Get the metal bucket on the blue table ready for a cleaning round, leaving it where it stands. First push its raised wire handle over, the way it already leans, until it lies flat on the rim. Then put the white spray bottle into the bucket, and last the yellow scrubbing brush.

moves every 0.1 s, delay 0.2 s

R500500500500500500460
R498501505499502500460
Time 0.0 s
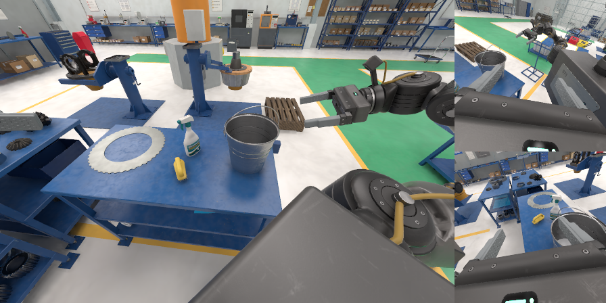C544 R557558348409533524523494597110e645565276 L449531280589524539540502408110e360567231

R496503512497505500460
R492506522495509500500
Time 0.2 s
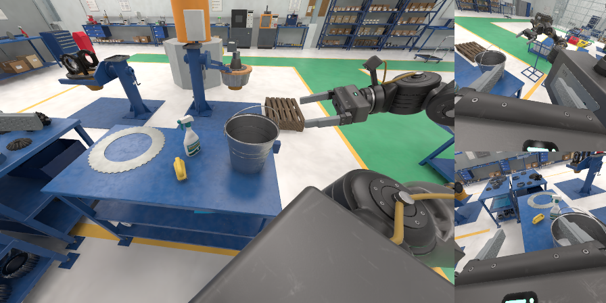C544 R557558349409533524524494597109e645565277 L449531280589524539540502408110e360567231

R489509531493512500460
R487512538491515499460
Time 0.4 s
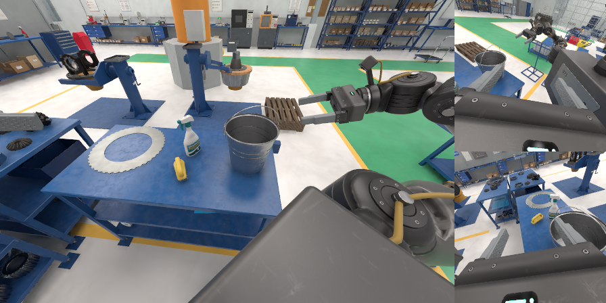C544 R556559352410534528529497596080e645564279 L449531280589524539540502408110e360567231

R486513542490517499460
R486514544490518499460
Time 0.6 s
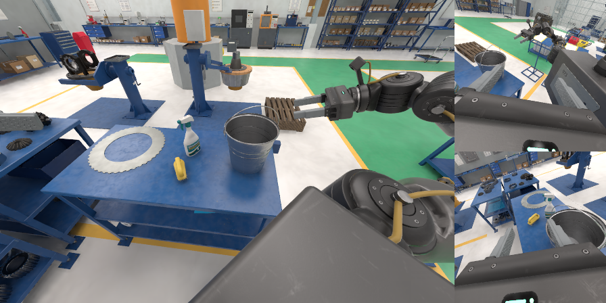C544 R553561360413536534537503593053e644562284 L449531280589524539540502408110e360567231

R486513544490518500461e491492539
R486513543490518500500
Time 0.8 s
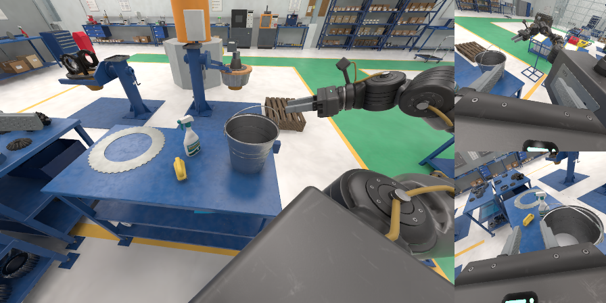C544 R550564368418539541548509587025e643560291 L449531280589524539540502408110e360567231

R486513543490518499500
R486514543490519499500
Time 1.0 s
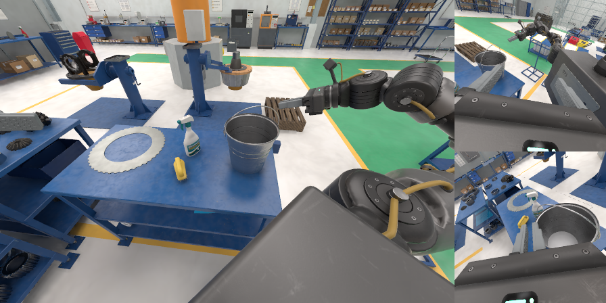C544 R548567377423542548558515580000e642559299 L449531280589524539540502408110e360567231

R486514542490519499500
R487514542490518499500
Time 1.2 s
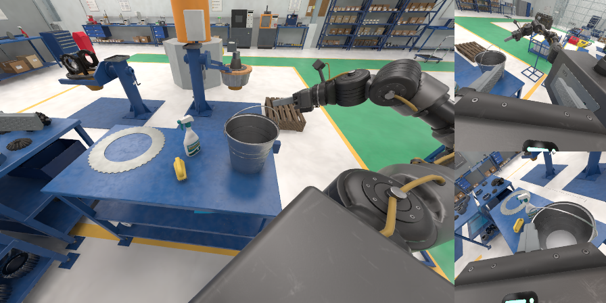C544 R546569383427545552565518574000e640557304 L449531280589524539540502408110e360567231

R487513542491518499500
R487514542490518499500
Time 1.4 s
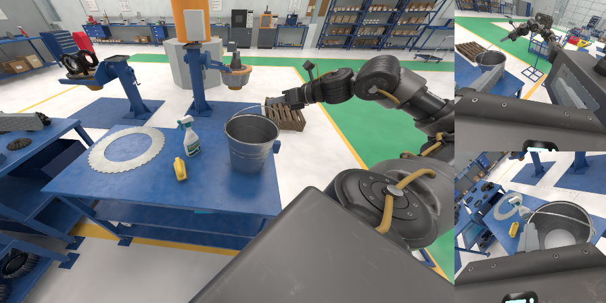C544 R543572393436550558575524562000e635555317 L449531280589524539540502408110e360567231

R486514542490518499500
R486517540492516499500
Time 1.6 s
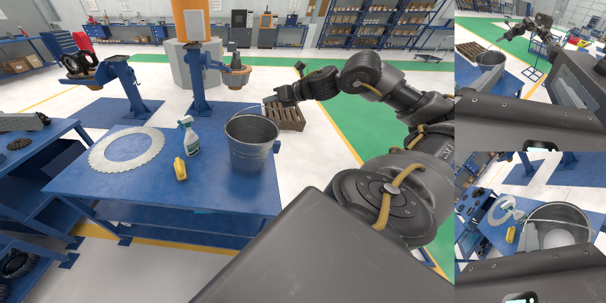C544 R540575401443554562582528551000e629554326 L449531280589524539540502408110e360567231

R484522538494513499500
R486523530496508500500
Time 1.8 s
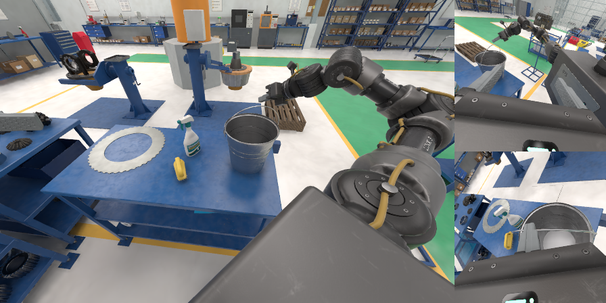C544 R538577408449557564586530542000e626554331 L449531280589524539540502408110e360567231

R488521521498504500500
R493514512
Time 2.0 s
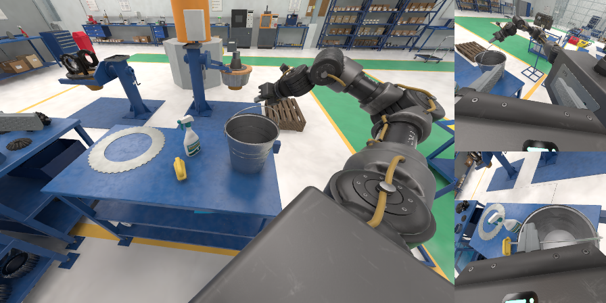C544 R535581415454560565589531534000e620555338 L449531280589524539540502408110e360567231

hold
hold
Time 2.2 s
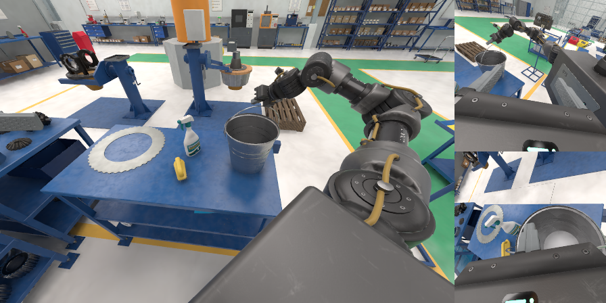C544 R533585418455561565589531532000e617556342 L449531280589524539540502408110e360567231

hold
hold
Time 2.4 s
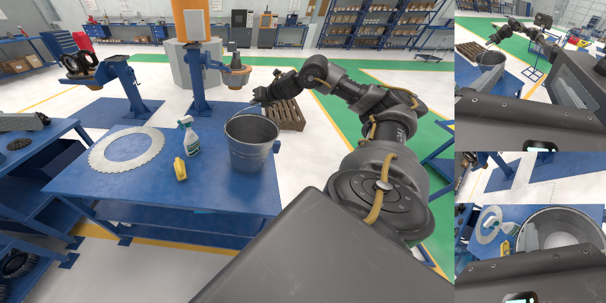C544 R533586419455561566589531532000e615557343 L449531280589524539540502408110e360567231

R501501491
R503503482
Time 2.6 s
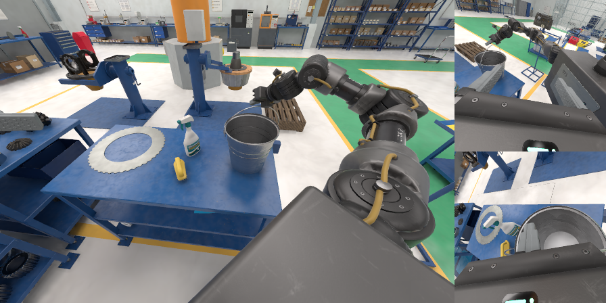C544 R533586419455561566589531532000e615557343 L449531280589524539540502408110e360567231

R505505472
R506506467
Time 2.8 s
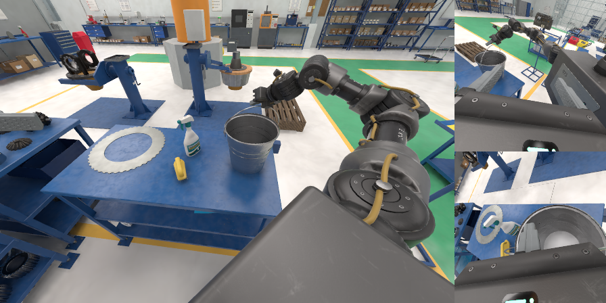C544 R533587416455561566589531532000e617556341 L449531280589524539540502408110e360567231

R507509465
R507512465
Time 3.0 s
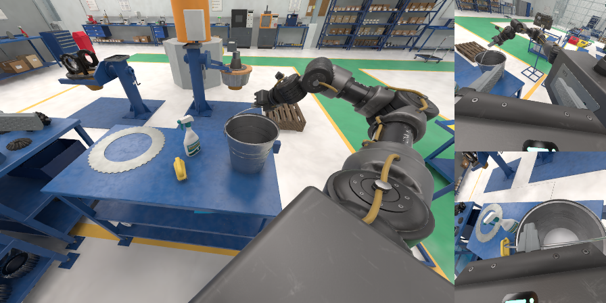C544 R534587412455561566589531532000e618556340 L449531280589524539540502408110e360567231

R507516467
R506519470
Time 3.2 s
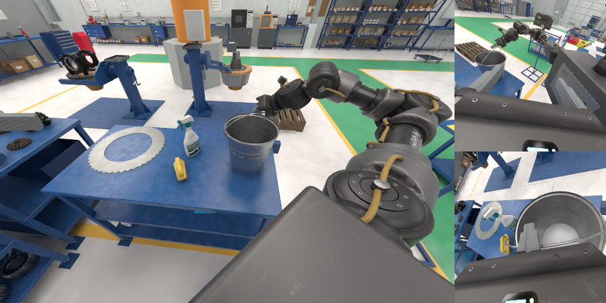C544 R535589405455560566590531532000e622556337 L449531280589524539540502408110e360567231

R505517476e512501485
R504514481
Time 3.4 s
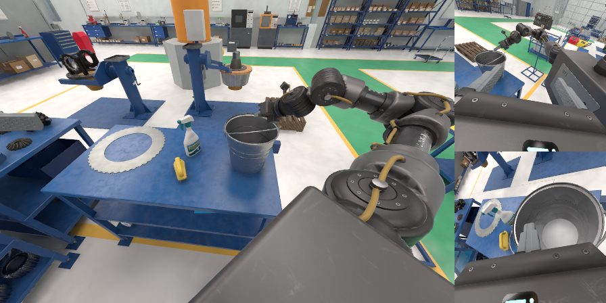C544 R537593398456561566590531532000e625555333 L449531280589524539540502408110e360567231

R502507489
R500503496
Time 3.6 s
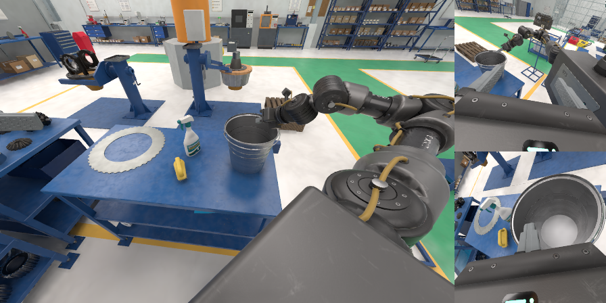C544 R537596394455561566590531532000e627554330 L449531280589524539540502408110e360567231

hold
hold
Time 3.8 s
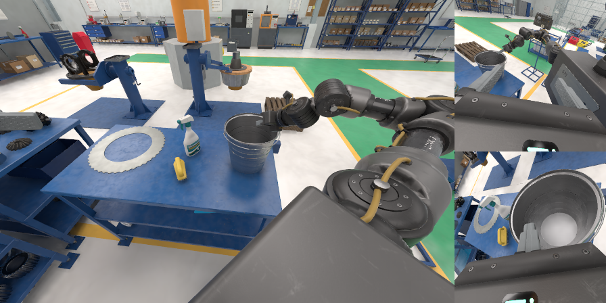C544 R538597392455560566589531532000e628555328 L449531280589524539540502408110e360567231

hold
R492502503501498499540
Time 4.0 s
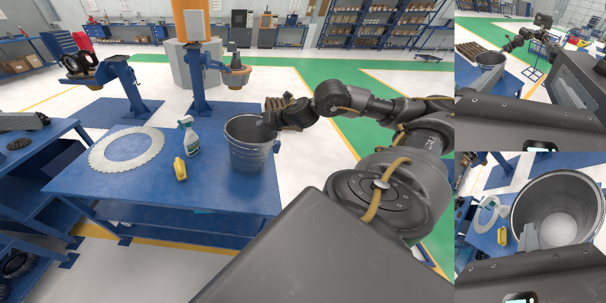C544 R538597392455561566589531532000e628555328 L449531280589524539540502408110e360567231

R482504507501496498540
R469507512502493497540
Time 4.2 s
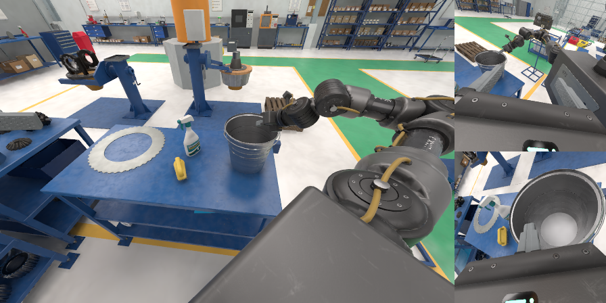C544 R537597392455561566589531533000e628555329 L449531280589524539540502408110e360567231

R459508516502492496540
R453510518503491495531
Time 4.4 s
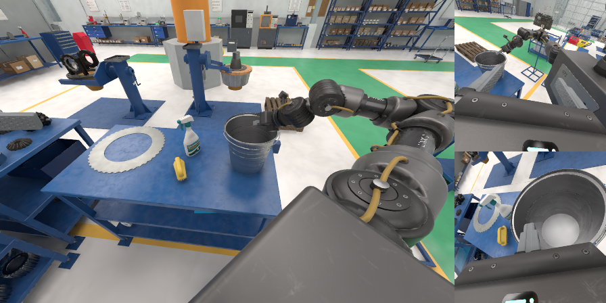C544 R531598395453561564588529537011e624556334 L449531280589524539540502408110e360567231

R451510519503490494500
R450510519503490494500
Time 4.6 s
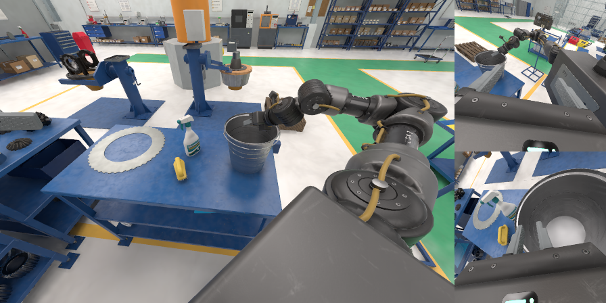C544 R523600398452561562587525543040e617558341 L449531280589524539540502408110e360567231

R450510519503490495500e456508531
R450510519503490495500
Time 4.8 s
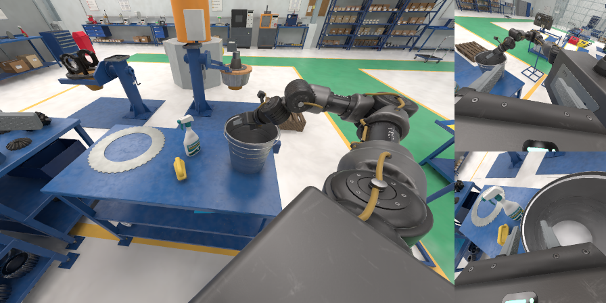C544 R516602401450562561585522548042e613559345 L449531280589524539540502408110e360567231

R450510519504489495500
R450510519504489495500
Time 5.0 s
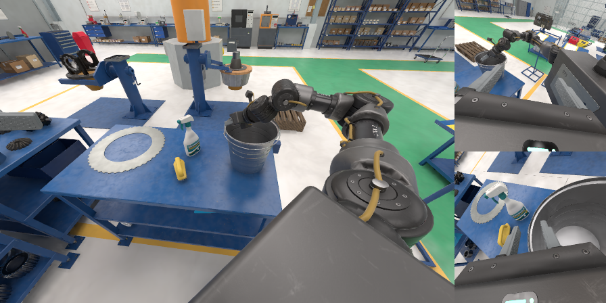C544 R503604406448563558582517555042e600562355 L449531280589524539540502408110e360567231

R450511519504490494500
R449510519503490494500
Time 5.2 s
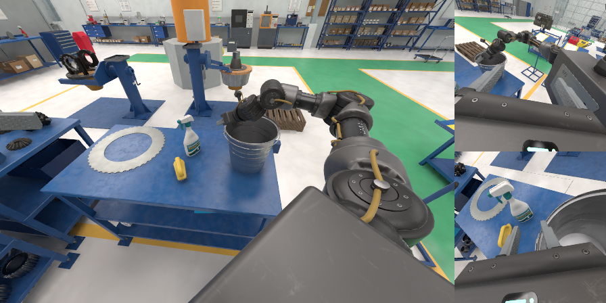C544 R493607410446564555578513562042e592564359 L449531280589524539540502408110e360567231

R450510519503490495500
R453509518503490495500
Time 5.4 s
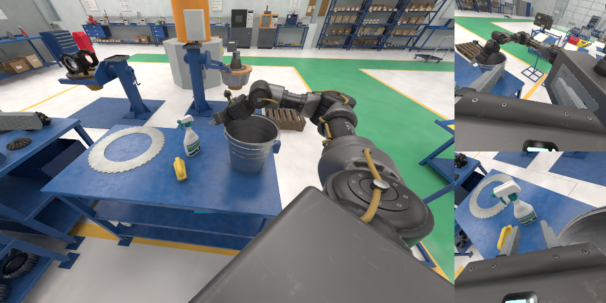C544 R486608413445564554575509566042e587564361 L449531280589524539540502408110e360567231

R458509516503491496500
R466506513503493497500
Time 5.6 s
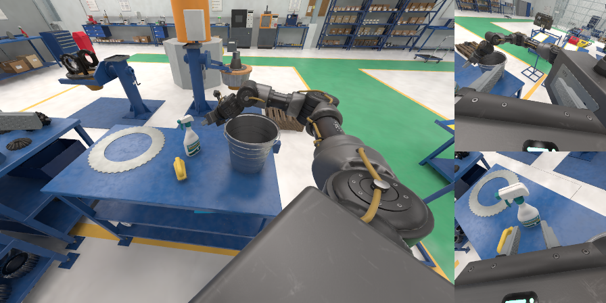C544 R474611418444566550569504572042e573566366 L449531280589524539540502408110e360567231

R477504510502496498500
R488501505501498499500
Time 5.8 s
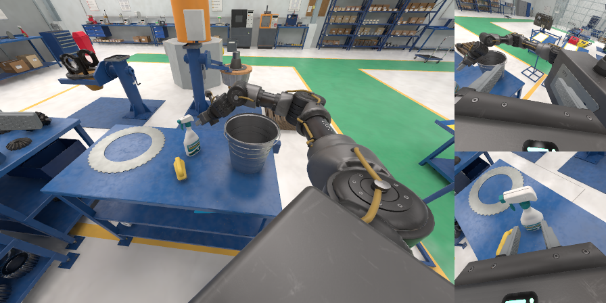C544 R468612420443566548566502575042e569567367 L449531280589524539540502408110e360567231

hold
hold
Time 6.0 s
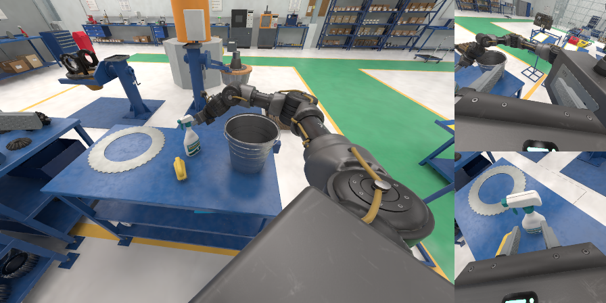C544 R464613422443567547564500577042e564567368 L449531280589524539540502408110e360567231

hold
hold
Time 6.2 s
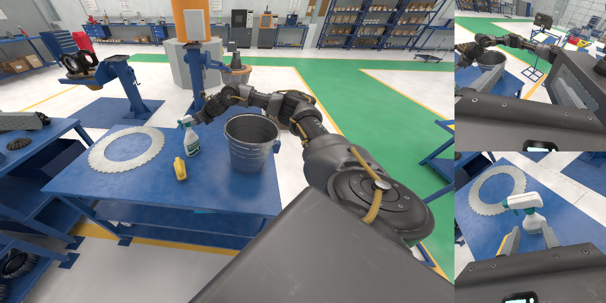C544 R463613422443567547564500577042e562567368 L449531280589524539540502408110e360567231

R496505504
R490511509
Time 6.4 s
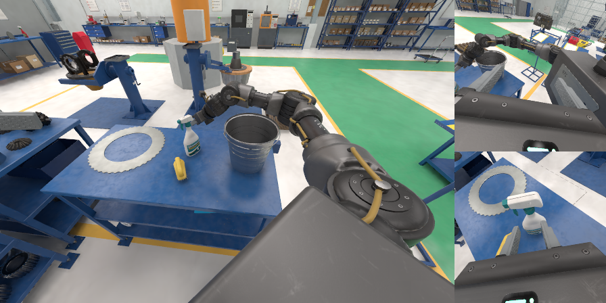C544 R463613422443567547564500577042e562567368 L449531280589524539540502408110e360567231

R484519513500500499500
R480523517
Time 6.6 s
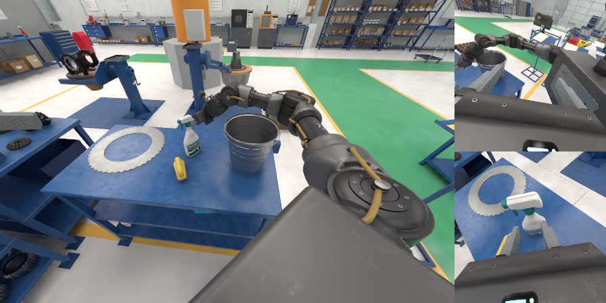C544 R463614423443567548564500577042e561567368 L449531280589524539540502408110e360567231

R477526519
R477527519
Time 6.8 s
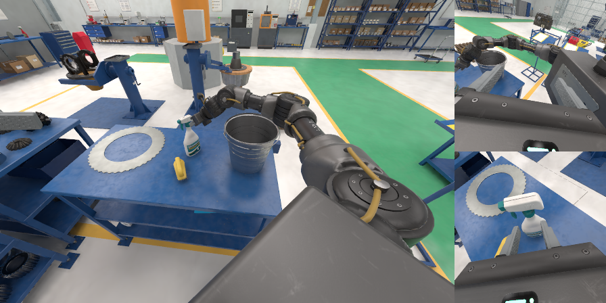C544 R458619427443567547564500577042e554570368 L449531280589524539540502408110e360567231

R479524516
R482520514
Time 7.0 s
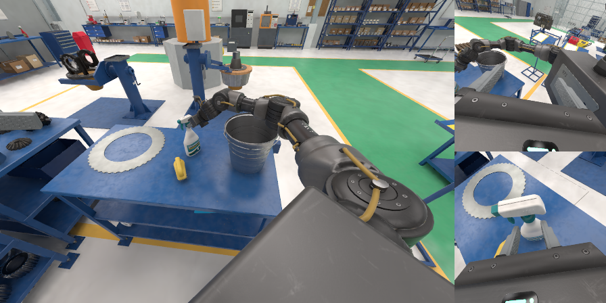C544 R454625431443567547564500577042e548572368 L449531280589524539540502408110e360567231

R486516511
R489513509
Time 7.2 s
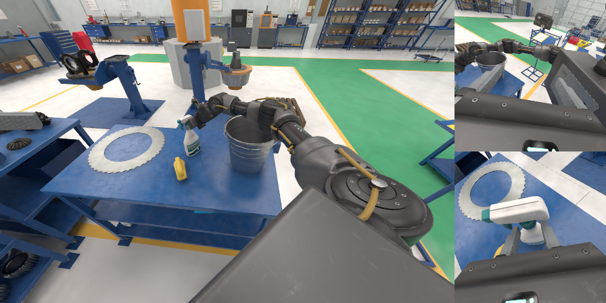C544 R451628433443567547564500577042e545573368 L449531280589524539540502408110e360567231

R494507505
hold
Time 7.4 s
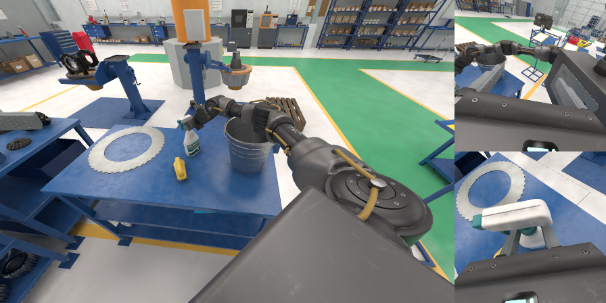C544 R448632436443567547564500577042e537575367 L449531280589524539540502408110e360567231

hold
R501499500501500500460
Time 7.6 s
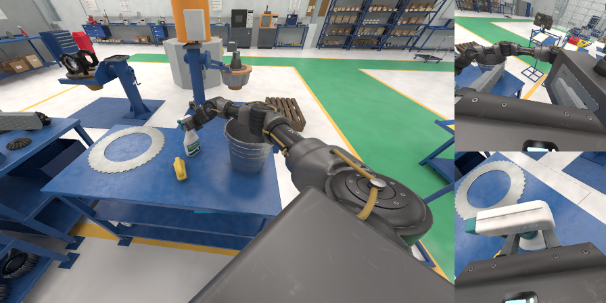C544 R447632436443567547564500577042e536576366 L449531280589524539540502408110e360567231

R500500500501500500460
R500500500500500500460
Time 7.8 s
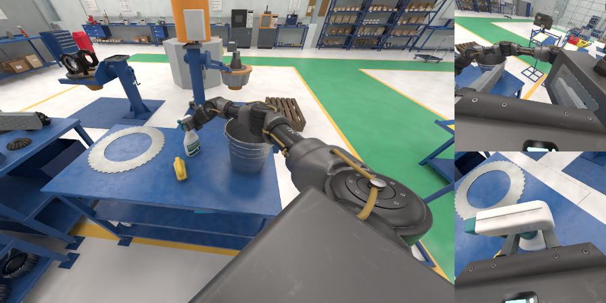C544 R447632436443567547564500577042e536576366 L449531280589524539540502408110e360567231

R500500500500500500462
R500500500
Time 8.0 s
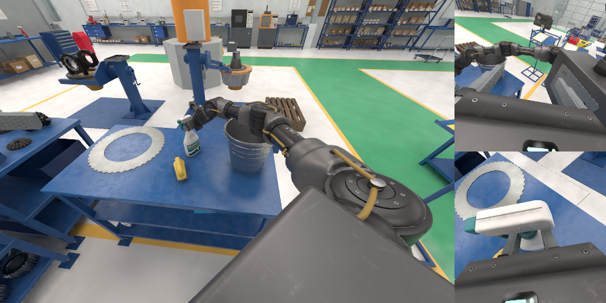C544 R447632436443567548564499577033e536576366 L449531280589524539540502408110e360567231

hold
hold
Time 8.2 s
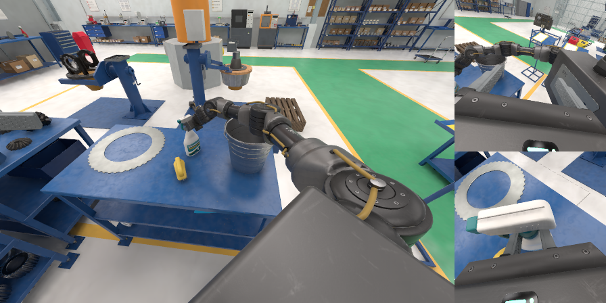C544 R447632436443567548564499577033e536576366 L449531280589524539540502408110e360567231

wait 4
R501489500
R502477500
R505458500
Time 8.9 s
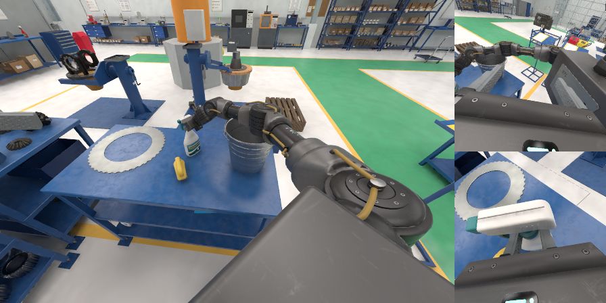C544 R447632436443567548564499577033e537575366 L449531280589524539540502408110e360567231

R513445497500500501500
R523440495
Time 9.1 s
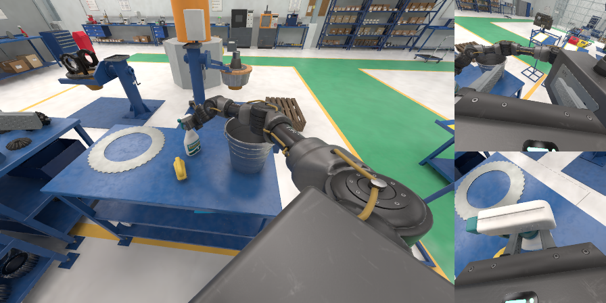C544 R448630436444567548564499577033e537574366 L449531280589524539540502408110e360567230

R530441494e534469505
R533445494e534470503
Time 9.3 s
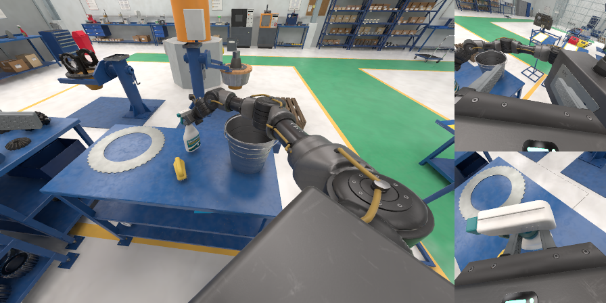C544 R450620436443567548564499577033e541569367 L449531280589524539540502408110e360567230

R533445495e532471502
R533445495e529473500
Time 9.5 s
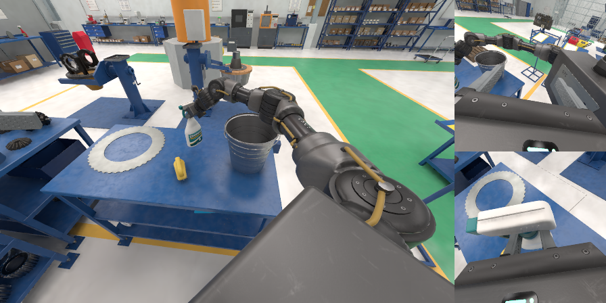C544 R456607435443567548564500577033e550561369 L449531280589524539540502408110e360567231

R533444494e528473498
R533444493e527474496
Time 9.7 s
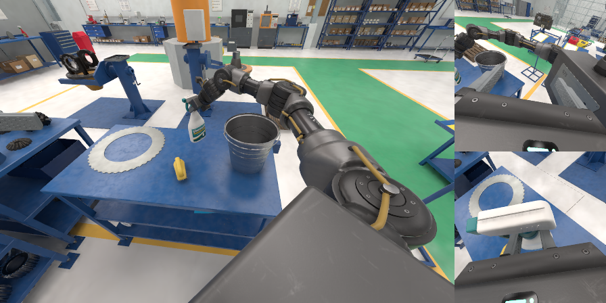C544 R461600434443567548564500577033e553558369 L449531280589524539540502408110e360567231

R533444493e524474495
R535445494e523475494
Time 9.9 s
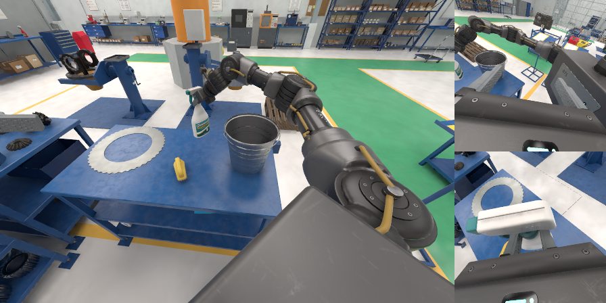C544 R469588433443567547564500577033e561551368 L449531280589524539540502408110e360568230

R539449494e525477493
R545459493e532484491
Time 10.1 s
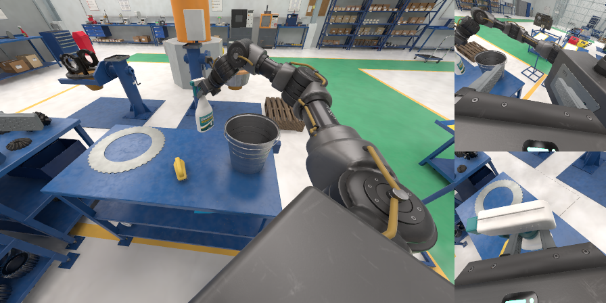C544 R476577432443567548564500577033e566546367 L449531280589524539540502408110e360567231

R552470491e540491489
R558482490
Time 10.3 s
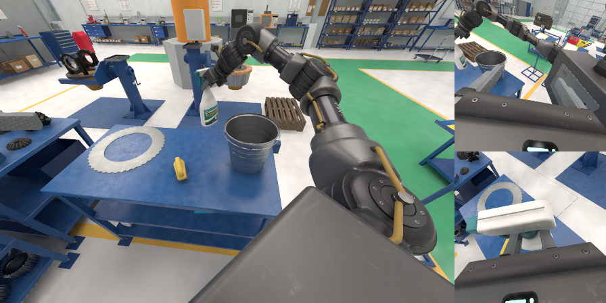C544 R481570431443567547564500577033e568544366 L449531280589524539540502408110e360567231

R561490490
R560496491
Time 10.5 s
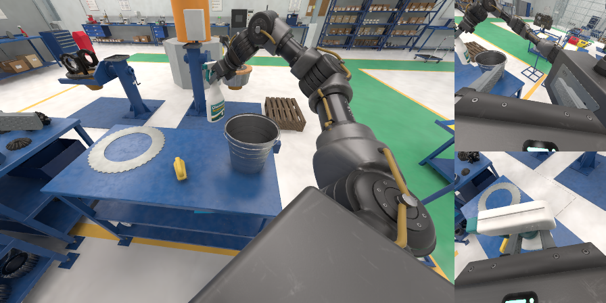C544 R494564429443567548564500577033e580542363 L449531280589524539540502408110e360567231

R556497491
R544497492
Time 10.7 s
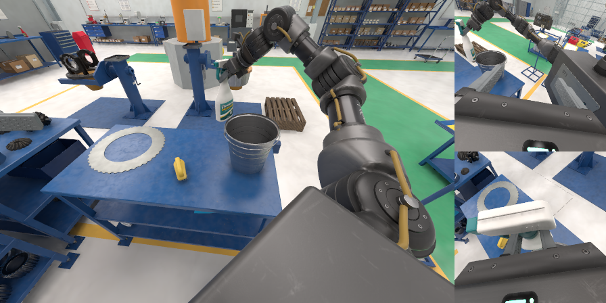C544 R503563428443567548564500577033e584543361 L449531280589524539540502408110e360567231

R531497493
R515497496
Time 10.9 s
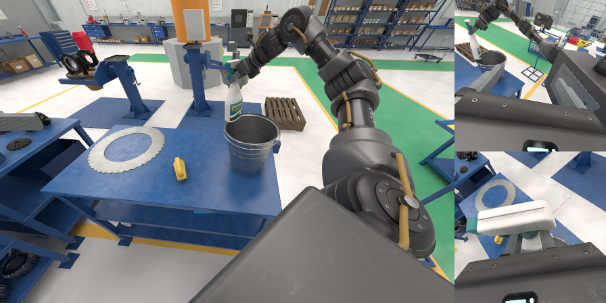C544 R516563426443567548564500577033e595545356 L448531280589524539540502408110e360567230

R505497498
hold
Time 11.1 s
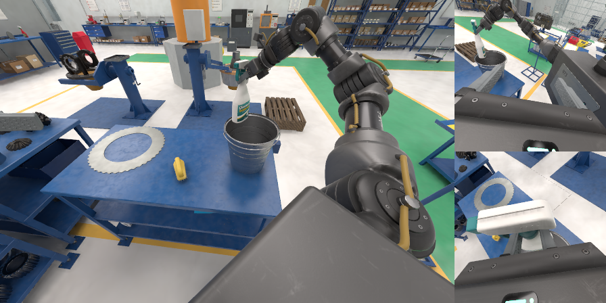C544 R521563425443567548564500577033e598546355 L448531280589524539540502408110e359567231

hold
hold
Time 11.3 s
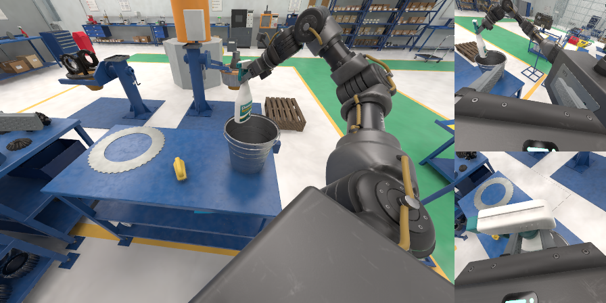C544 R522563425443567548564500577033e598546355 L449531280589524539540502408110e360567231

hold
R501496497
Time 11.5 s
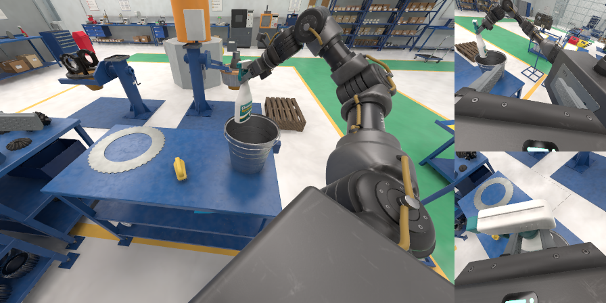C544 R522563425443567548564500577033e599546354 L449531280589524539540502408110e360567230

R500495496
R500495496
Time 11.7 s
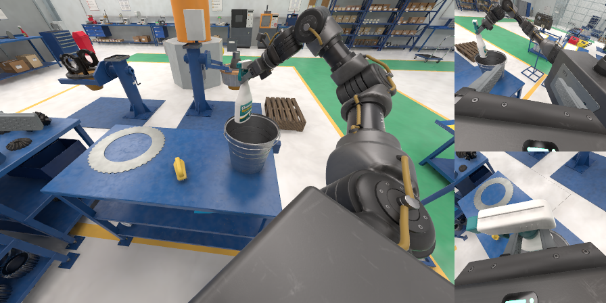C544 R522563425443567548564500577033e598546354 L449531280589524539540502408110e360567231

hold
hold
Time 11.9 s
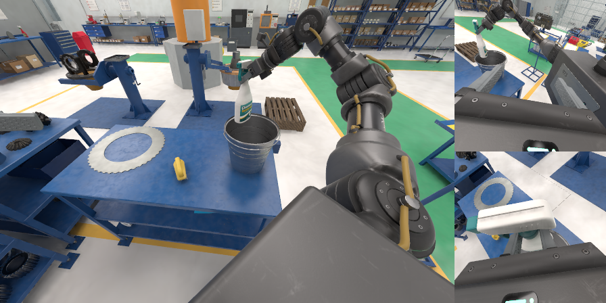C544 R522563425443567548564500577033e599545354 L449531280589524539540502408110e360567231

R501507498
R500519498
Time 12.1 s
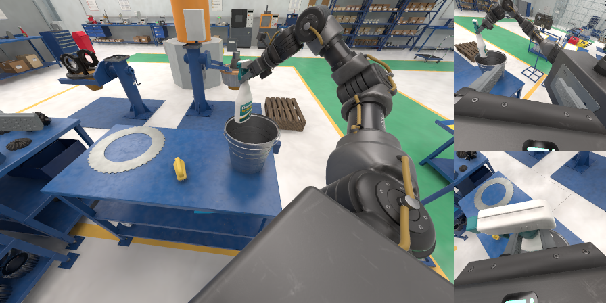C544 R522563424443567548564500577033e599545354 L449531280589524539540502408110e360567231

R500535498
R500545498
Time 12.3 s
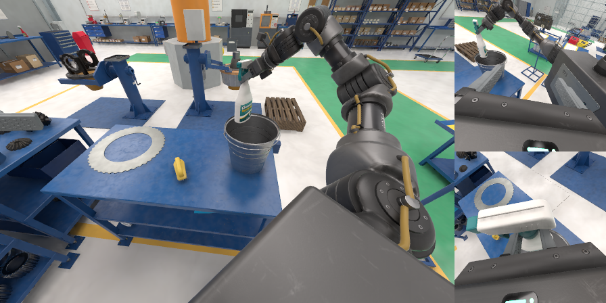C544 R522563424443567548564500577033e599546354 L449531280589524539540502408110e360567231

R500553498
R501556498501500500500
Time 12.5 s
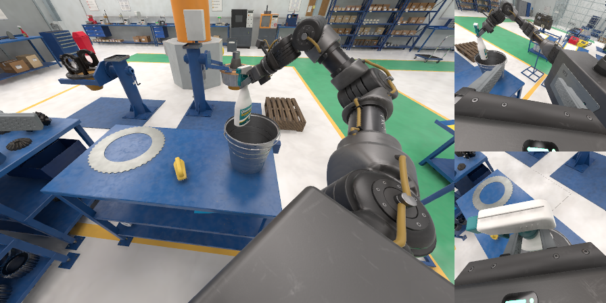C544 R522570425443567548564500577033e601549353 L449531280589524539540502408110e360567231

R501556498
R500556497
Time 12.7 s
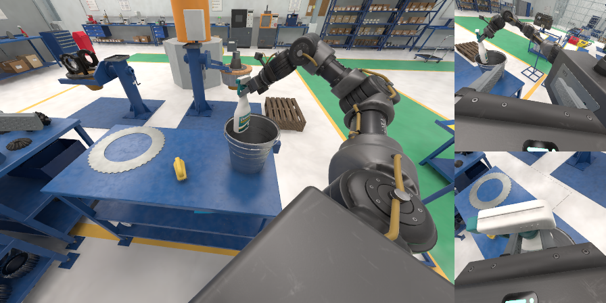C544 R522581424443567548564500577033e604553352 L449531280589524539540502408110e360567231

R500556498
R501555498
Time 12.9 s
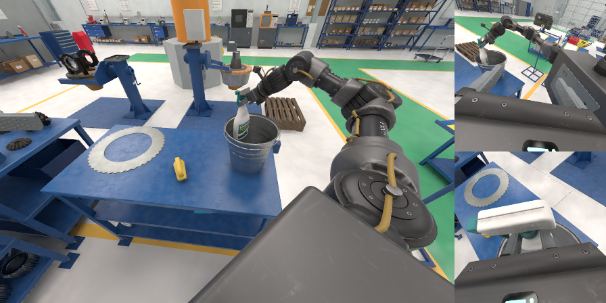C544 R522592424443567548564499577033e606556350 L449531280589524539540502408110e360567230

R501553499
R501549499e498511501
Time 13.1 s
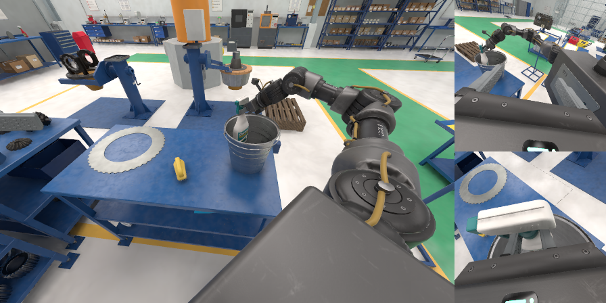C544 R521604424443567548564499577033e607560350 L449531280589524539540502408110e360567231

R501539498e497508502
R501529498
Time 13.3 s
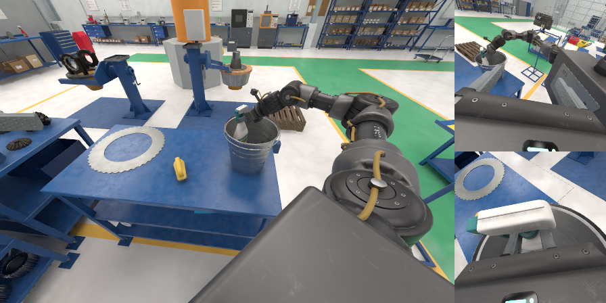C544 R522615424443567548564499577033e607562349 L449531280589524539540502408110e360567231

R501520498
R500516498
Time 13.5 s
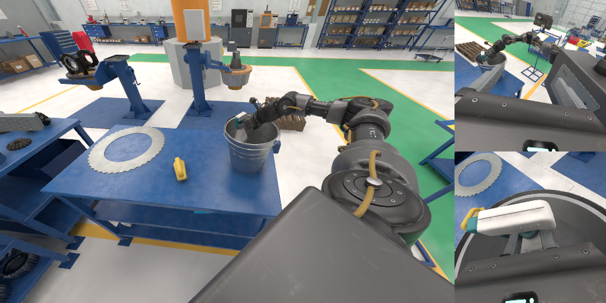C544 R522626424443567548564499577033e606565350 L449531280589524539540502408110e360567230

R500508498
R500503499500500500514
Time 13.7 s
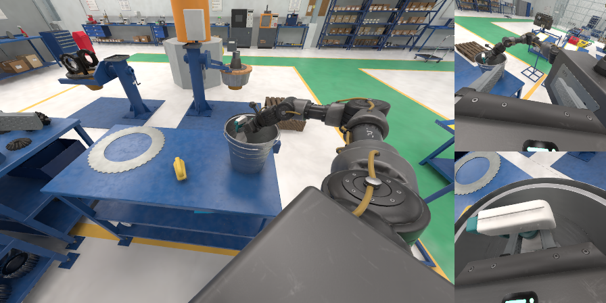C544 R522629424443567548564499577033e606565350 L449531280589524539540502408110e360567231

R500500499500500500509
hold
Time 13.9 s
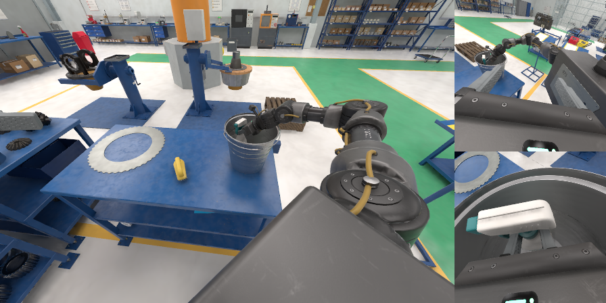C544 R522631424443567548564499577033e606566350 L449531280589524539540502408110e360567231

hold
hold
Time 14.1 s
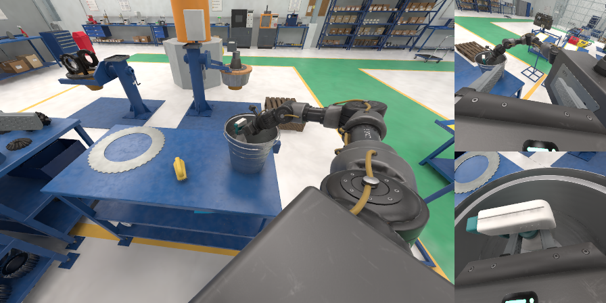C544 R522631425443567548564499577039e606567351 L449531280589524539540502408110e360567231

hold
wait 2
R499501500
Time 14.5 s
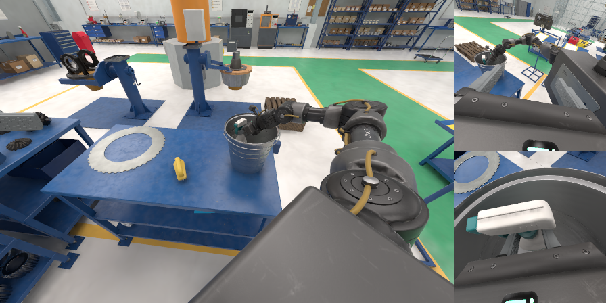C544 R522631425443567548564499577041e606567350 L449531280589524539540502408110e360567231

hold
hold
hold
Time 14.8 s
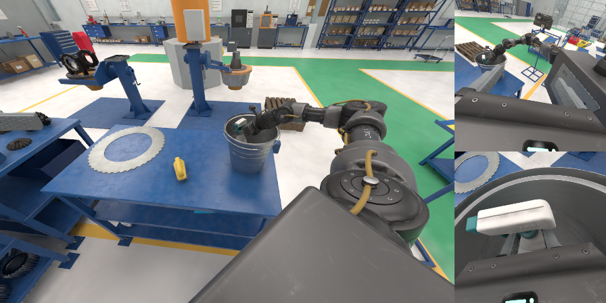C544 R522632425443567548564499577041e605567351 L449531280589524539540502408110e360567231

R506494495
R512486489
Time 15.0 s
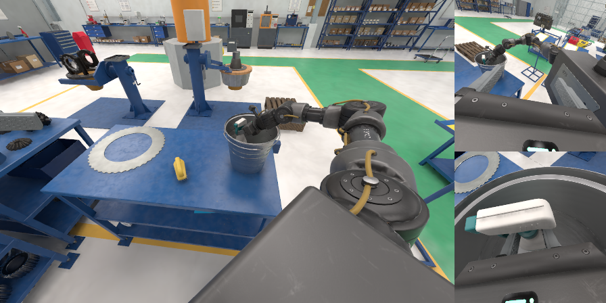C544 R522632425443567548564499577041e605567351 L449531280589524539540502408110e360567231

R519475484
R523468481
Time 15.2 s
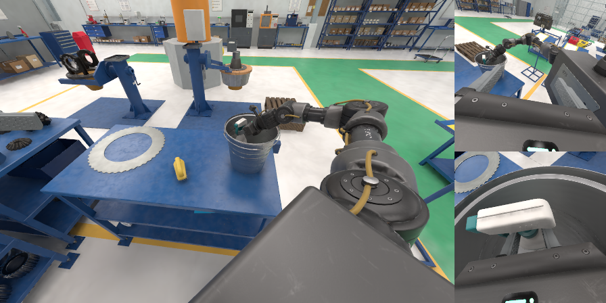C544 R523631424443567548564499577041e606566350 L449531280589524539540502408110e360567231

R519459484
R510453489499499500512
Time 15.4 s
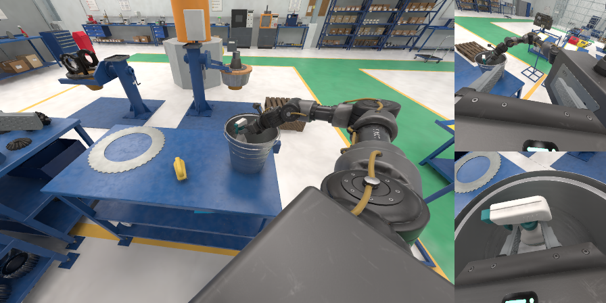C544 R528624419443567548564499577042e613563345 L449531280589524539540502408110e360567231

R493452493498500500500
R478457493495502499500
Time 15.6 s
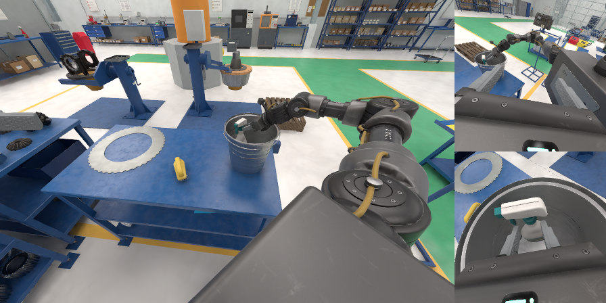C544 R530617417443566548564499577042e615561344 L449531280589524539540502408110e360567231

R462470490493504498500
R451482487491505498500
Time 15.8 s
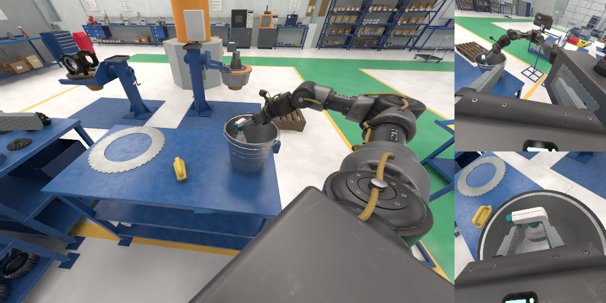C544 R528608416443567547564500577054e616559343 L449531280589524539540502408110e360567231

R445492484490505498500e454494532 Le500500500
R444494484489506498500
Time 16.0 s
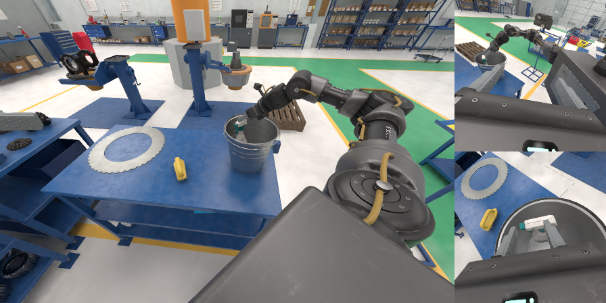C544 R521603414445570546567503575054e611559346 L449531280589524539540502408110e360567231

R445497484489506498500
R446502484489506499500
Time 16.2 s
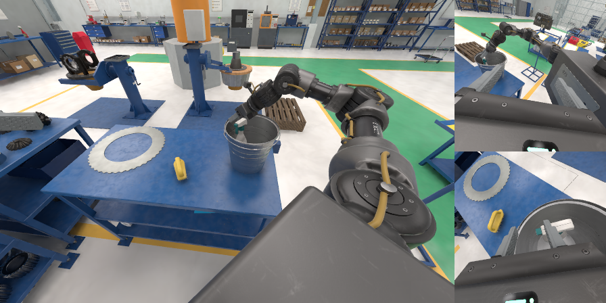C544 R510601411447574542569508572054e603558353 L449531280589524539540502408110e360567231

R446510483488506499500
R448517484488506498500
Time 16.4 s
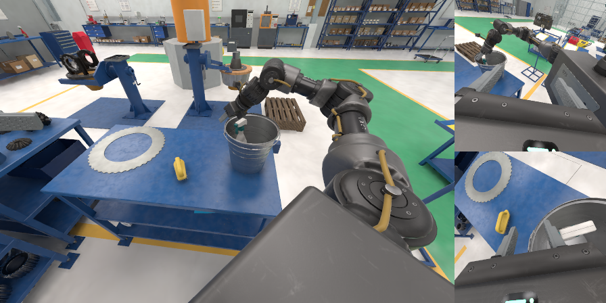C544 R497601407450578538573514567054e588556361 L449531280589524539540502408110e360567231

R451525485489506498500
R454531485489506498500
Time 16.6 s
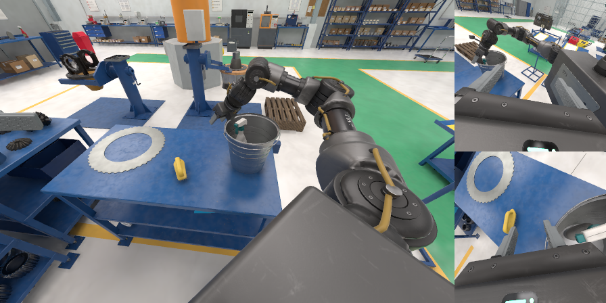C544 R489603405452581534575518564054e582556363 L449531280589524539540502408110e360567231

R458537486489506499500
R461540487489506499500
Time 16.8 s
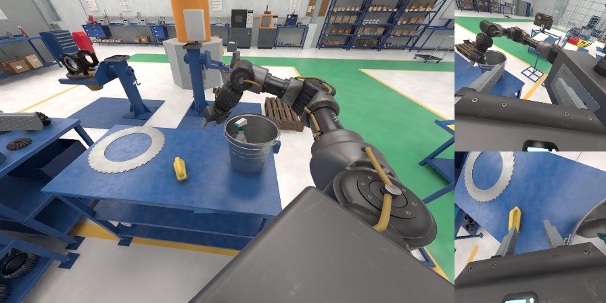C544 R477610402455584529578522558054e567558368 L449531280589524539540502408110e360567231

R463542488490506499500
R463541488491506499500
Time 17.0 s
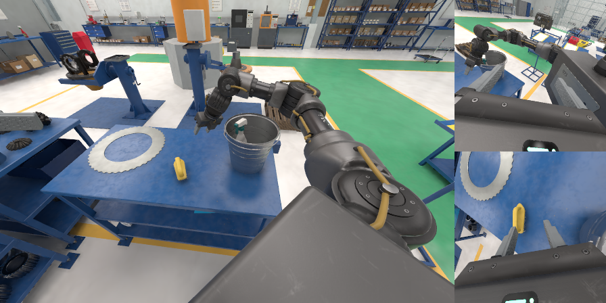C544 R469618399457587524581526553054e558562369 L449531280589524539540502408110e360567231

R463543487490505498500
R463542487490505499500
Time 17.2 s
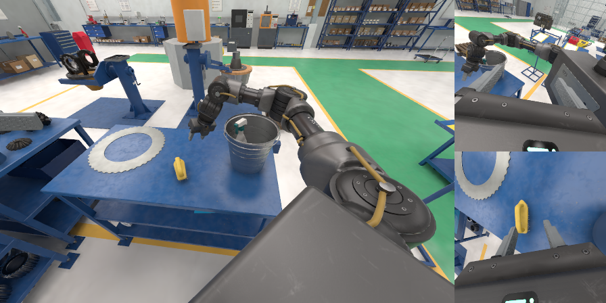C544 R462626397458589520583529548054e549565369 L449531280589524539540502408110e360567231

R464540488491505499500
R467537489492505499500
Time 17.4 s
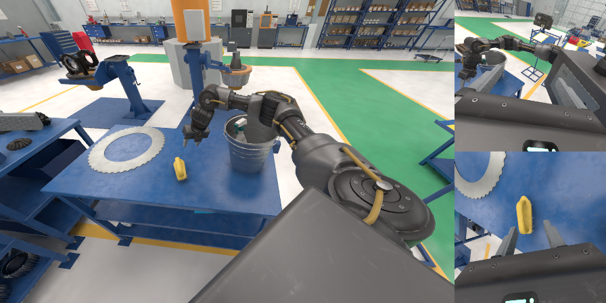C544 R456633395460590516585530544054e545567368 L449531280589524539540502408110e360567231

R474528492493504499500
R482521493495503499500
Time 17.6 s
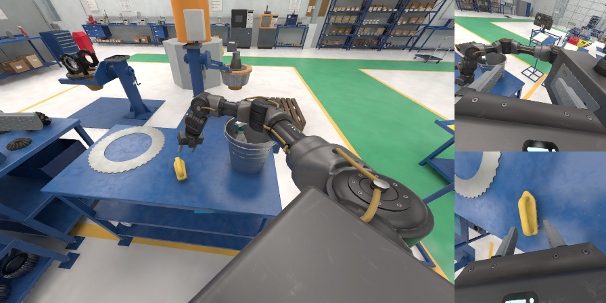C544 R449640393460591512586532539054e536572367 L449531280589524539540502408110e360567231

R490510497498502500500
R497504499
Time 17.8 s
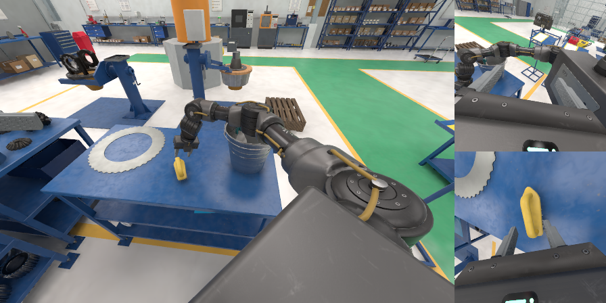C544 R444647391462592508588534535054e527575364 L449531280589524539540502408110e360567231

hold
R501500500
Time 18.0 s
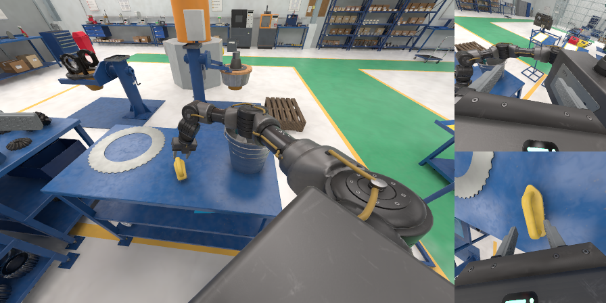C544 R443648391462592508588534534054e526576364 L449531280589524539540502408110e360567231

hold
hold
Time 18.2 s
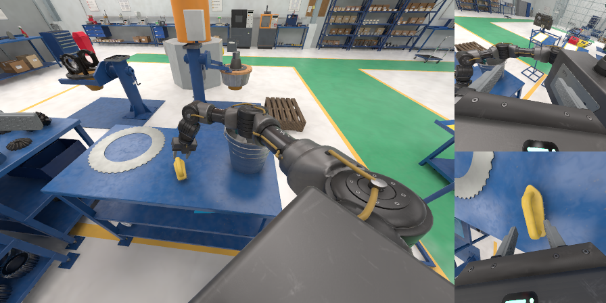C544 R443648391462592508588534534054e525576364 L449531280589524539540502408110e360567231

R496510501
R491520502
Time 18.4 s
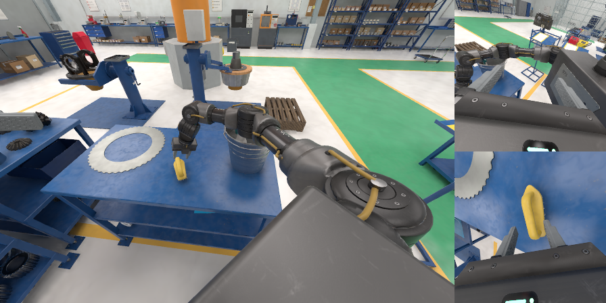C544 R442648391461592508588534534054e525576364 L449531280589524539540502408110e360567231

R487531503499501500500
R484533504
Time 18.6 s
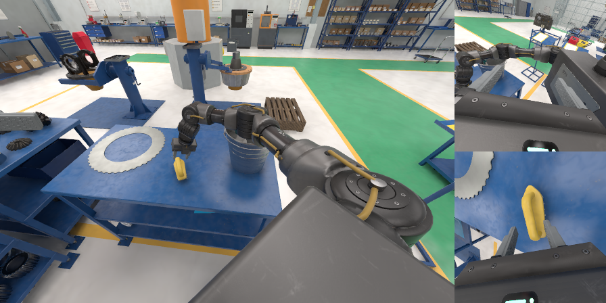C544 R441652392462592508588534534054e523578363 L449531280589524539540502408110e360567231

R486532503
R489524502
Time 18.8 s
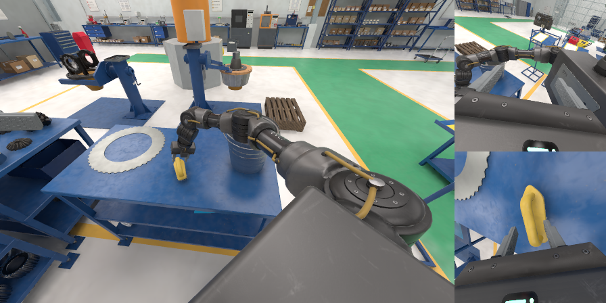C544 R439656392462592507588534533054e521579362 L449531280589524539540502408110e360567231

R494513501
hold
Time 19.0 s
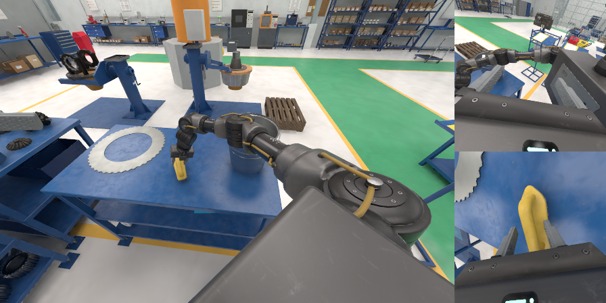C544 R436663393462592507588534533054e514583358 L449531280589524539540502408110e360567231

hold
R501499500500500500460
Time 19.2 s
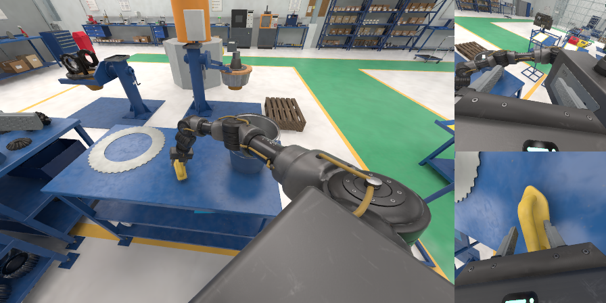C544 R435665393461592507588534533054e513583357 L449531280589524539540502408110e360567231

R500500500500500500460
R500500500500500500460
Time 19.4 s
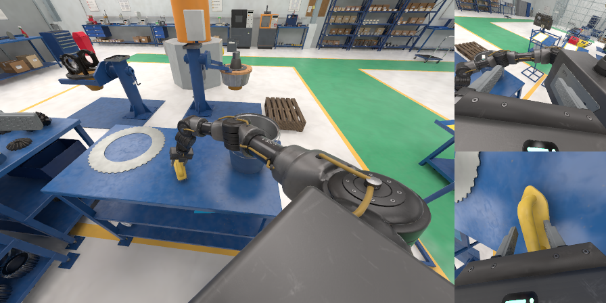C544 R435665393461592507588534533054e512584357 L449531280589524539540502408110e360567231

R500500500500500500460
R500500500500500500466
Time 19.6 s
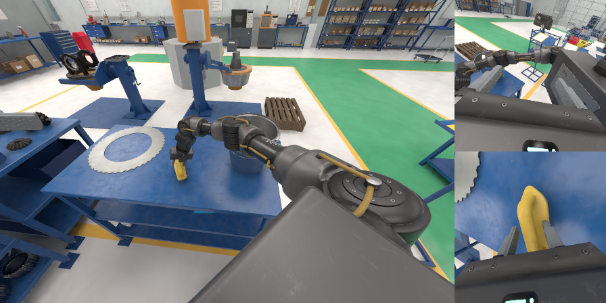C544 R435665393461592507588534533041e512584357 L449531280589524539540502408110e360567231

hold
hold
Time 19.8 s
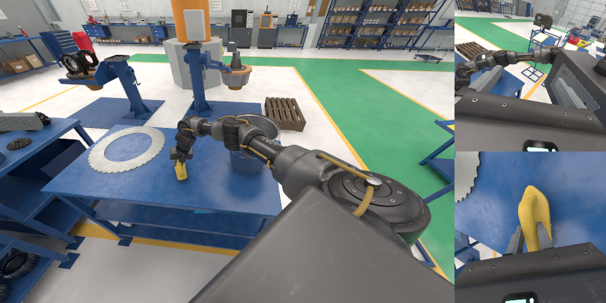C544 R435665393461592507588534533026e512584357 L449531280589524539540502408110e360567231

hold
hold
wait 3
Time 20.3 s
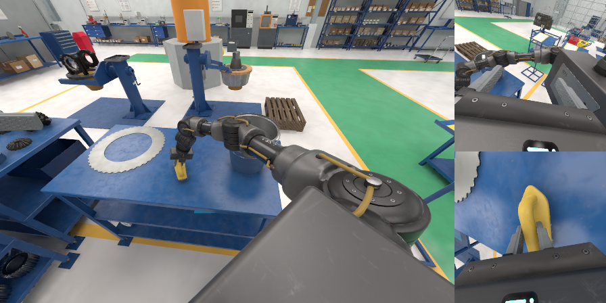C544 R435665393461592507588534533026e512584357 L449531280589524539540502408110e360567231

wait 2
R501490501500501500500
R502478501500503499500
R505462502500505499500
R511453501500507498500
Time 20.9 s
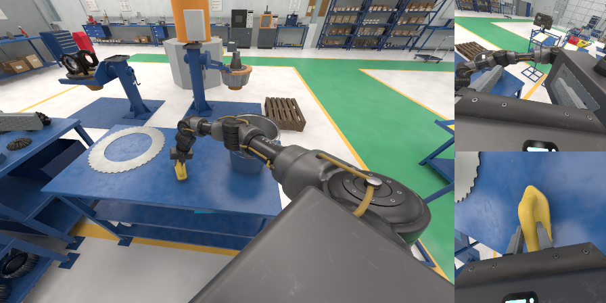C544 R436663393462592508588534532026e514582358 L449531280589524539540502408110e360567231

R520447504500509498500e523469516
R527447505499511498500e527470515
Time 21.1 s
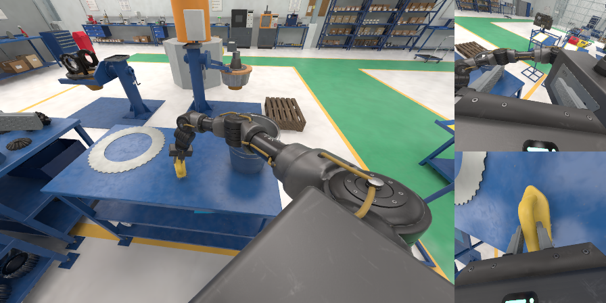C544 R437655393463592509590533529026e517577361 L449531280589524539540502408110e360567231

R531448506499512497500
R531448506499512497500e523468510
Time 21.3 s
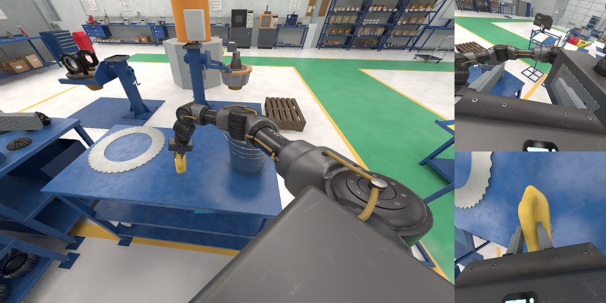C544 R439647394464593511592532524026e519574362 L449531280589524539540502408110e360567231

R530449506499512497500e522458508
R531449505499512497500e522450506
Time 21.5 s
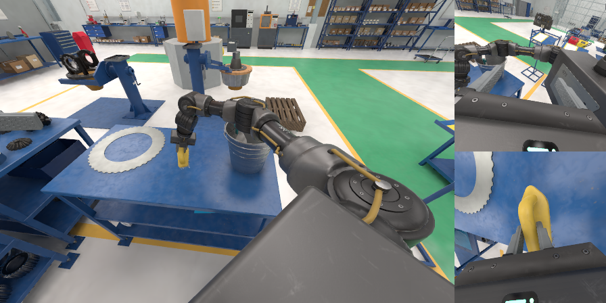C544 R445637395467593513594531517026e525569365 L449531280589524539540502408110e360567231

R531448505499512497500e521448503
R532447505499512497500e519446499
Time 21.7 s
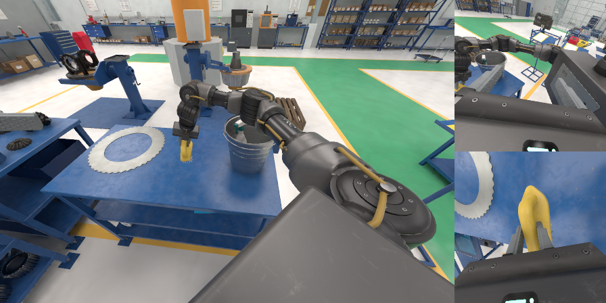C544 R451627396469594516595529509026e529561366 L449531280589524539540502408110e360567231

R534449506499512497500e519446496
R536452506499512497500e520448493
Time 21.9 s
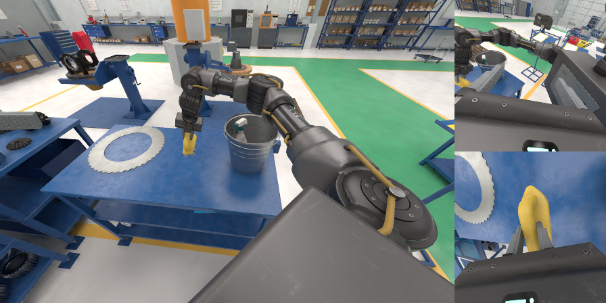C544 R459615397473595518596527499026e536547367 L449531280589524539540502408110e360568231

R540455507499513497500e523450491
R545460508499514496500e525454488
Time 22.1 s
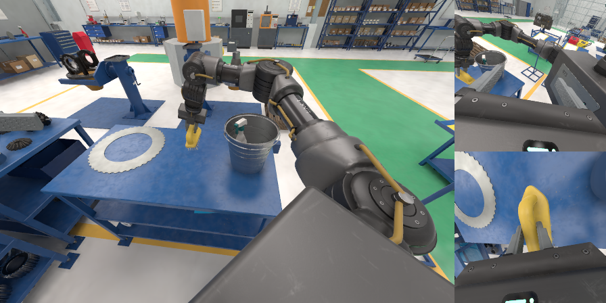C544 R463608398476595519596526493026e537541367 L449531280589524539540502408110e360567231

R551467509499515496500e529459487
R554475510500515496500e530465487
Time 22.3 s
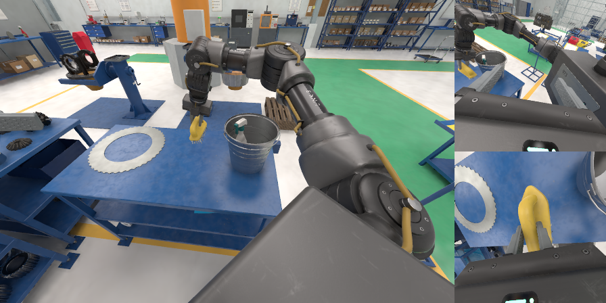C544 R471599399479596521596524485026e542532365 L449531280589524539540502408110e360567231

R557484510500514497500e533473489
R559492510499514497500e534479489
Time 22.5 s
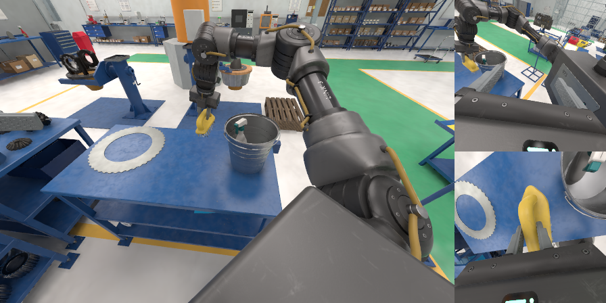C544 R481592401484596522594522475026e548523362 L449531280589524539540502408110e360567231

R560499510499514497500e535490492
R560504511499513496500e534500496
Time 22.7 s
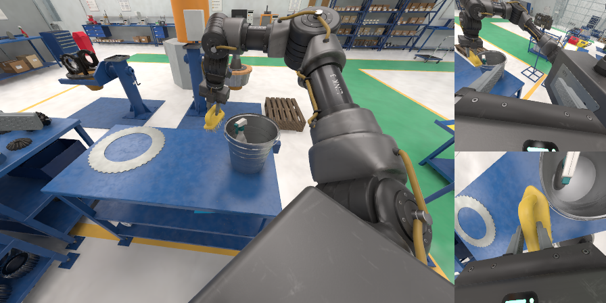C544 R494588403489597524591519464026e558516359 L449531280589524539540502408110e360567231

R560506511499513496500e534507498
R559507511500513497500e533508497
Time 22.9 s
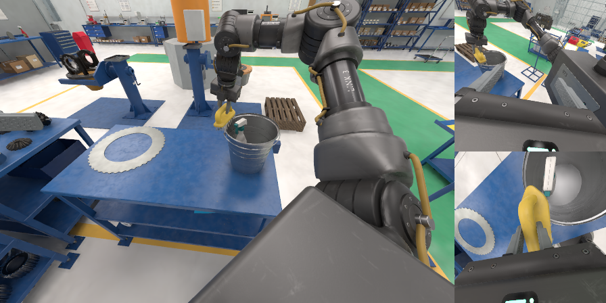C544 R506588405493597524588517455026e565516358 L449531280589524539540502408110e360567231

R557506509500513497500
R553506508500511497500
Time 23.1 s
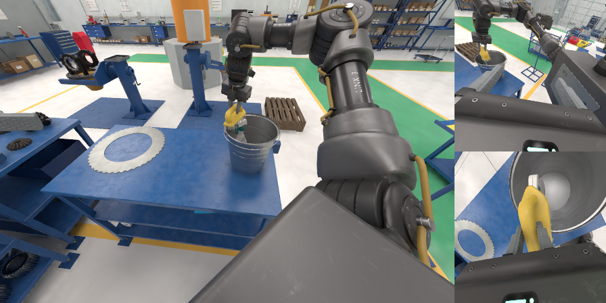C544 R518590407498597523584515448026e572517357 L449531280589524539540502408110e360568231

R542504506500509497500
R529503504500507498500
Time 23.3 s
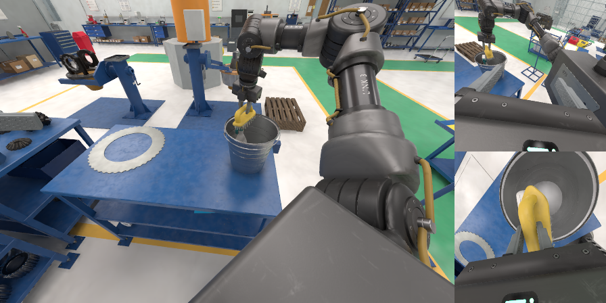C544 R529591409501597523579513441026e578519356 L449531280589524539540502408110e360567231

R515501503
hold
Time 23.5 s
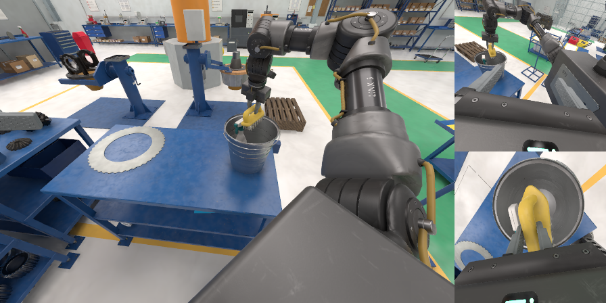C544 R536592410503597523577512437026e579520356 L448531280589524539540502408110e360567231

hold
hold
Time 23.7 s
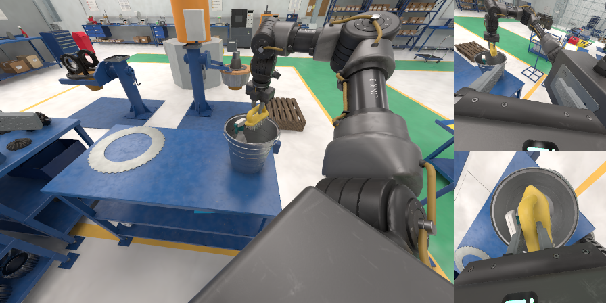C544 R539592410505597523575512435026e581521356 L449531280589524539540502408110e360567231

hold
R500499499
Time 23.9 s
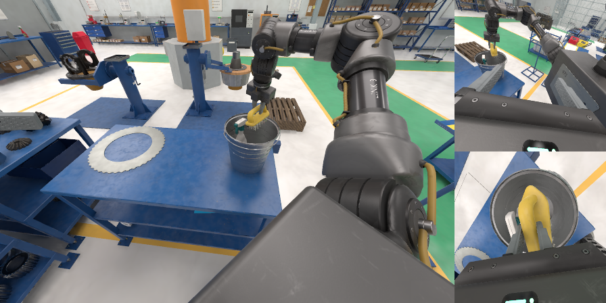C544 R540592411505597523575512435026e582521355 L449531280589524539540502408110e360567231

hold
R500498499
hold
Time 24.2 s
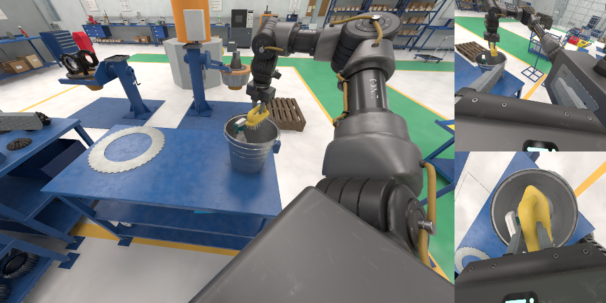C544 R540592411505597523575512435026e581521356 L449531280589524539540502408110e360567231

hold
hold
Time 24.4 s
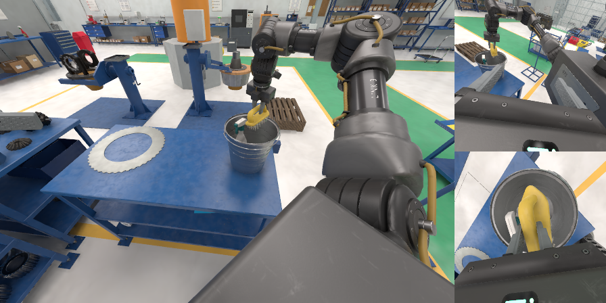C544 R540592410505597523575512435026e582521355 L449531280589524539540502408110e360567231

R500510499
R500523500
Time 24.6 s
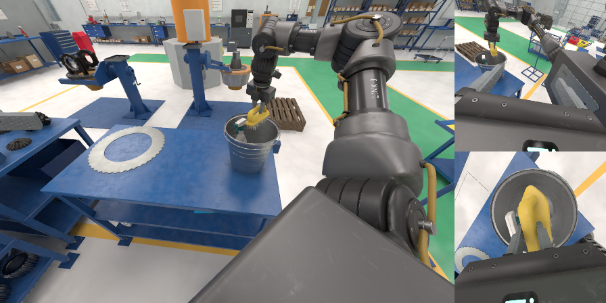C544 R540592410505597523575512435026e582521355 L449531280589524539540502408110e360567231

R500538500499500500500
R500548500e501520508
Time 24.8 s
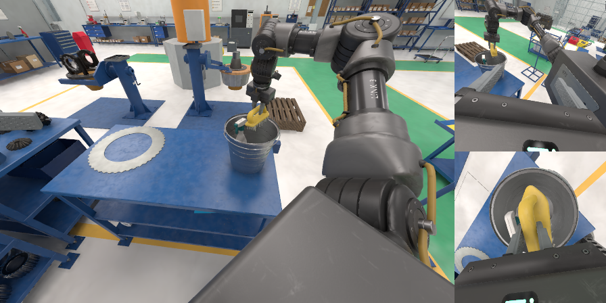C544 R540594410505597523575512435026e582521356 L449531280589524539540502408110e360567231

R501556499e500523509
R501559499e502530509
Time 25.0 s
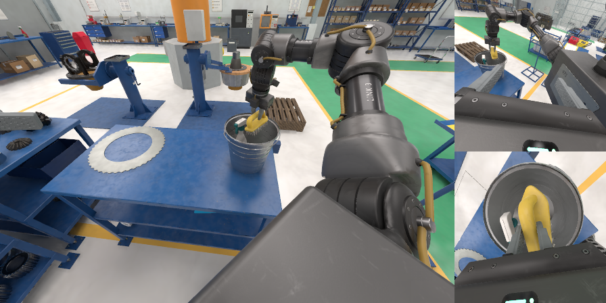C544 R539602410505597522575511435026e582524357 L449531280589524539540502408110e360567231

R500559499e500536510
R500559499e500543510
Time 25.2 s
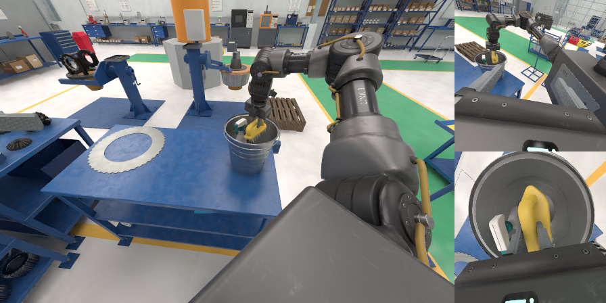C544 R540614410505597522575511434026e582529359 L449531280589524539540502408110e360568231

R500559499e500542508
R501558500e497541507
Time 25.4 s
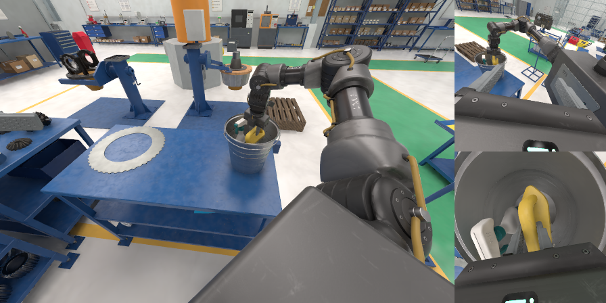C544 R540626410505597522575511434026e582536361 L449531280589524539540502408110e360567231

R501556500e497539505
R500552499
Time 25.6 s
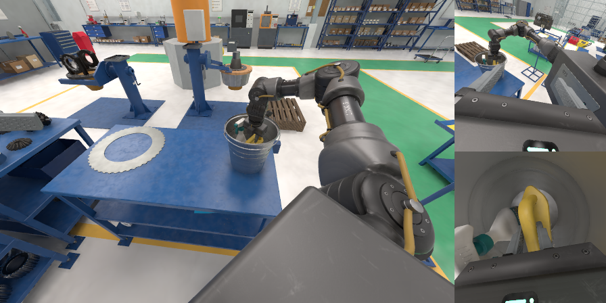C544 R540638410505597522575511434026e582544362 L449531280589524539540502408110e360567231

R500543499
R500532499
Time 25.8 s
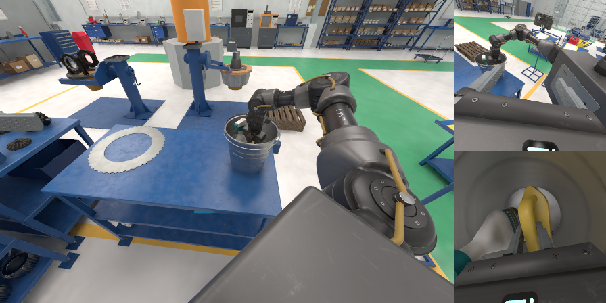C544 R540649410505597522575511434026e581552364 L449531280589524539540502408110e360568231

R500523500
R499518499
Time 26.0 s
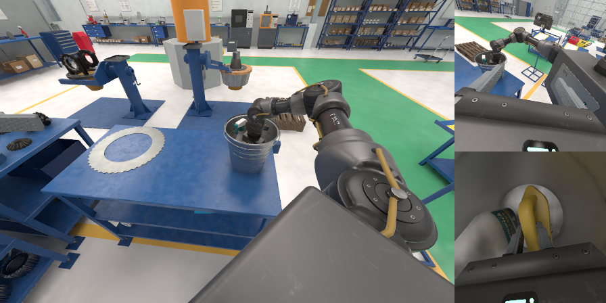C544 R540657410505597522575511434026e580558364 L449531280589524539540502408110e360568231

R500511499
hold
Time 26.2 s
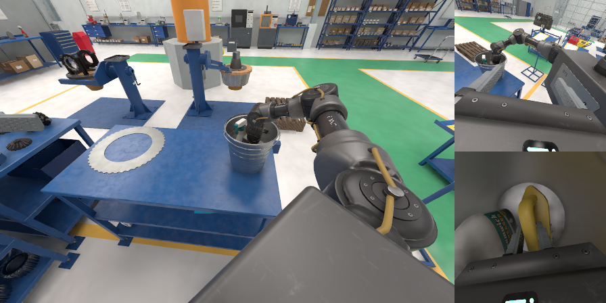C544 R540662410505597522575511434026e579560365 L449531280589524539540502408110e360568231

hold
hold
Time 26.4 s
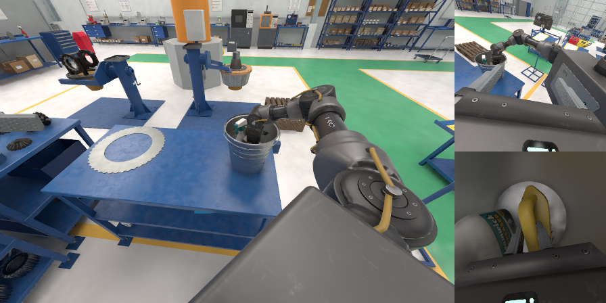C544 R540663410505597523575512435026e578562365 L449531280589524539540502408110e360568231

R500501500
R500501500499500500526
hold
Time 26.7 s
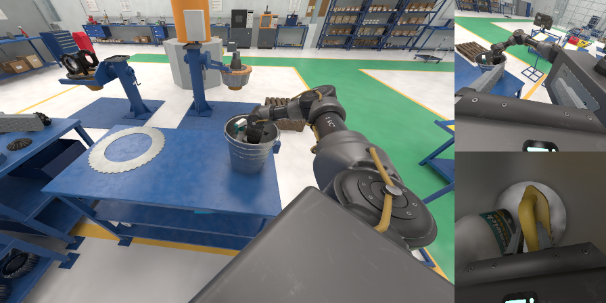C544 R540663410505597523575512435026e578562365 L449531280589524539540502408110e360568231

hold
hold
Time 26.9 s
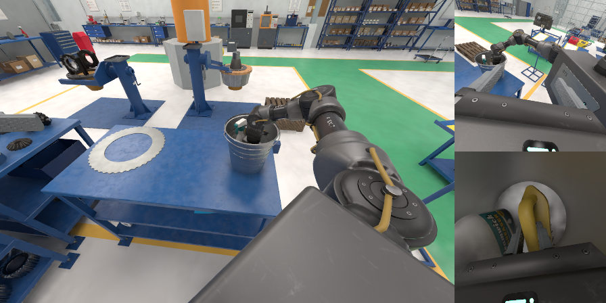C544 R540663410505597523575512435026e578562365 L449531280589524539540502408110e360568231

hold
hold
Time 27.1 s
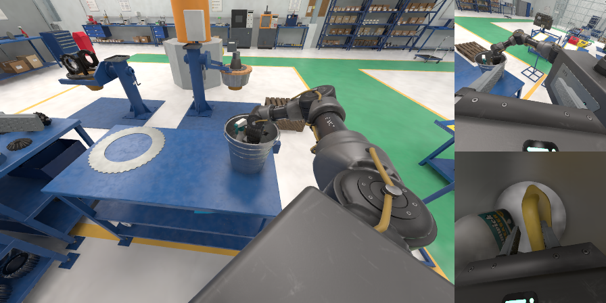C544 R540664410505597522575511435052e578562365 L449531280589524539540502408110e360568231

R500494500
R500484500
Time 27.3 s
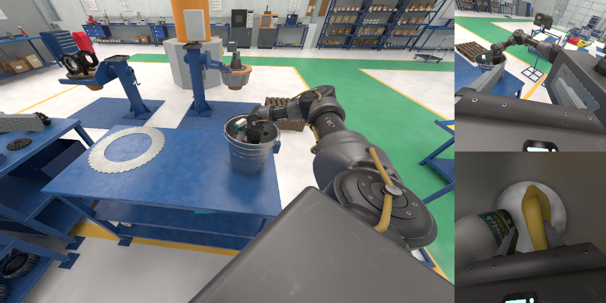C544 R540664410505597522575511435052e578562365 L449531280589524539540502408110e360568231

R500470500
R499456500
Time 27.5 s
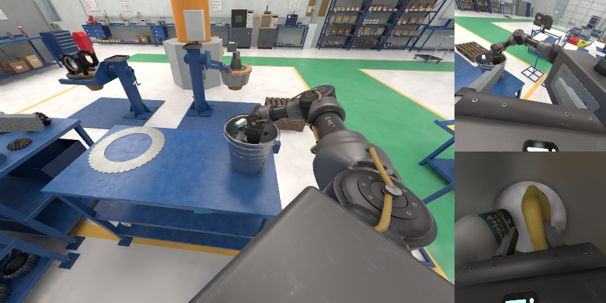C544 R540662410505597522575511435052e579561365 L449531280589524539540502408110e360568231

R500446500e510472496
R500442500
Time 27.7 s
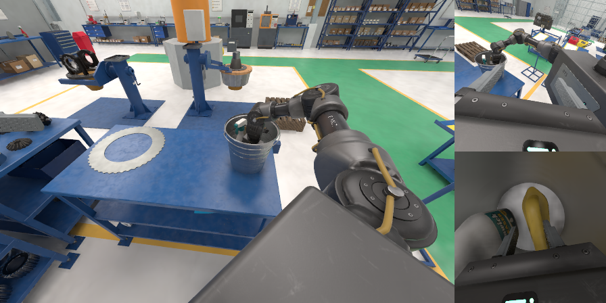C544 R540656410505597522575511435052e581557364 L449531280589524539540502408110e360568231

R500440501
R500440501
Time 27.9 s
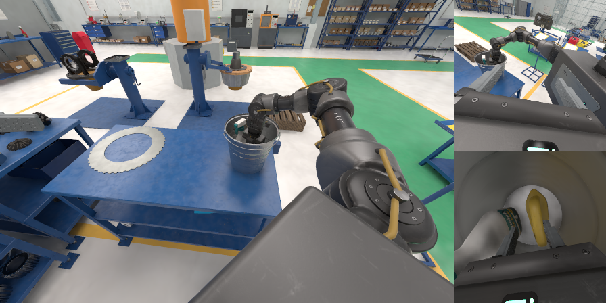C544 R540648410504597522575512435052e582554363 L449531280589524539540502408110e360568231

R500440501e501469495
R500440501501500500500e499461493
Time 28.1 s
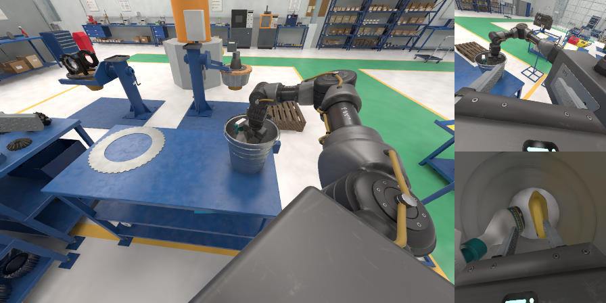C544 R540636410504597523575512435052e584549363 L449531280589524539540502408110e360568231

R500441496503500500540e504460489
R501443488505500501540e513464485
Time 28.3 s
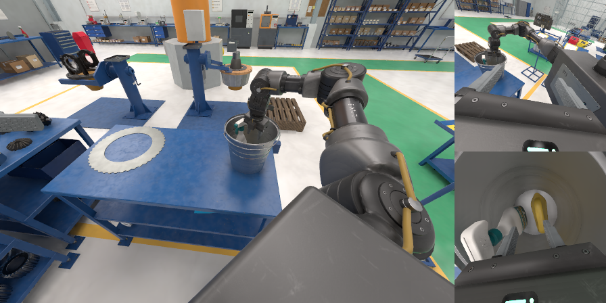C544 R540621411504597523575512435052e584539361 L449531280589524539540502408110e360568231

R502452474508500503540e523471481
R504464461510500504540e531480478
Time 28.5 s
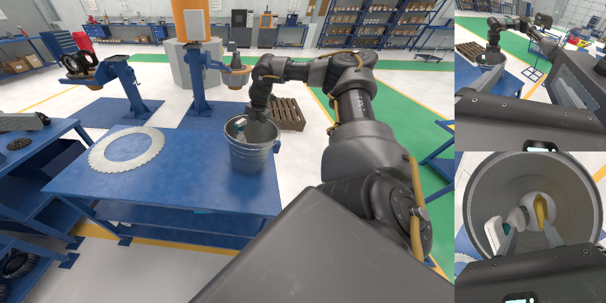C544 R540612410504597524575513435052e585535359 L449531280589524539540502408110e360567231

R505475452510500504533e534489478
R504479451510500504500e526490480
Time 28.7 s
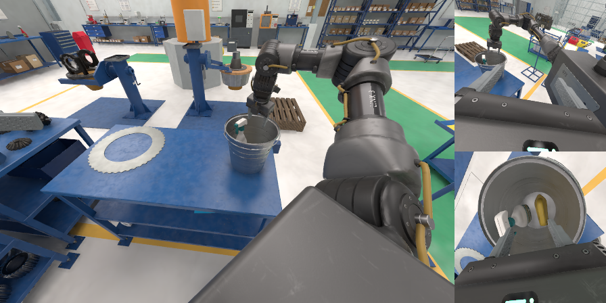C544 R540601404502595531575520436084e593528353 L449531280589524539540502408110e360568231

R503482457509500503500e520486482
R502487466507500502500e513485485
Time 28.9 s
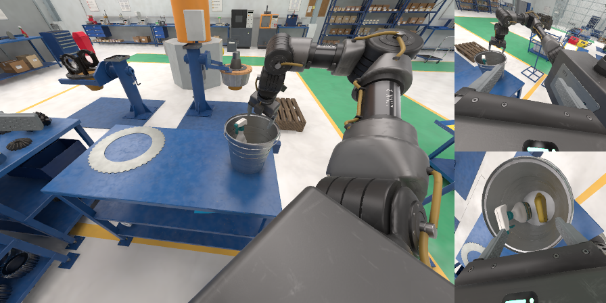C544 R541596395499592538574526438110e599526349 L449531280589524539540502408110e360567231

R501492479503500501500e506489490
R500497490
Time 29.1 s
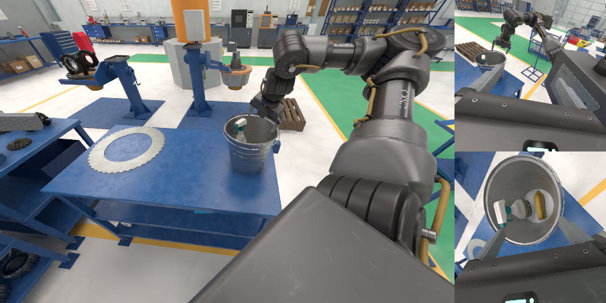C544 R541593388497590543574531440110e600524347 L449531280589524539540502408110e360568231

R500500498
R500501501500500500500
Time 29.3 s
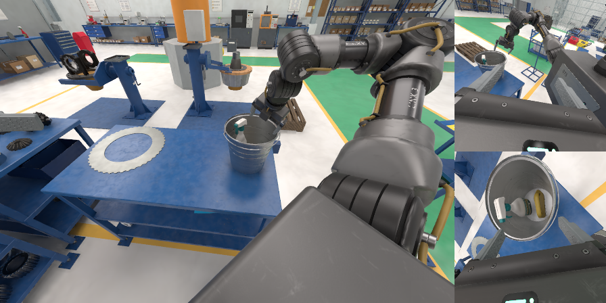C544 R541591383497589546573534441110e602522345 L449531280589524539540502408110e360567231

hold
hold
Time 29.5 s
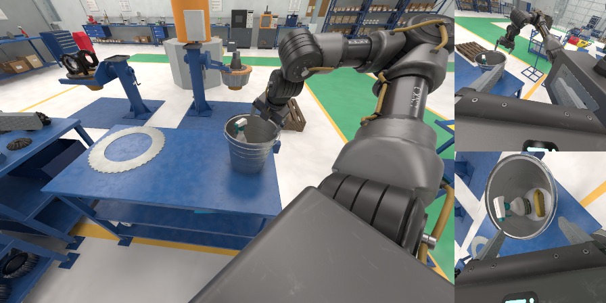C544 R541591383497589546573533441110e602521345 L449531280589524539540502408110e360567231

hold
hold
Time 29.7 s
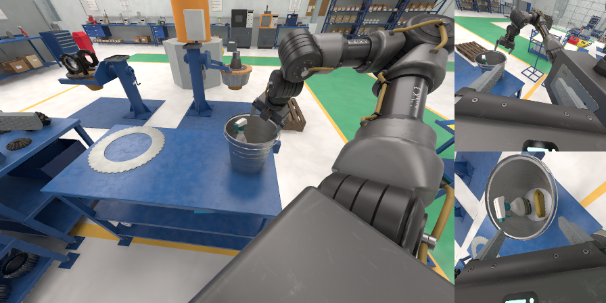C544 R541591383497589546573534441110e602521344 L449531280589524539540502408110e360567231

hold
hold
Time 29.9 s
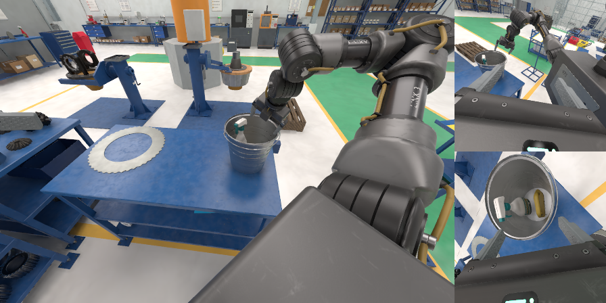C544 R541591383497589546573534441110e602521345 L449531280589524539540502408110e360567231

hold
hold
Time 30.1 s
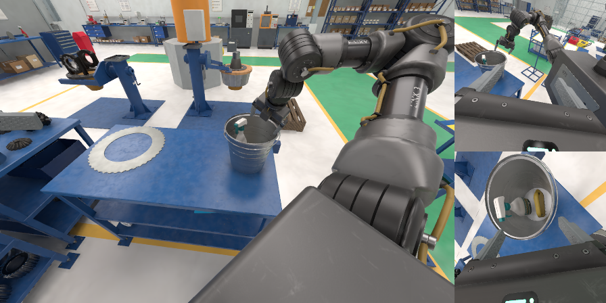C544 R541591383497589546573534441110e602521345 L449531280589524539540502408110e360567231

hold
hold
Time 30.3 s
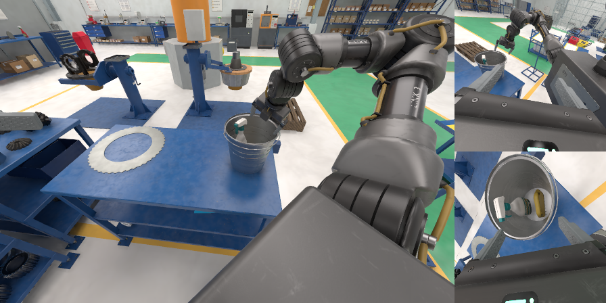C544 R541591383497589546573534441110e602521345 L449531280589524539540502408110e360567231

hold
hold
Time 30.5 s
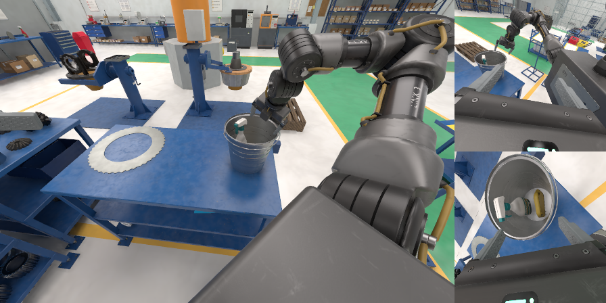C544 R541591383497589546573534441110e602521345 L449531280589524539540502408110e360567231

hold
hold
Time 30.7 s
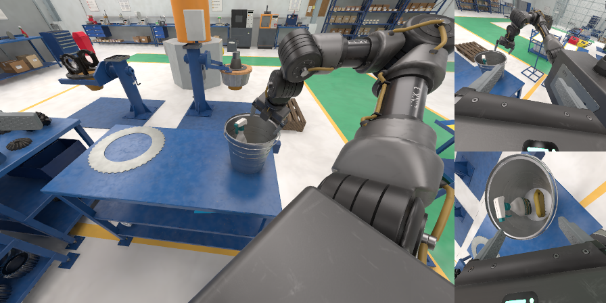C544 R541591383497589546573534441110e602521345 L449531280589524539540502408110e360567231

hold
hold
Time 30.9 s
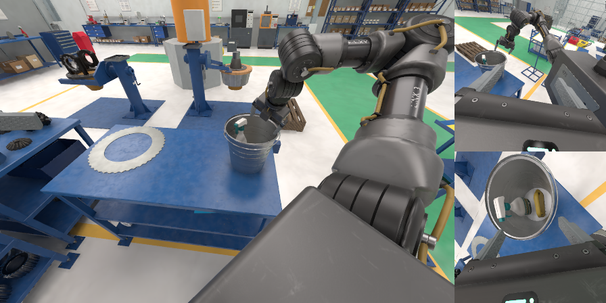C544 R541591383497589546573534441110e602521345 L449531280589524539540502408110e360567231

done
